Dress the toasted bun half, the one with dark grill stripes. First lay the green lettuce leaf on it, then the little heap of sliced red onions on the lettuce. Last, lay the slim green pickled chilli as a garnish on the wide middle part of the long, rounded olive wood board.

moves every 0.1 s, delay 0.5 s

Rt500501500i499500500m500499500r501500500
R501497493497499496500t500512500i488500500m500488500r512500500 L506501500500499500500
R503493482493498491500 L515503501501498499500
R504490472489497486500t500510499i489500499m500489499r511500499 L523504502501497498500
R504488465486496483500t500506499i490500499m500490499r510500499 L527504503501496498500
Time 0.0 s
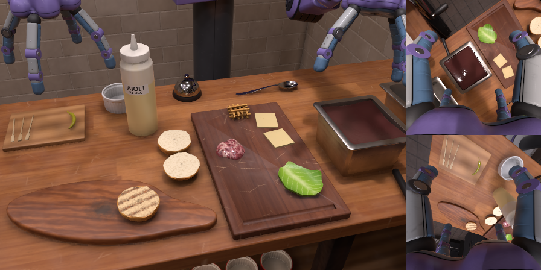C539 R424601437500600500600500492195t500390679i609500679m500609679r391500679 L580601426485590459411469465195t500610679i610500679m500390679r390500679

R504488462484496481500t500505500i489500500m500489500r511500500 L526504503501496498500
R505489461484497480500t500506500i488500500m500488500r512500500 L522503503500497498500
R506491462483497480500t500507500i487500500m500487500r513500500 L515502502500498499500
R506493463483497481500t500508500i488500500m500488500r512500500
R506495465482498481500t500508500i488500500m500488500r512500500
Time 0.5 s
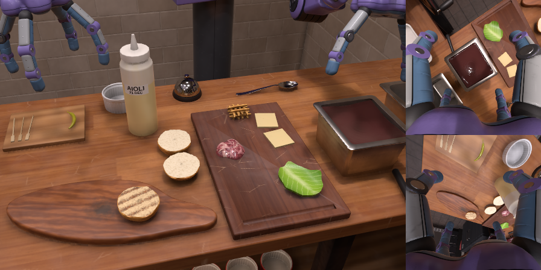C539 R426598428515598489599484496173t500403679i596500679m500596679r404500679 L588602427488591460412471462195t500610679i610500679m500390679r390500679

R506496466482499481500t500509500i488500500m500488500r512500500
R507497468482500481500t500509500i488500500m500488500r512500500 L500500500
R507497470482501481500t500510500i488500500m500488500r512500500
R507497473482502482500t500510500i488500500m500488500r512500500
R507497476482503483500t500512500i488500500m500488500r512500500
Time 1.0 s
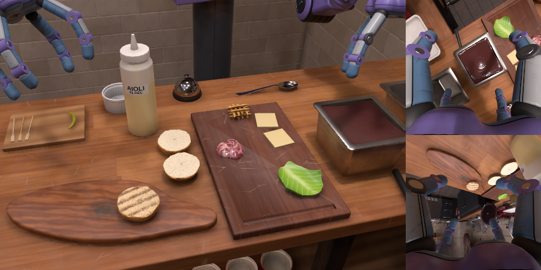C539 R430592407548580465587453512144t500414679i578500679m500578679r422500679 L596603428491591460413473458195t500610679i610500679m500390679r390500679

R509496478482504483500t500512500i488500500m500488500r512500500
R509496479482505483500t500512500i488500500m500488500r512500500
R510495480482507483500t500512500i494500500m500494500r506500500
R512492482482510483500t500512500i495500500m500495500r505500500
R514490484483512484500t500512500i496500500m500496500r504500500
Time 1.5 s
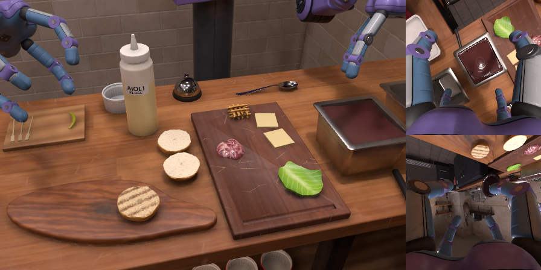C539 R434589392569546444568433530112t500429679i560500679m500560679r440500679 L596603428491591460413473458195t500610679i610500679m500390679r390500679

R515490486486515486500t500501499i496500499m500496499r504500499
R516491488490517488500t500503499i491500498m500490498r510500498
R515495490495519490500t500501500i499500500m500499500r501500500
R513496492498518493500t500505499i497500499m500497499r503500499
R510497493500514496500t500507499i494500498m500495498r505500498
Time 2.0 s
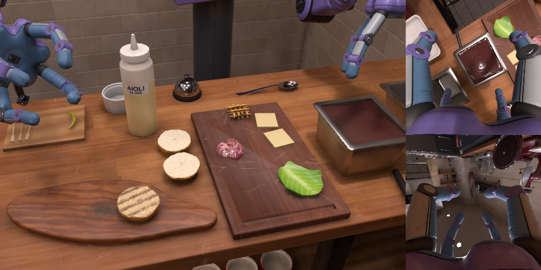C539 R439584381569504428552427545080t500448679i547500679m500548679r452500679 L596603428491591460413473458195t500610679i610500679m500390679r390500679

R510499494503509498500t500499501i502500501m500502501r498500501
R510500495504506499500t500500501i499500500m500499500r501500500
R510499494504506499500i506500502m500506502r494500502
R511496490507508499500m500504501r496500501
R515492485510508500500
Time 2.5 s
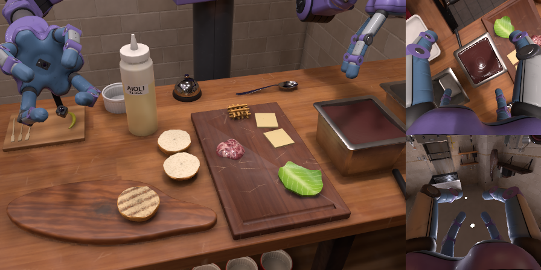C539 R445580375543485411552424539068t500454678i542500678m500542678r458500678 L596603428491591460413473458195t500610679i610500679m500390679r390500679

R519490480513505502500
R521489476515502504500
R521487475516499505500
R520486476516497506500
R518486477516495506500
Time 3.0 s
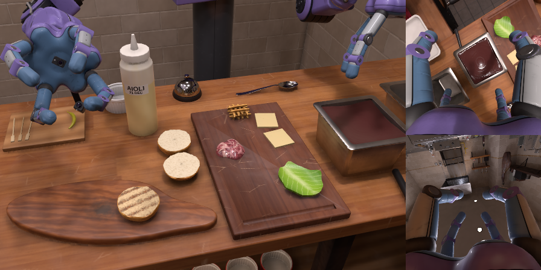C539 R450579371531493405555420524069t500455678i544500679m500544679r456500679 L596603428491591460413473458195t500610679i610500679m500390679r390500679

R517486480516493506500
R516486482516492507500
R517487485516491507500
R519488488516491507500
R523490491516490508500
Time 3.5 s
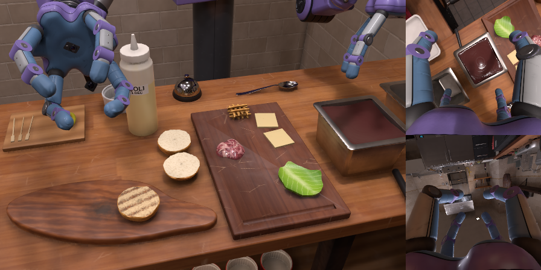C539 R461574358531522407562422503070t500455678i545500679m500545679r455500679 L596603428491591460413473458195t500610679i610500679m500390679r390500679

R534495497516489509500
R544502502516489510500
R549510507514491510500
R549517511511493509500
R547524512509494509500 L500500500
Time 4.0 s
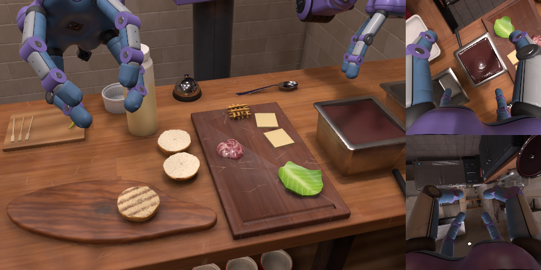C539 R471569351541551424572431493070t500455678i545500679m500545679r455500679 L596603428491591460413473458195t500610679i610500679m500390679r390500679

R546527513508494508500
R545530514507495507500
R543531515506495507500
R541533516505495507500
R540534517505495506500
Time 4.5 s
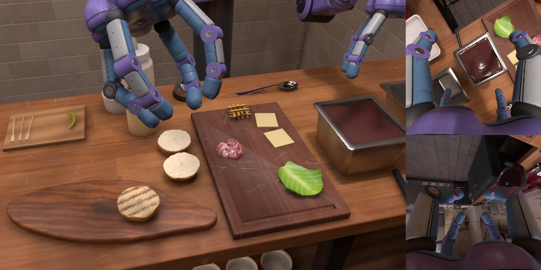C539 R495574355542574447584446492070t500455678i545500679m500545679r455500679 L596603428491591460413473458195t500610679i610500679m500390679r390500679

R539535518505495505500
R538535519504495505500
R537537521504495505500
R536536521504495505500
R535536522504496505500
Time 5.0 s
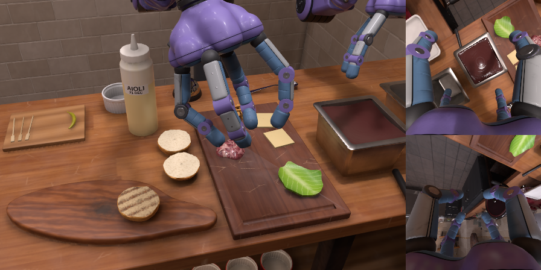C539 R518591363536584460591459495070t500455678i545500679m500545679r455500679 L596603428491591460413473458195t500610679i610500679m500390679r390500679

R533535523504496504500
R529536522503496503500
R523535518502497502500
R516531514
R510524510501500501500
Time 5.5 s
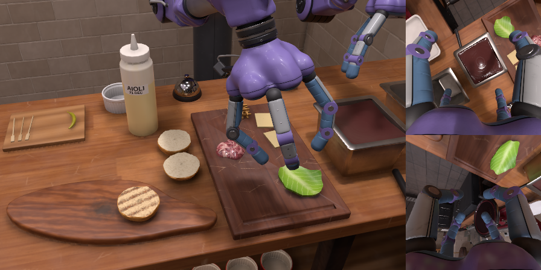C539 R537610374531590470595468501070t500455678i545500679m500545679r455500679 L596603428491591460413473458195t500610679i610500679m500390679r390500679

R505514506
R502504501500500500500
hold
hold
R499510501
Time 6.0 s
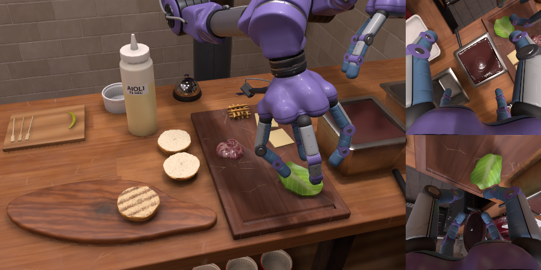C539 R550628384528593475596472504070t500455678i545500679m500545679r455500679 L596603428491591460413473458195t500610679i610500679m500390679r390500679

R499520501
R499526501
R500524501
R500520501
R500516500
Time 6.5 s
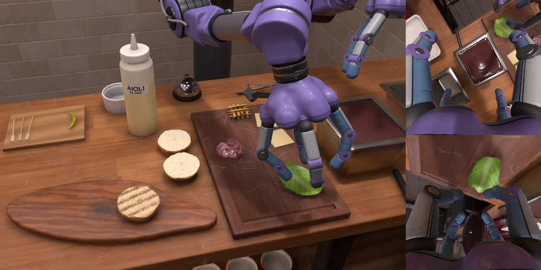C539 R551631385528593475596472504070t500455678i545500679m500545679r455500679 L596603428491591460413473458195t500610679i610500679m500390679r390500679

R500509500
R500503500
hold
hold
R500501501t500504500i496500500m500495500r505500500
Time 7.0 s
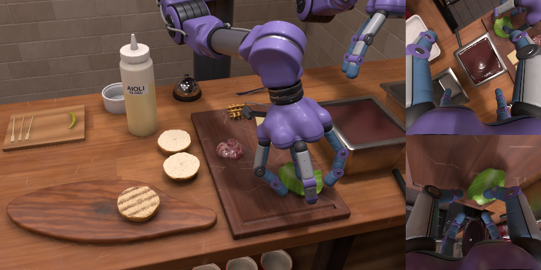C539 R550643386528593475596472504070t500455678i545500679m500545679r455500679 L596603428491591460413473458195t500610679i610500679m500390679r390500679

R500501503
R501501503t500504500i496500500m500495500r505500500
R501501503t500504500i496499500m500495500r505500500
R500502504t500504500i496500500m500495500r505500500
R500502504t500504501m500495500r505500500
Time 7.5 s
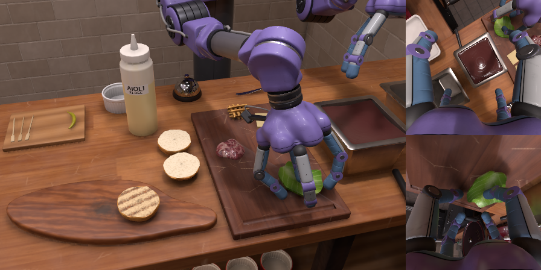C539 R550644386528593475596472504070t500455678i544500678m500545679r455500679 L596603428491591460413473458195t500610679i610500679m500390679r390500679

R501501503t500504500i497500501m500495500r505500500
R501501503t500504500i497499501m500495500r505500500
R500502504t500505500i497499501m500495500r505500500
R500502504t500505500i496499500m500495500r505500500
R500502503t500505500i496499500m500495500r505500500
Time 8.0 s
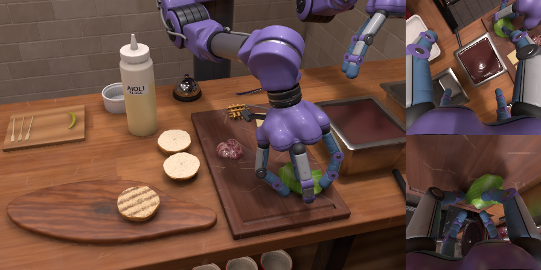C539 R550645388528593475596472504055t500462678i537501678m500537679r463500679 L596603428491591460413473458195t500610679i610500679m500390679r390500679

R501501503t500505500i496499500m500495500r505500500
R501501503t500505500i496499501m500495500r505500500
R501502504t500505500i496499500m500495500r505500500
R500502504t500506500i495499500m500494500r506500500
R500502503t500506500i495499500m500494500r506500500
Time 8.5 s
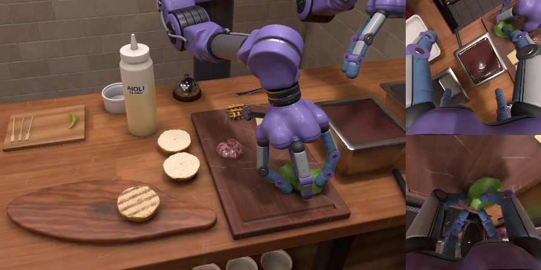C539 R551645389528593475596472504042t500468679i531501678m500530679r470500679 L596603428491591460413473458195t500610679i610500679m500390679r390500679

Rt500506500m500494500r506500500
Rt500506499i496499500m500494499r506500499
Rt500506499i495499500m500494499r506500499
Rt500506499m500494499r506500499
R499498500t500505500i495499500m500495500r505500500
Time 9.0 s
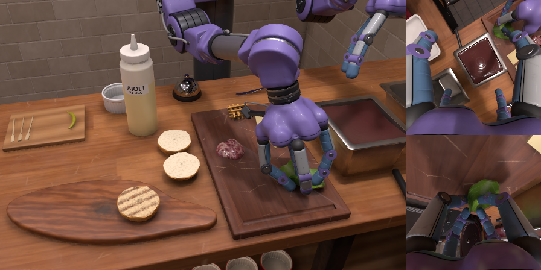C539 R551645391528593475596472504027t500476679i525501678m500522679r477500679 L596603428491591460413473458195t500610679i610500679m500390679r390500679

R499496500t500505500i494499500m500494500r506500500
R500492499t500505500i494499499m499493499r507501499
R501487499t500506499i493499499m499492498r508501498
R500480500t500507499i492499499m499490499r510501499
R500474501t500507499m499495498r504501498
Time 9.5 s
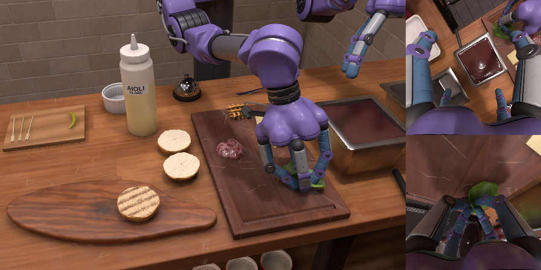C539 R551646392528593475596472504012t500484679i520501679m500516679r484500679 L596603428491591460413473458195t500610679i610500679m500390679r390500679

R500469500t500505498i493498497m498491496r508502496
R500469500t500509495i487498493m498486492r514502492
R500480500t500509495m498485494r514502494
hold
hold
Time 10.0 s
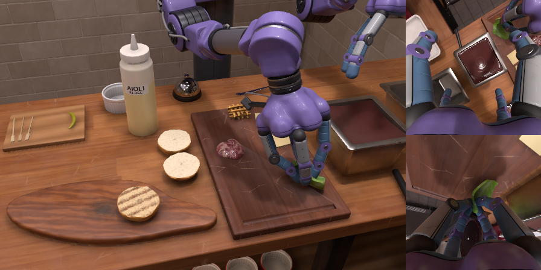C539 R551639392528593475596472504006t500488681i516502682m502513683r487498682 L596603428491591460413473458195t500610679i610500679m500390679r390500679

R500500500
hold
hold
R488491492500499500500
R475481484
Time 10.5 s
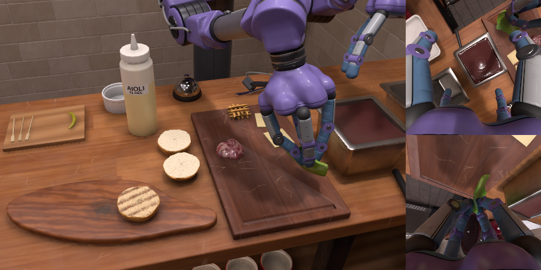C539 R551628392528593475596472504003t500489681i515503681m502512683r488498682 L596603428491591460413473458195t500610679i610500679m500390679r390500679

R465473478500498500500
R461472478500497501500
R459470479500498500500
R459470481500498500500
R458470482500498500500
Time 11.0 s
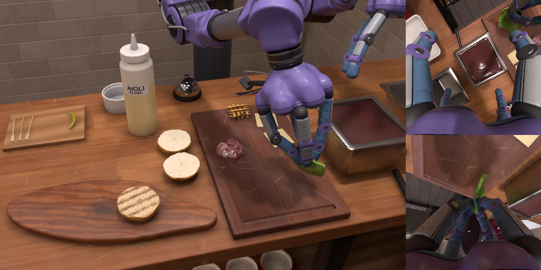C539 R547626389528593475596472504003t500489681i515503681m502511683r488497682 L596603428491591460413473458195t500610679i610500679m500390679r390500679

R457471484500498499500
R455472486500498498500
R454474487500498498500
R452478488500498498500
R450483490499498497500
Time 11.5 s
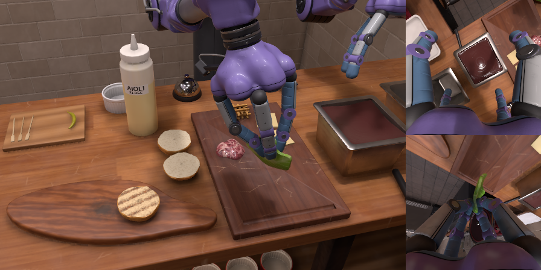C539 R527610378529593476596472508003t500489681i515503681m502511683r488497682 L596603428491591460413473458195t500610679i610500679m500390679r390500679

R447489492498498495500
R446496494497498495500
R447506496497498494500
R451516499496498494500
R459530504495498495500
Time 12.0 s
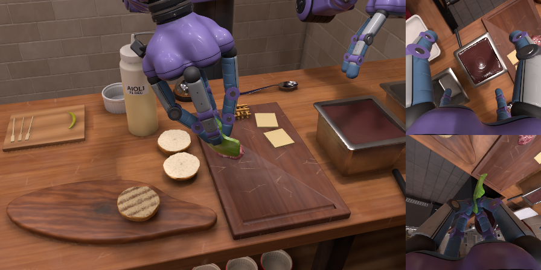C539 R502597371533592478594469512003t500489681i515503681m502511683r488497682 L596603428491591460413473458195t500610679i610500679m500390679r390500679

R470540510494498496500
R485543514495498498500
R497541516496498499500
R507534514497498500500
R509527511
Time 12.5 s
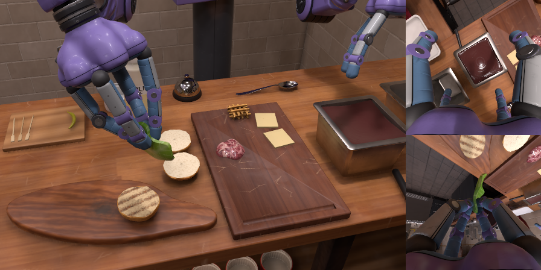C539 R475599369543586473590461518003t500489681i515503681m502511683r488497682 L596603428491591460413473458195t500610679i610500679m500390679r390500679

R506514506
R502505502
hold
R500500500500499500500
hold
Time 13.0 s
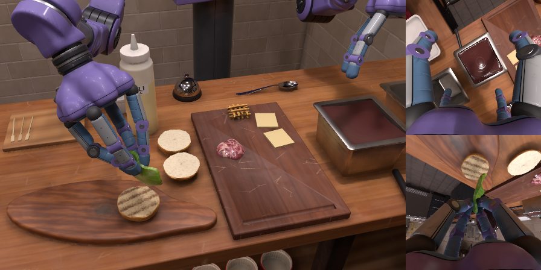C539 R471619376546583468589461524003t500489681i515503681m502511683r488498682 L596603428491591460413473458195t500610679i610500679m500390679r390500679

hold
R499513501
R497526501
R494532497
R493530493
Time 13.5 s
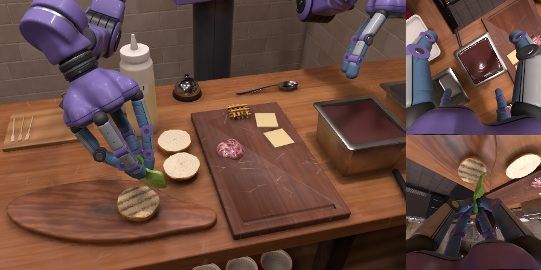C539 R472622377546583468588461525002t500489681i515503681m502511683r488498682 L596603428491591460413473458195t500610679i610500679m500390679r390500679

R494525492
R495519493t500508496i489497495
R496508495t500503497i494497496m498493495r507502495
R498499497t500493499i503497498m498505497r494503498
Rt500488499i509497498m498514498r487503498
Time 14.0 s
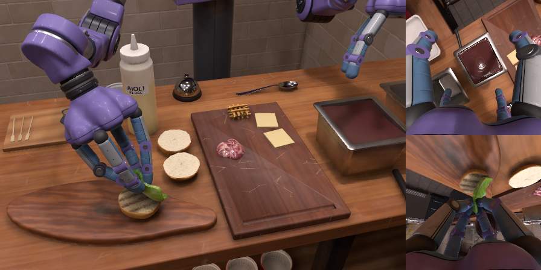C539 R470632376546583469588460525002t500489681i515503681m502511683r488498682 L596603428491591460413473458195t500610679i610500679m500390679r390500679

Rt500487500i510498499m498516499r484503500
Rt500491499i511499500m499512499r489501499
Rt500497499i505500500m499505499r496500499
Rm500500499
Rr501500500
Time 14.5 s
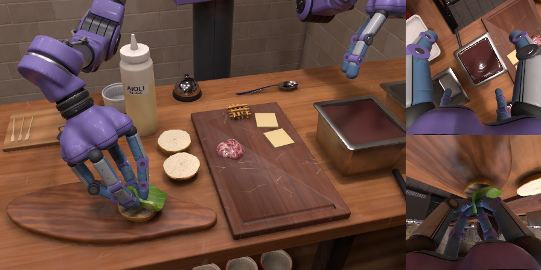C539 R468638373546583469588460525008t500485680i516501679m502513681r486498681 L596603428491591460413473458195t500610679i610500679m500390679r390500679

R499497499t500490500i509500500m500509500r491500500
R498489498t500486500i513500500m500514500r487500500
R497478497t500492500i508500501m500509500r492500500
R497465497t500486500i515500501m500515500r485500500
R497455496501499502500t500478500i524500500m500523500r476500500
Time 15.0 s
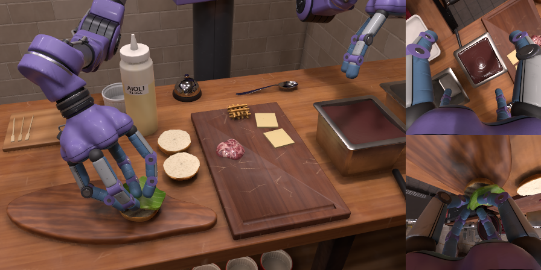C539 R468638373546583468588461525031t500475679i525500678m500525679r474500679 L596603428491591460413473458195t500610679i610500679m500390679r390500679

R497448496503498504500t500468500i534500500m500533500r466500500
R502446496504497506500t500474500i528500500m500528500r472500500
R511447498505496508500
R523452502505496509500
R536461507505496511500
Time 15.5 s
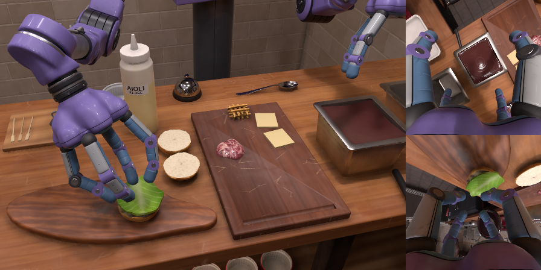C539 R467626372546583468588461525062t500458679i540500679m500540679r460500679 L596603428491591460413473458195t500610679i610500679m500390679r390500679

R545473511505497513500
R551487513504497513500
R553499516502497512500
R552510519501497511500
R549518520501497510500
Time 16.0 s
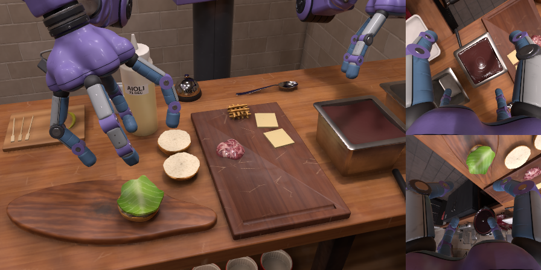C539 R473600372537590478591470528124t500428679i572500679m500572679r428500679 L596603428491591460413473458195t500610679i610500679m500390679r390500679

R543527522500497508500
R536534524500497506500
R529539526500497505500
R524542527500498504500
R519544529501498502500
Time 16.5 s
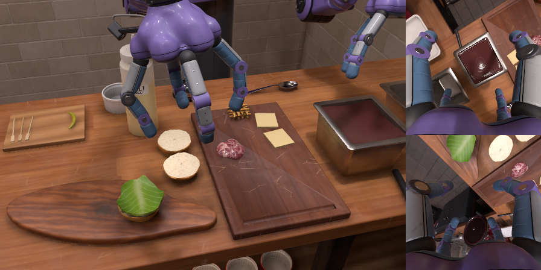C539 R499597381517597483594489532125t500428679i572500679m500572679r428500679 L596603428491591460413473458195t500610679i610500679m500390679r390500679

R514543530501498501500
R511540529501498501500
R508535527502498501500
R507528523
R504519517501499501500
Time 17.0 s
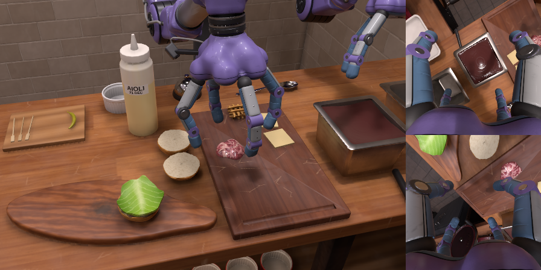C539 R515617394508598482593499536125t500428679i572500679m500572679r428500679 L596603428491591460413473458195t500610679i610500679m500390679r390500679

R502509509
hold
hold
R500500499501500500500
hold
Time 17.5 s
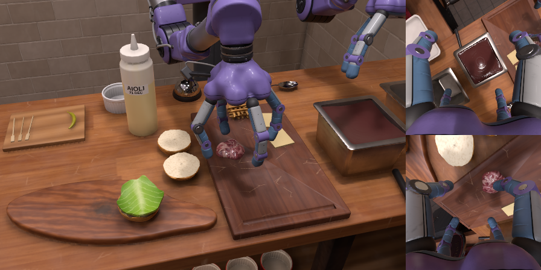C539 R520635409507598483592500539125t500428679i572500679m500572679r428500679 L596603428491591460413473458195t500610679i610500679m500390679r390500679

hold
R499507504501500502500
R498515507503500504500
R498519509503500505500
R498517509503501506500
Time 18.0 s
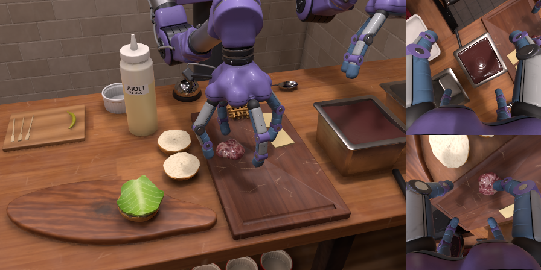C539 R520636410507598484592500539125t500428679i572500679m500572679r428500679 L596603428491591460413473458195t500610679i610500679m500390679r390500679

R498515508503501505500
R499512506503500504500t500505500i495500500m500495500r505500500
R499508502
R501503498502500500500t500510500i490500500m500489500r510500500
R501503496503500499500t500502500i494500500m500496500r504500500
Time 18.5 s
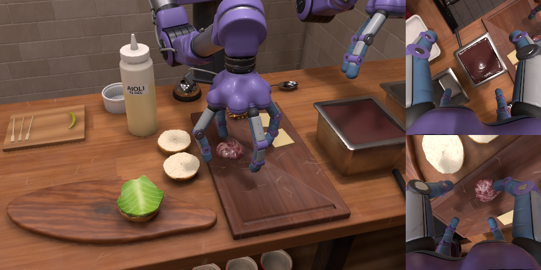C539 R519642413501599487592504539125t500428679i572500679m500572679r428500679 L596603428491591460413473458195t500610679i610500679m500390679r390500679

R501503495503500499500t500506499i489500499m500491499r509500499
R501502496502500498500t500511498i482500497m500485497r515500497
R500502496501500498500m499486498r515500497
R501501496501500499500t500512498i484500497m499484497r516500497
R502500496502500499500t500509499i490500499m500490499r510500499
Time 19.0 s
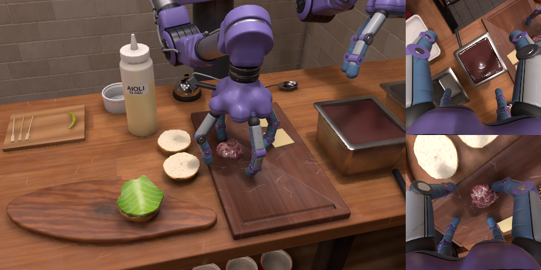C539 R519646414497600493592506539110t500435679i568500679m500565679r435500679 L596603428491591460413473458195t500610679i610500679m500390679r390500679

R501500496502500499500t500500502i501500503m500501503r499500503
R500501496502500499500t500507502i501500503m500501503r498500503
R501501498t500503502i500500503m500500503r500500503
Ri497500501m500497501r503500501
Rt500503500i495500500m500496500r505500500
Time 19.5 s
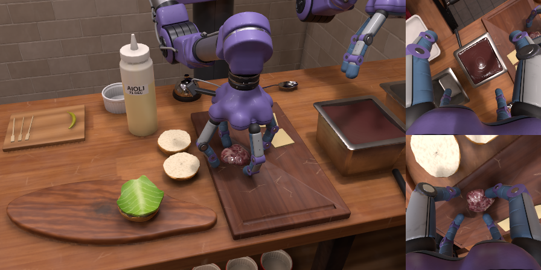C539 R519647412499600497592502540079t500449677i547500676m500547676r453500676 L596603428491591460413473458195t500610679i610500679m500390679r390500679

Rt500503499i497500499m500497499r503500499
Rt500507498i491500497m500491497r509500497
Rt500511497i485500495m500485495r514500495
R500500500t500512496i483500494m500484494r516500494
Rt500509497i487500496m500487496r513500496
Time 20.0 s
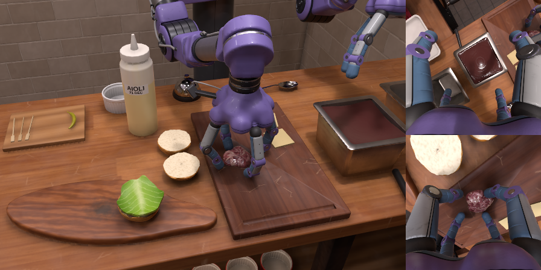C539 R520647411500600500592500540071t500455679i546500679m500545679r454500679 L596603428491591460413473458195t500610679i610500679m500390679r390500679

Rt500507498i491500498m500491498r509500498
hold
Rt500505500i494500499m500495499r505500499
Rt500505499i494500498m500494498r505500498
Ri494500498m500494498r506500498
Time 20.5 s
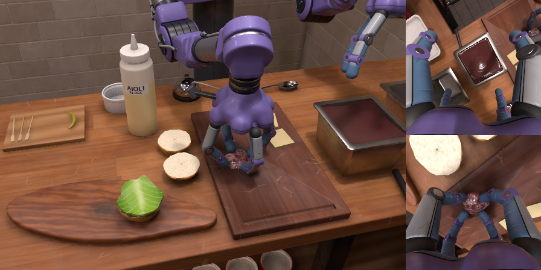C539 R520648411500600500592500540043t500467675i531500674m500530674r470500674 L596603428491591460413473458195t500610679i610500679m500390679r390500679

Rt500505498i494500498m500494498
Rt500504499r505500499
Ri495500499m500495499r505500499
Rt500503500i495500499m500495499
Rt500504499i494500498m500494498r505500498
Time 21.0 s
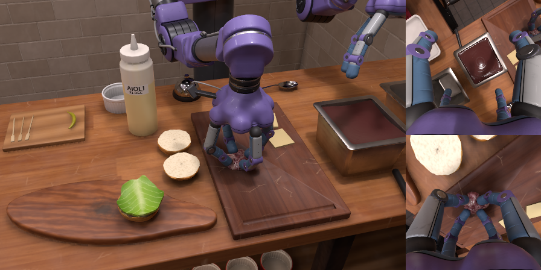C539 R520647411500600500592500540031t500474675i525500673m500524673r476500673 L596603428491591460413473458195t500610679i610500679m500390679r390500679

Ri494500498m500494498r506500498
Rt500505499i493500498m500494498
Rm500494498
Rm500494498r506500498
Rt500505498i493501497m500493497r506500498
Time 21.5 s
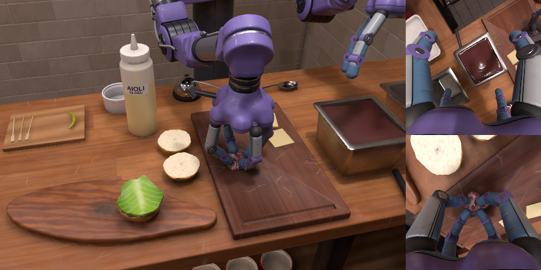C539 R520647411500600500592500540026t500476675i523500674m500522674r479500673 L596603428491591460413473458195t500610679i610500679m500390679r390500679

Rr507500498
Rm500493497
Ri493500497
Rt500504498r506500497
Rt500504499
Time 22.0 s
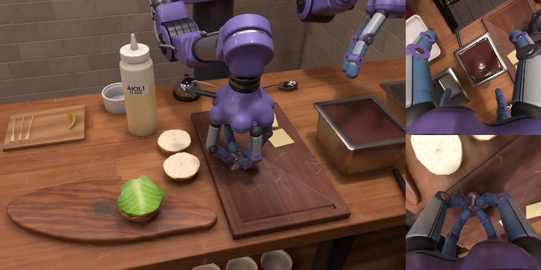C539 R520647411500600500592500540021t500479675i520499674m500519673r481500673 L596603428491591460413473458195t500610679i610500679m500390679r390500679

Rm500494498
Rr506500497
Rt500505498i493500497m500493497r507500497
hold
Rm500493497
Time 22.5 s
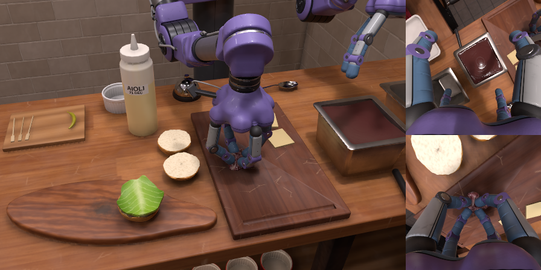C539 R520647411500600499592500540018t500480674i518500673m500518673r483500674 L596603428491591460413473458195t500610679i610500679m500390679r390500679

Rt500505498i493501497m500493497r507500497
hold
Ri492501497m500493497
Rt500505498m500492497
Rr507500496
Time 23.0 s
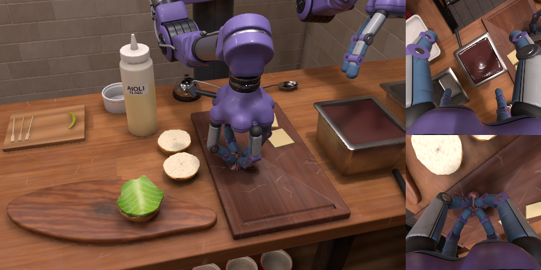C539 R520647411500600499592500540016t500482675i518499674m500517674r483500674 L596603428491591460413473458195t500610679i610500679m500390679r390500679

Ri492500496m500492496r508500496
Rt500506497m500492496
Ri491500496
Rm500492496
hold
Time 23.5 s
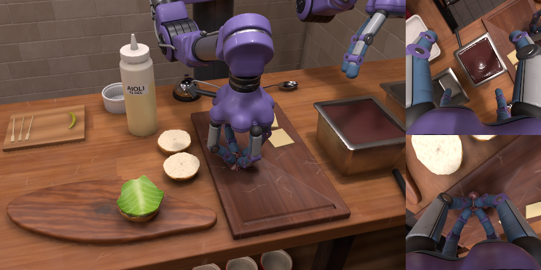C539 R520647411500600499592500540014t500482675i517500674m500516674r484500674 L596603428491591460413473458195t500610679i610500679m500390679r390500679

hold
Rm500492496
hold
hold
hold
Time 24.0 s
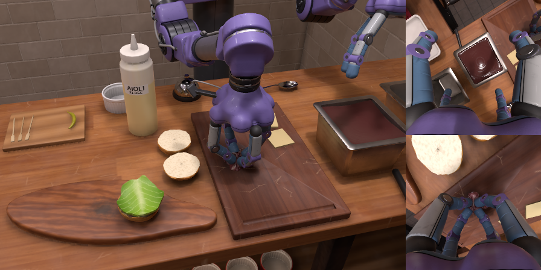C539 R520647411500600499592500540013t500483675i517500675m500516674r485500674 L596603428491591460413473458195t500610679i610500679m500390679r390500679

Rm500492496
hold
hold
hold
hold
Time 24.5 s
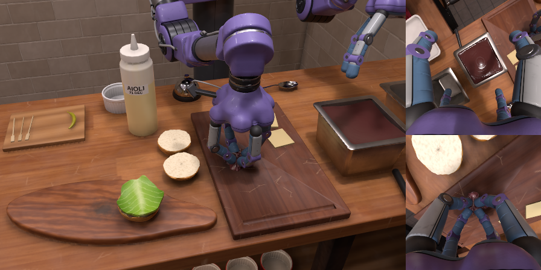C539 R520647411500600499592500540013t500483675i517500675m500516674r485500674 L596603428491591460413473458195t500610679i610500679m500390679r390500679

hold
hold
hold
hold
hold
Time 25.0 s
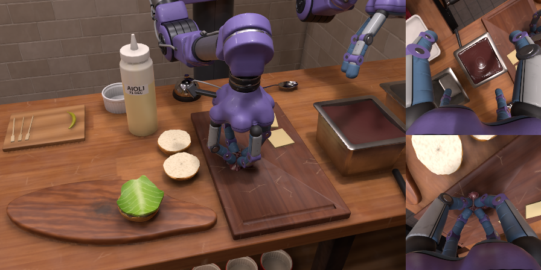C539 R520647411500600499592500540013t500483675i517500675m500515674r485500674 L596603428491591460413473458195t500610679i610500679m500390679r390500679

hold
hold
hold
hold
hold
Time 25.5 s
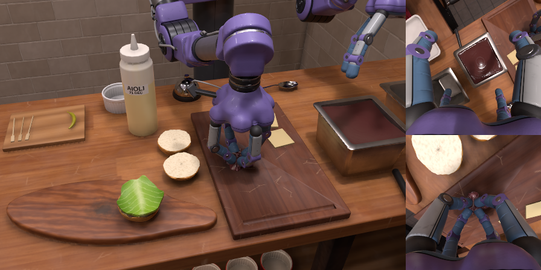C539 R520647411500600499592500540013t500483675i517500675m500515674r485500674 L596603428491591460413473458195t500610679i610500679m500390679r390500679

hold
hold
hold
hold
hold
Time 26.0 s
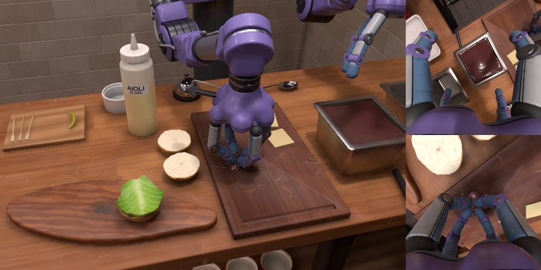C539 R520647411500600499592500540013t500483675i516500675m500515674r485500674 L596603428491591460413473458195t500610679i610500679m500390679r390500679

hold
hold
hold
hold
hold
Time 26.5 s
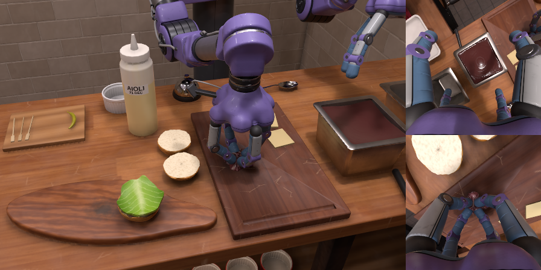C539 R520647411500600499592500540013t500483675i516500675m500515674r485500674 L596603428491591460413473458195t500610679i610500679m500390679r390500679

hold
hold
hold
hold
hold
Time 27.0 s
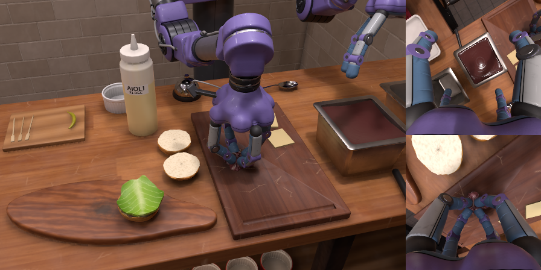C539 R520647411500600499592500540013t500483675i516500675m500515674r485500674 L596603428491591460413473458195t500610679i610500679m500390679r390500679

hold
hold
hold
hold
hold
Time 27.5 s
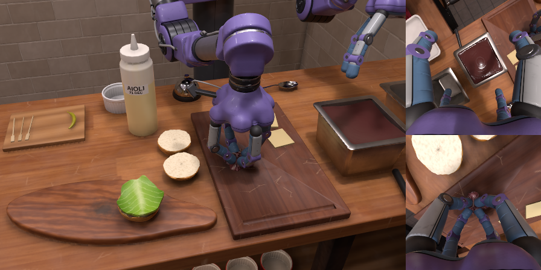C539 R520647411500600499592500540012t500483675i516500675m500515674r485500674 L596603428491591460413473458195t500610679i610500679m500390679r390500679

hold
hold
hold
hold
hold
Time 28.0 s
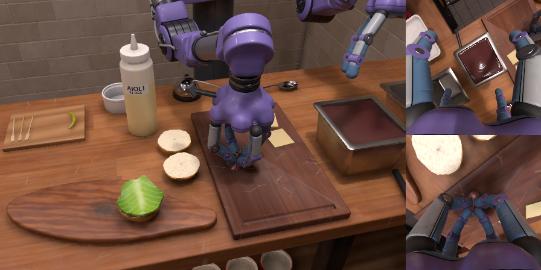C539 R520647411500600499592500540012t500483675i516500675m500515674r485500674 L596603428491591460413473458195t500610679i610500679m500390679r390500679

hold
hold
hold
hold
hold
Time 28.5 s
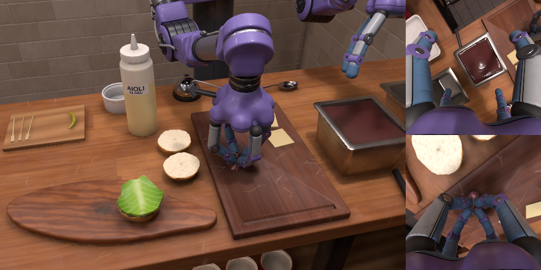C539 R520647411500600499592500540012t500483675i516500675m500515674r485500674 L596603428491591460413473458195t500610679i610500679m500390679r390500679

hold
hold
hold
hold
hold
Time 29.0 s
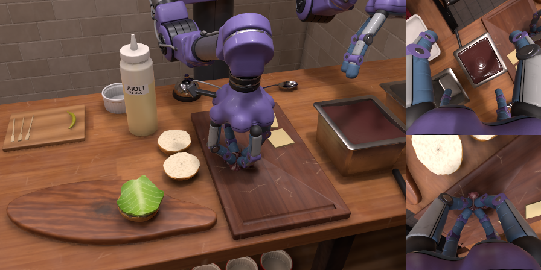C539 R520647411500600499592500540012t500483675i516500675m500515674r485500674 L596603428491591460413473458195t500610679i610500679m500390679r390500679

hold
hold
hold
hold
hold
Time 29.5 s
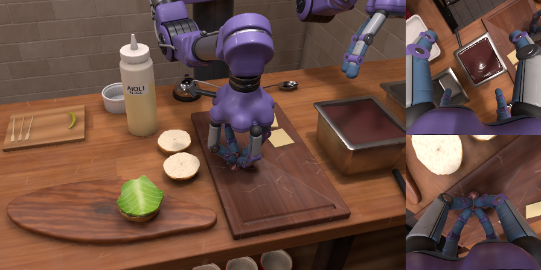C539 R520647411500600499592500540012t500483675i516500675m500515674r485500674 L596603428491591460413473458195t500610679i610500679m500390679r390500679

hold
hold
hold
hold
hold
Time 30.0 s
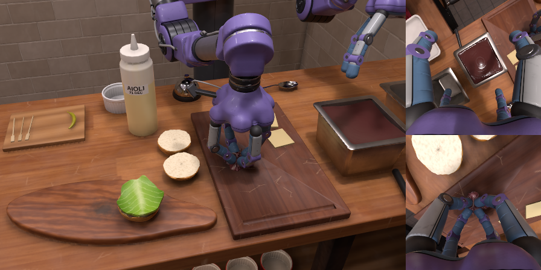C539 R520647411500600499592500540012t500483675i516500675m500515674r485500674 L596603428491591460413473458195t500610679i610500679m500390679r390500679

hold
hold
hold
hold
hold
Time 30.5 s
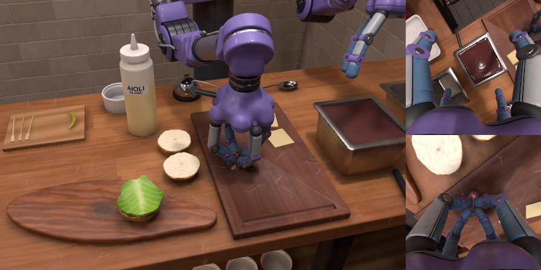C539 R520647411500600499592500540012t500483675i516500675m500515674r485500674 L596603428491591460413473458195t500610679i610500679m500390679r390500679

hold
hold
hold
hold
hold
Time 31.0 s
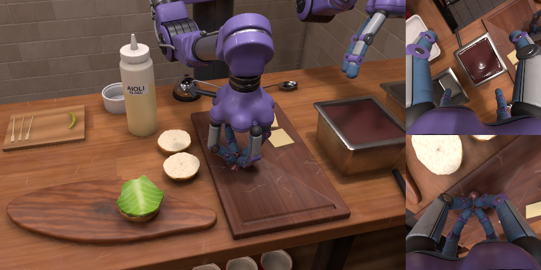C539 R520647411500600499592500540012t500483675i516500675m500515674r485500674 L596603428491591460413473458195t500610679i610500679m500390679r390500679

hold
hold
hold
hold
hold
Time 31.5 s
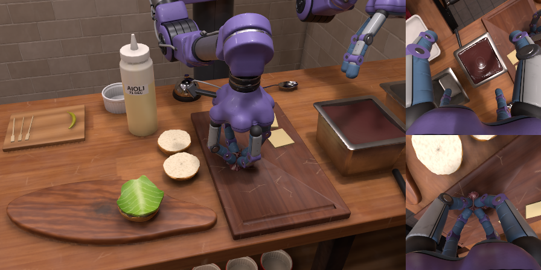C539 R520647411500600499592500540012t500483675i516500675m500515674r485500674 L596603428491591460413473458195t500610679i610500679m500390679r390500679

hold
hold
hold
hold
hold
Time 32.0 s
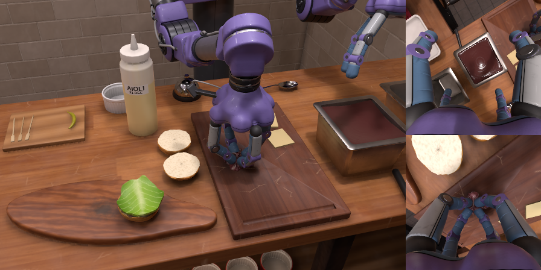C539 R520647411500600499592500540012t500483675i516500675m500515674r485500674 L596603428491591460413473458195t500610679i610500679m500390679r390500679

hold
R500502500
R500500499t500505498r507500497
R501497498i493500496m500493496
R501492496500500499500t500504498m500494497
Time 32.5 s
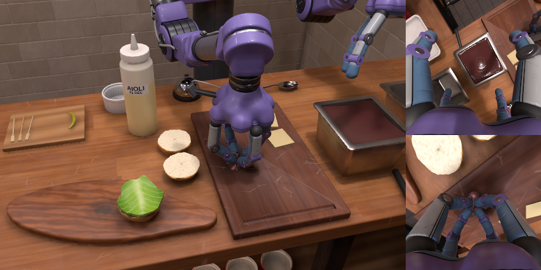C539 R520647411500600499592500540012t500483675i516500675m500515674r485500674 L596603428491591460413473458195t500610679i610500679m500390679r390500679

R503482493497500498500t500504498m500494497
R503474491494500496500t500503499i494500498r503501499
R503480494m500497499
hold
Rt500494504i509501505m500509505r491500505
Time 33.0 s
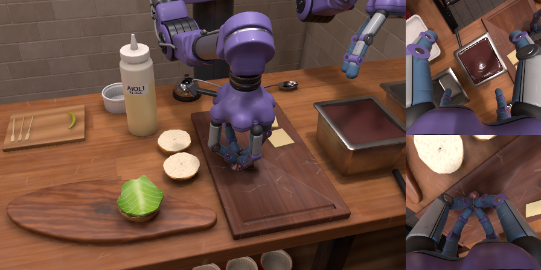C539 R520645411500600500592500540010t500484675i516500674m500514674r487499673 L596603428491591460413473458195t500610679i610500679m500390679r390500679

Rt500498502i503501502m500503502r497500503
Rt500494503i508500504m500508504r491500505
Rt500497501i504500502m500504502r496500502
Rt500489502i511500503m500511503r489500502
Rt500480501i520500502m500520502r479500501
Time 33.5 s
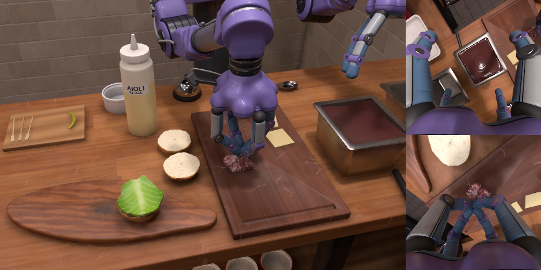C539 R521638407504600494592499540006t500486675i512499673m500512673r489500673 L596603428491591460413473458195t500610679i610500679m500390679r390500679

Rt500476501i525500501m500524501r475500501
Rt500482500m500519500
Rm500511500
hold
hold
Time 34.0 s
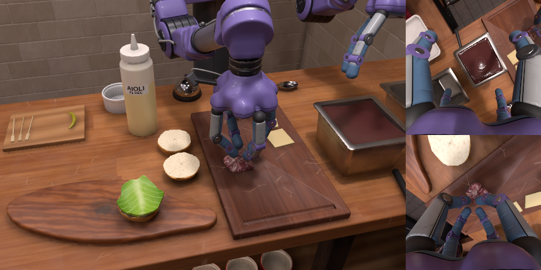C539 R521638408504600494592499540028t500476679i523500678m500523678r477500678 L596603428491591460413473458195t500610679i610500679m500390679r390500679

hold
hold
R499502501501507500500t500496500i504500500m500504500r496500500
R499505502501514500500
R499507502501517500500
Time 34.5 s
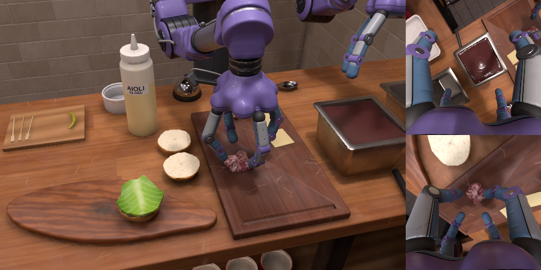C539 R521638408504600494592499540072t500454679i545500679m500545679r455500679 L596603428491591460413473458195t500610679i610500679m500390679r390500679

R499507502501518500500
R498506502502518500500
R499506502502518500500
R499506501501517500500
R499506502501517500500
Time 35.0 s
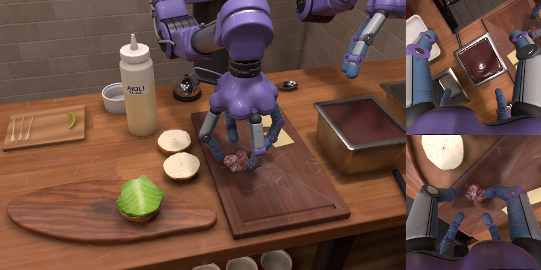C539 R521639408503600495596498527078t500451679i549500679m500549679r452500679 L596603428491591460413473458195t500610679i610500679m500390679r390500679

R498506502502517500500
R499506502502516501500
R499508502502514501500
R499510502501512500500
R499510501501510500500
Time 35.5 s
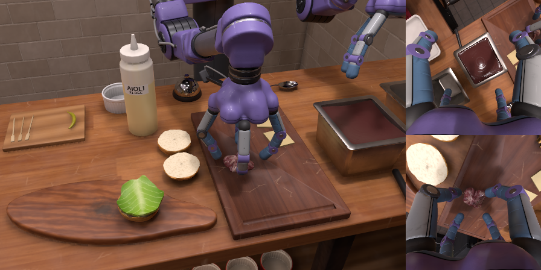C539 R520642409502600497600498494080t500450679i550500679m500549679r451500679 L596603428491591460413473458195t500610679i610500679m500390679r390500679

R499508501501507500500
R500504501
R500504501500501500500
Rr499500500
hold
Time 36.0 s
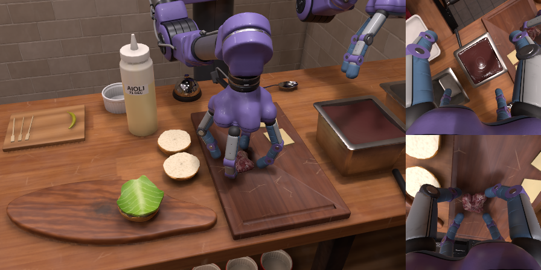C539 R520647410500600499595499467080t500450679i550500679m500549679r451500679 L596603428491591460413473458195t500610679i610500679m500390679r390500679

Rt500506500i495501500m500494500r506500500
Rt500512500i489501500m500488500r512500500
Rt500512500
Rt500512500i489500500m500488500r512500500
Rt500512500i489500500m500488500r512500500
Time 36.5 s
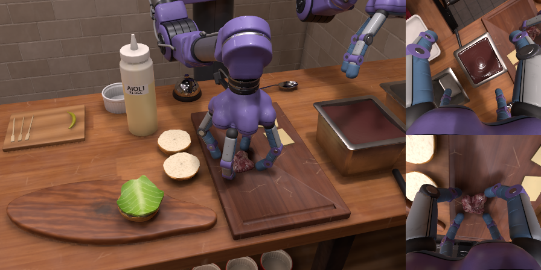C539 R520647410500600500593500463079t500450679i549499678m500549679r451500679 L596603428491591460413473458195t500610679i610500679m500390679r390500679

Rt500512500i488500500m500488500r512500500
Rt500513500i488500500m500487500r513500500
Rt500506499i487500499m500488499r507500499
Rt500507499i493500499m500492499r508500499
Ri492500499m500492498r508500498
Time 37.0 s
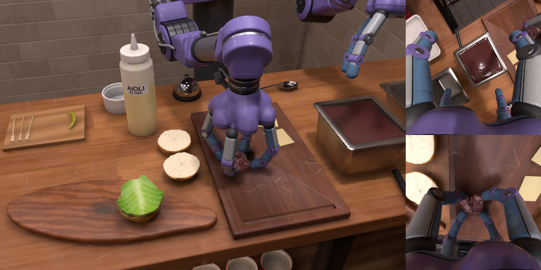C539 R519647410500600500593500463054t500463679i538500679m500537679r464500679 L596603428491591460413473458195t500610679i610500679m500390679r390500679

Rt500507497i492501496m500491495r510500495
Rt500511495i485501493m500483492r517500492
Rt500515493i479501489m500478489r522500489
Ri482500491
Rt500509495m499485492r516500492
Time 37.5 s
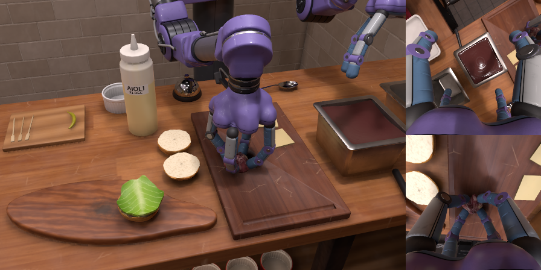C539 R520647410501600499593499463033t500475680i527499680m500527681r472500681 L596603428491591460413473458195t500610679i610500679m500390679r390500679

Rt500505497i492500496m500492496r509499495
Rt500504498i494501497m501495498r505498497
Rt500503499i496501498m501496498r504498498
Rt500502499m501497498
Rt500501499i498501499m501499499r502498499
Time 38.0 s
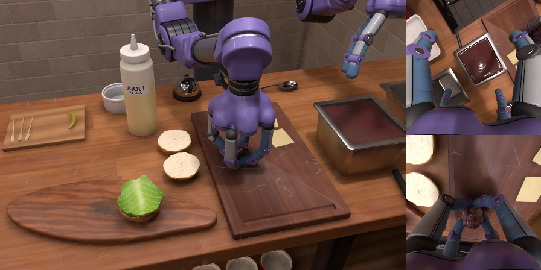C539 R519648411500600500593500463007t500486675i514499674m499512674r487501674 L596603428491591460413473458195t500610679i610500679m500390679r390500679

R500496498t500501500i499501500m501500500r501498500
R501489495t500500501i500501501m501500501r500498501
R500480490t500501500i499501500r501498500
R499473485t500501500i500501500m501500501r501499500
R496469480t500501500i501501500m501501501r500499500
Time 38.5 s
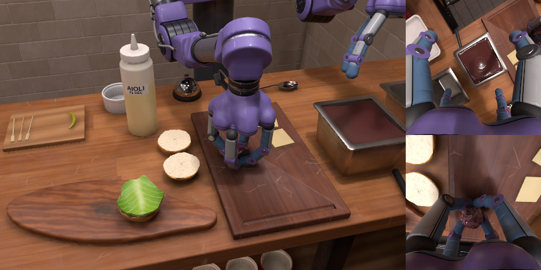C539 R520648411500600500593500463007t500485676i514499674m499512674r487502674 L596603428491591460413473458195t500610679i610500679m500390679r390500679

R492469476500501500500t500500501i502501501m501502501r499499501
R486472474500502500500m501502501r499499501
R482474474499502500500i501500501r499499501
R479478474499502500500m500501501
R476481474499502500500t500501500
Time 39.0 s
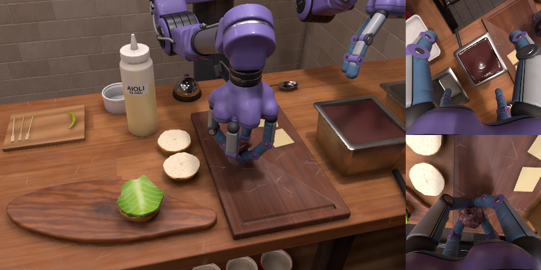C539 R519639405500600500593500463012t500483677i516499676m499515676r484501676 L596603428491591460413473458195t500610679i610500679m500390679r390500679

R472484475499503500500
R468486477499503500500
R465490479499503500500
R464493481
R463498484499502500500
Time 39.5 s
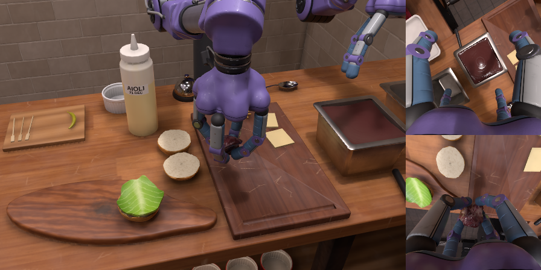C539 R511626392500600501592501460016t500482679i519500678m500517678r481501678 L596603428491591460413473458195t500610679i610500679m500390679r390500679

R461502487499502500500
R462507491500502500500
R465510495501502500500
R470511499
R475512501502501501500
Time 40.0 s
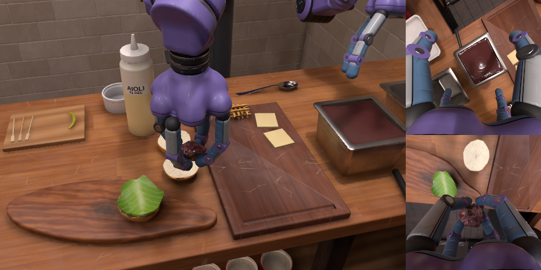C539 R493620381500600501590500456016t500482679i519500678m500518678r481501679 L596603428491591460413473458195t500610679i610500679m500390679r390500679

R481512502503501501500i500500501
R486507503
R491505502501501500500
R496503500
hold
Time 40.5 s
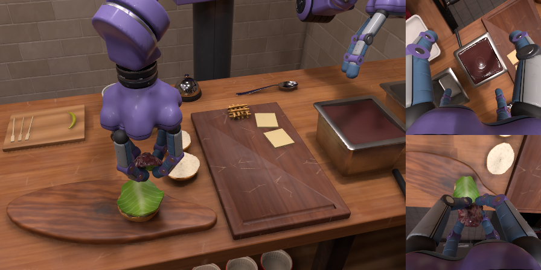C539 R475624378500600502588501453016t500483679i519500678m500518678r481500678 L596603428491591460413473458195t500610679i610500679m500390679r390500679

hold
hold
hold
R501506501
R501513502501499501500
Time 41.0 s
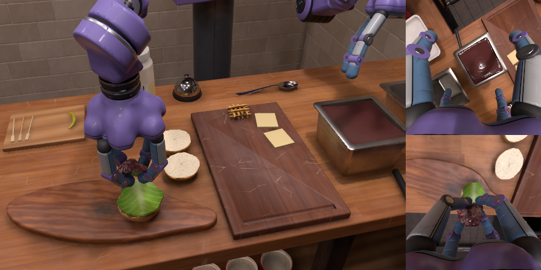C539 R469628379500600505587502452016t500483679i520500679m500518678r481500678 L596603428491591460413473458195t500610679i610500679m500390679r390500679

R502519502
R502520502501500500500
R501519502
R500515500
R501510500
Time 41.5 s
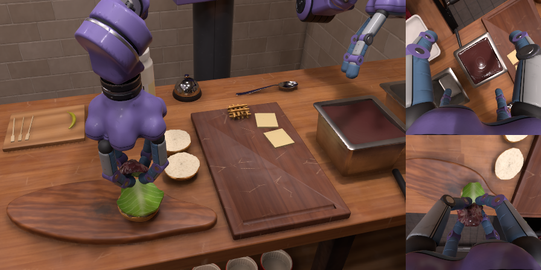C539 R470629379500600505588503452016t500483679i520500679m500518678r481500678 L596603428491591460413473458195t500610679i610500679m500390679r390500679

R501506500
Rt500498500i500500499m500502500r499500500
Rt500495500i503500500m500505501r496500501
Rt500493500i505500500m500507501r494500501
Rr495500500
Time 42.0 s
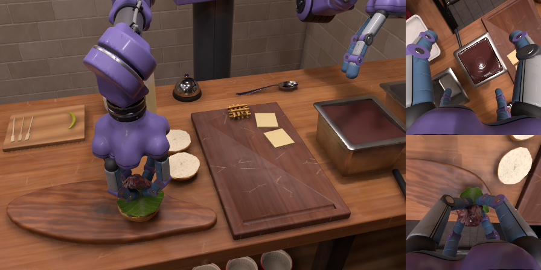C539 R470639380499600507588504452016t500483679i520500679m500518678r481500678 L596603428491591460413473458195t500610679i610500679m500390679r390500679

hold
Rt500495500i505500500m500505500r495500500
Rt500495500i506500500m500505500r494500500
Ri505500500
hold
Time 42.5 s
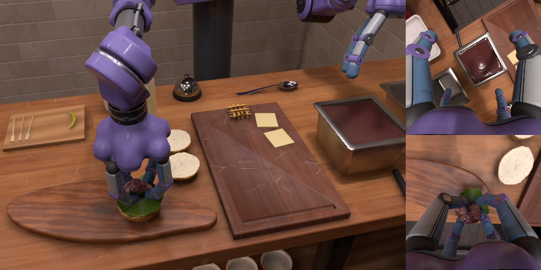C539 R470639380499600507588504452026t500477679i523500679m500523679r477500679 L596603428491591460413473458195t500610679i610500679m500390679r390500679

Rt500495500i505500500m500506500r495500500
R500499500t500495500i505500500r495500500
Rt500495500i505500500m500505500
R500498500t500493500i507500500m500507500r493500500
Rt500495500
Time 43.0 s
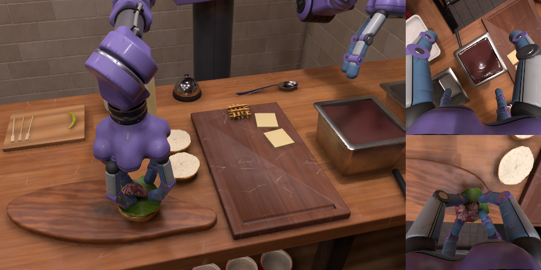C539 R470639380499600507588504452038t500471679i529500679m500529679r470500679 L596603428491591460413473458195t500610679i610500679m500390679r390500679

R500498500t500492500i509500500m500509500r492500500
Ri506500500
R500499500
hold
hold
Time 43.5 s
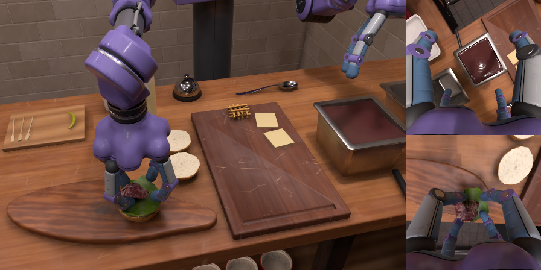C539 R470639380499600507588504452054t500463679i536500679m500536679r463500679 L596603428491591460413473458195t500610679i610500679m500390679r390500679

R501498502502500497500
R502497504503500494500
R502496504503500492500
R502498504502500493500t500495500i505500500m500504500r495500500
R501498503502500495500
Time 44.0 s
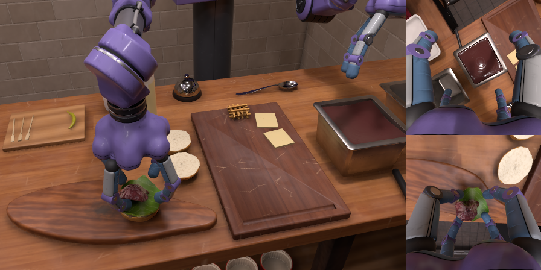C539 R470638380499600507588504452068t500456679i543500679m500544679r457500679 L596603428491591460413473458195t500610679i610500679m500390679r390500679

Rt500495500i505500500m500505500r495500500
R499499499500500499500t500494500i507500500m500507500r493500500
R498499498
R497499498499500500500t500492500i508500500m500509500r492500500
R498499498t500495500i505500500m500505500r495500500
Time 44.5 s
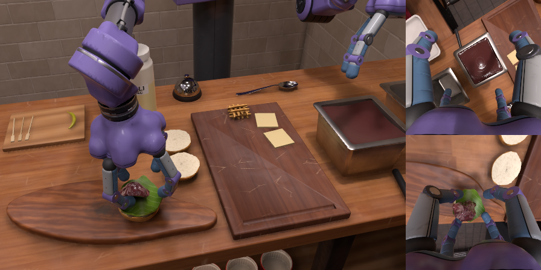C539 R472637382510599511588497452072t500454679i545500679m500545679r455500679 L596603428491591460413473458195t500610679i610500679m500390679r390500679

R498499498499500500500t500494500i506500500m500506500r494500500
R498499497499500500500
R498500498499500500500
hold
hold
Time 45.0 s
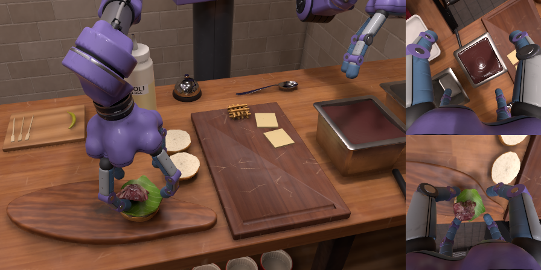C539 R471637382511599510588495452091t500445679i555500679m500555679r445500679 L596603428491591460413473458195t500610679i610500679m500390679r390500679

hold
R498499496498501499500t500498500i503500500m500502500r498500500
R496498493497501498500
R495494494497500498500i502500500
R496489497497500497500
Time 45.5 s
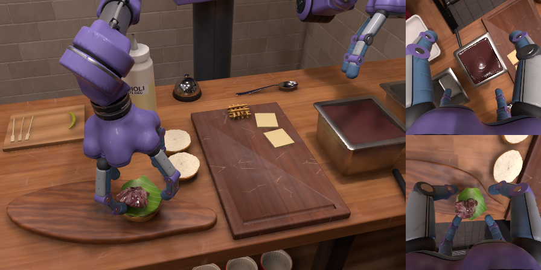C539 R470636381511599509588494452099t500440679i559500679m500559679r440500679 L596603428491591460413473458195t500610679i610500679m500390679r390500679

R497483499498501496500
R495480500499501495500
R484473502497500494500
R469474505496500494500t500506500i494500500m500493500r506500500
R456487509496500496500t500512500i488500500m500487500r512500500
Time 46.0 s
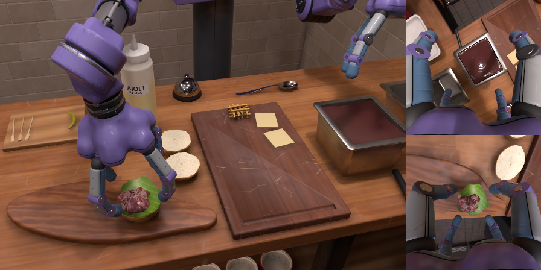C539 R469634379514599505587490452103t500439679i561500679m500561679r439500679 L596603428491591460413473458195t500610679i610500679m500390679r390500679

R453500513496499498500t500512500i488500500m500487500r513500500
R456510520495499501500t500512500i488500500m500487500r513500500
R460515526495498502500t500512500i488500500m500487500r513500500
R464516533496498503500t500512500i488500500m500487500r513500500
R466514539498498504500t500512500i488500500m500488500r513500500
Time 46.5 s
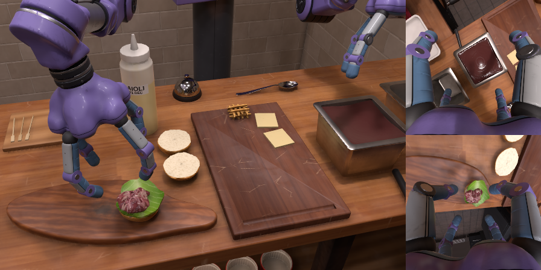C539 R460622379523597499585480452097t500442679i559500679m500558679r441500679 L596603428491591460413473458195t500610679i610500679m500390679r390500679

R469512543500497504500t500506500i495500500m500493500r506500500
R473511545501497504500t500504500i494500500r505500500
R477511547503497505500t500503499i496500499m500495498r505500498
R480511549506497505500t500502500i498500500m500499500r502500500
R482511550508497505500i498500500
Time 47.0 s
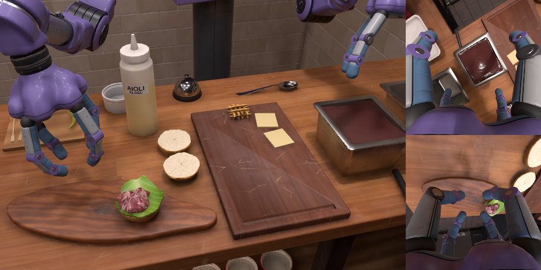C539 R438628392519598490587478456057t500462679i540500679m500538680r461500679 L596603428491591460413473458195t500610679i610500679m500390679r390500679

R484510551509498506500m500501500r499500500
R487509552510498506500
R489508552512497506500
R490507550512497506500
R492506547512498506500
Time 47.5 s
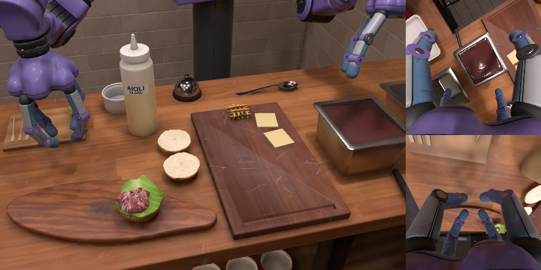C539 R425633417510599493591488461044t500468679i534500679m500531679r468500679 L596603428491591460413473458195t500610679i610500679m500390679r390500679

R494504541512499506500
R496503533510499505500
R497503521507499503500
hold
hold
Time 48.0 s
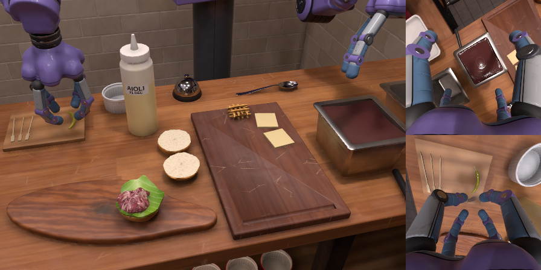C539 R419637444497599510593507464044t500468679i532500679m500532679r468500679 L596603428491591460413473458195t500610679i610500679m500390679r390500679

R499500501
hold
hold
R498507502501499500500
R496514505502497501500
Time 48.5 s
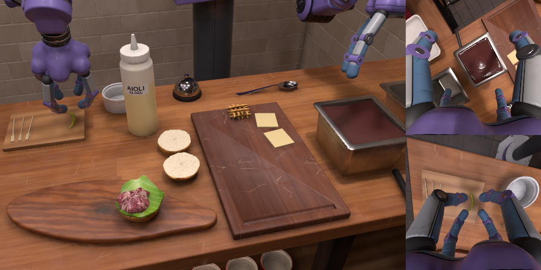C539 R417638456490597521593517467044t500468679i532500679m500532679r468500679 L596603428491591460413473458195t500610679i610500679m500390679r390500679

R496518506502497501500
R497518506502498501500
R497514505502498501500
R498511503t500506500i494500500m500495500r505500500
R499507501t500512500i488500500m500489500r511500500
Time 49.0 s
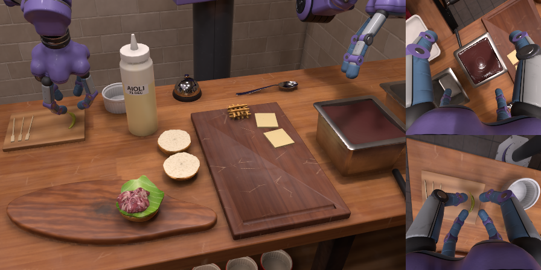C539 R416640457490597522593517468044t500468679i532500679m500532679r468500679 L596603428491591460413473458195t500610679i610500679m500390679r390500679

R500503499499500500500t500513500i488500500m500488500r511500500
R501501498t500506499m500489500r511500500
R501501498499500499500t500505499i494500499m500495500r505500500
R501501498t500501500i498500500m500499500
R501501498499500500500t500504499i495500498m500497498r503500498
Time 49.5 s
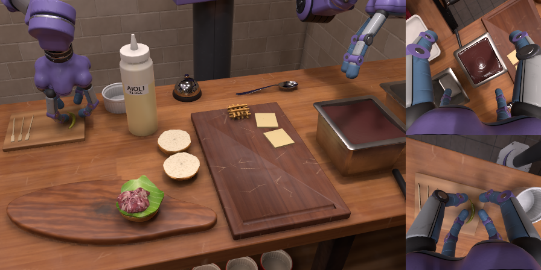C539 R415648459487596525594520472039t500471679i530500679m500530679r470500679 L596603428491591460413473458195t500610679i610500679m500390679r390500679

Rt500505497i493500496m500493496r506500496
R501501499499500500500t500505497i493500496
Rt500503499
R500500499
hold
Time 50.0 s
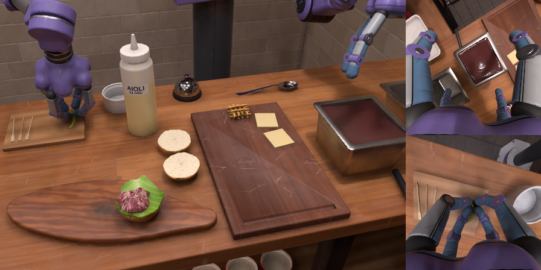C539 R415648458488597523594518472017t500482679i519500679m500518679r481500679 L596603428491591460413473458195t500610679i610500679m500390679r390500679

hold
hold
R500498500
R501496499
R501491498499500499500
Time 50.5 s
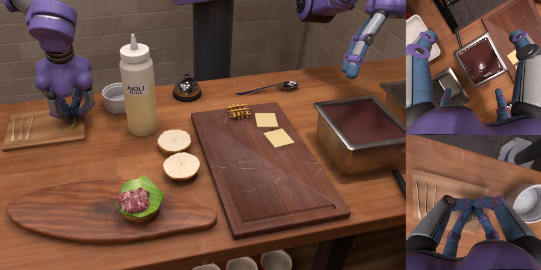C539 R415648458488597522594518472007t500487677i513500676m501514676r485499676 L596603428491591460413473458195t500610679i610500679m500390679r390500679

R502485497
R502477495499500499500
R503474494499500499500
R501482496499500500500
hold
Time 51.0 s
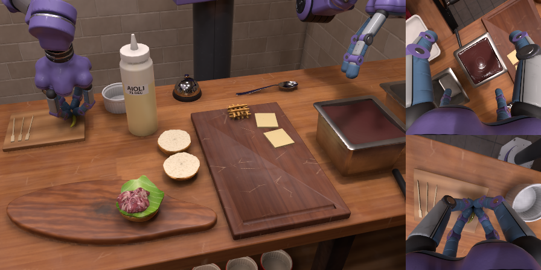C539 R416647457489597522594518472007t500487677i513500676m501514676r485499676 L596603428491591460413473458195t500610679i610500679m500390679r390500679

hold
hold
R500500491498506498500
R500500480496513497500
R500500472494518495500
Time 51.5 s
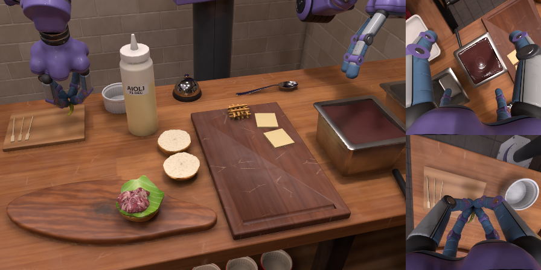C539 R417637455489597520594516471007t500487677i513500676m501514676r485499676 L596603428491591460413473458195t500610679i610500679m500390679r390500679

R501500467493521495500
R500499465494523495500
R502500463494523495500
R502500463495523495500
R503499463495523495500
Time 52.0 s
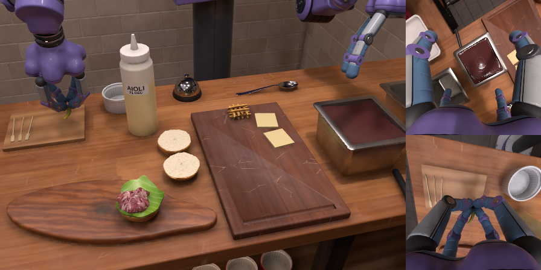C539 R417637450495598517591512459007t500487677i513500676m501514676r485499676 L596603428491591460413473458195t500610679i610500679m500390679r390500679

R505499462496524496500
R506499462497524496500
R507499463498524496500
R507499463499524496500
R508499464500524497500
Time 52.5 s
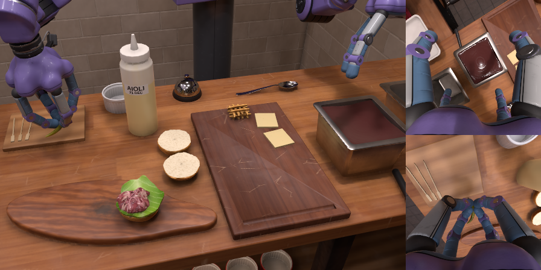C539 R418637431510599507566498425007t500487677i513500676m501514676r485499676 L596603428491591460413473458195t500610679i610500679m500390679r390500679

R510498464501524497500
R511498466501524497500
R512498468502524498500
R514499470504524499500
R515499472505524499500
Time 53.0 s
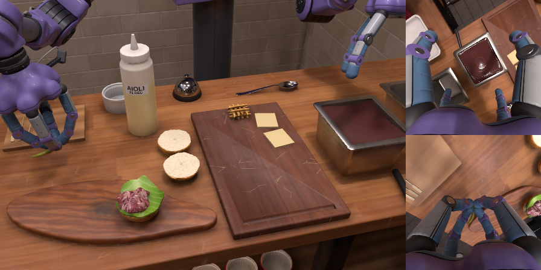C539 R422637411520598499528493404007t500487677i513500676m501514676r485499676 L596603428491591460413473458195t500610679i610500679m500390679r390500679

R515499474505524499500
R515499476505523499500
R517499478506523499500
R518500481506524499500
R517501483506523500500
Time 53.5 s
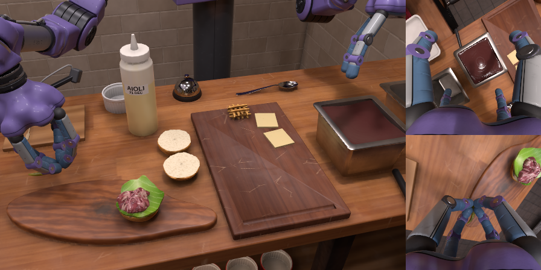C539 R428637393524597497484500401007t500487677i513500676m501514676r485499676 L596603428491591460413473458195t500610679i610500679m500390679r390500679

R516504485505521500500
R513513489504516500500
R508522493503511501500
R504522496501506501500
R502517498
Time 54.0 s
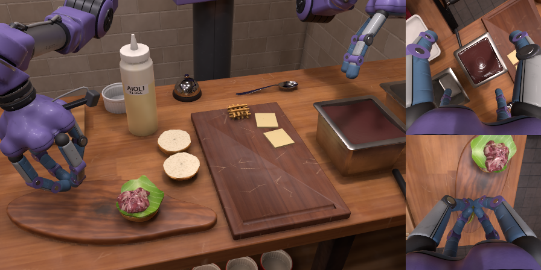C539 R438637382525597499445513417007t500487677i513500676m501514676r485499676 L596603428491591460413473458195t500610679i610500679m500390679r390500679

R499509499499501500500
R499504499
hold
R500500500
Rm499498499r502501499
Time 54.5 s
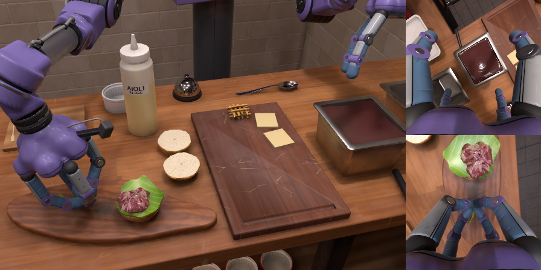C539 R443645378525597500429518432007t500487677i513500676m501514676r485499676 L596603428491591460413473458195t500610679i610500679m500390679r390500679

R500498500t500495501i504500501m499504501r497501501
R500496500t500486502i514500503m499513502r487501502
R500493500t500480502i521500503m500520503r481501503
R500488500t500484501i518500502r483500502
R499479499i511500501m500511501
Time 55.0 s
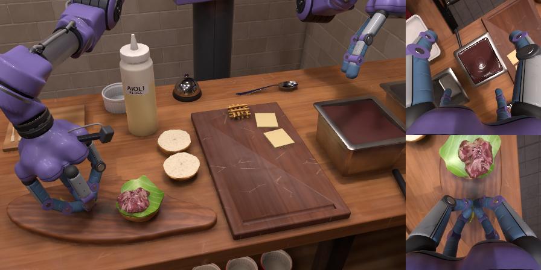C539 R443646378525597499428518433007t500487677i513500676m501514676r485499676 L596603428491591460413473458195t500610679i610500679m500390679r390500679

R497471498499499501500
R492464497497498503500t500499500
R488461495495498504500
R486462495494498504500
R486466496494498504500
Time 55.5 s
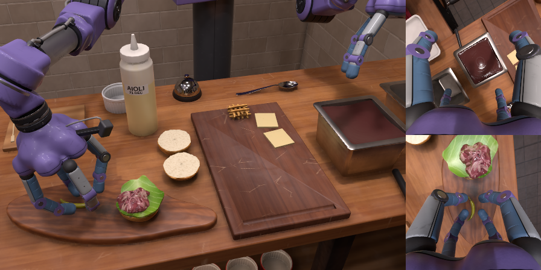C539 R443642378525597499428518433045t500467679i532500678m500532679r468500678 L596603428491591460413473458195t500610679i610500679m500390679r390500679

R488472497494498504500
R490478498495498504500
R494488499
R498496499
hold
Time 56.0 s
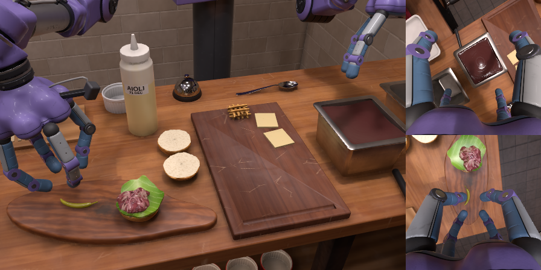C539 R437623376520598491430508429050t500466679i534500679m500535679r465500679 L596603428491591460413473458195t500610679i610500679m500390679r390500679

hold
hold
hold
hold
hold
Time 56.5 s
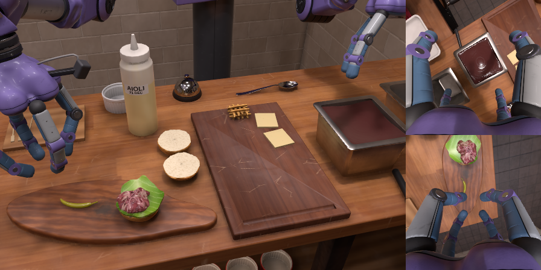C539 R433615374516598486431501427050t500466679i534500679m500535679r465500679 L596603428491591460413473458195t500610679i610500679m500390679r390500679

hold
hold
hold
hold
hold
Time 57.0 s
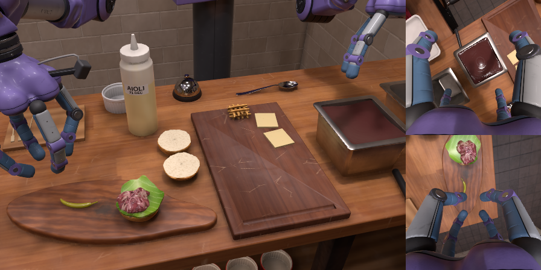C539 R434615375516598486431501427050t500466679i534500679m500535679r465500679 L596603428491591460413473458195t500610679i610500679m500390679r390500679

hold
hold
hold
hold
hold
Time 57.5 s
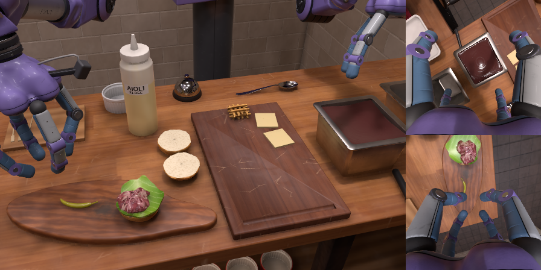C539 R434615375516598486431501427050t500466679i534500679m500535679r465500679 L596603428491591460413473458195t500610679i610500679m500390679r390500679

hold
hold
hold
hold
hold
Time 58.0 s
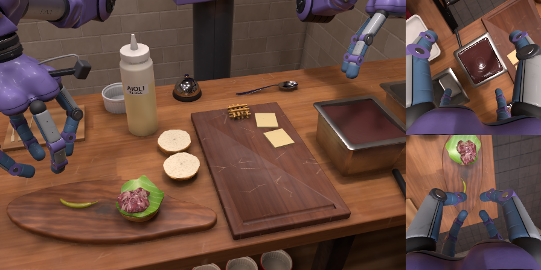C539 R434615375516598486431501427050t500466679i534500679m500535679r465500679 L596603428491591460413473458195t500610679i610500679m500390679r390500679

done
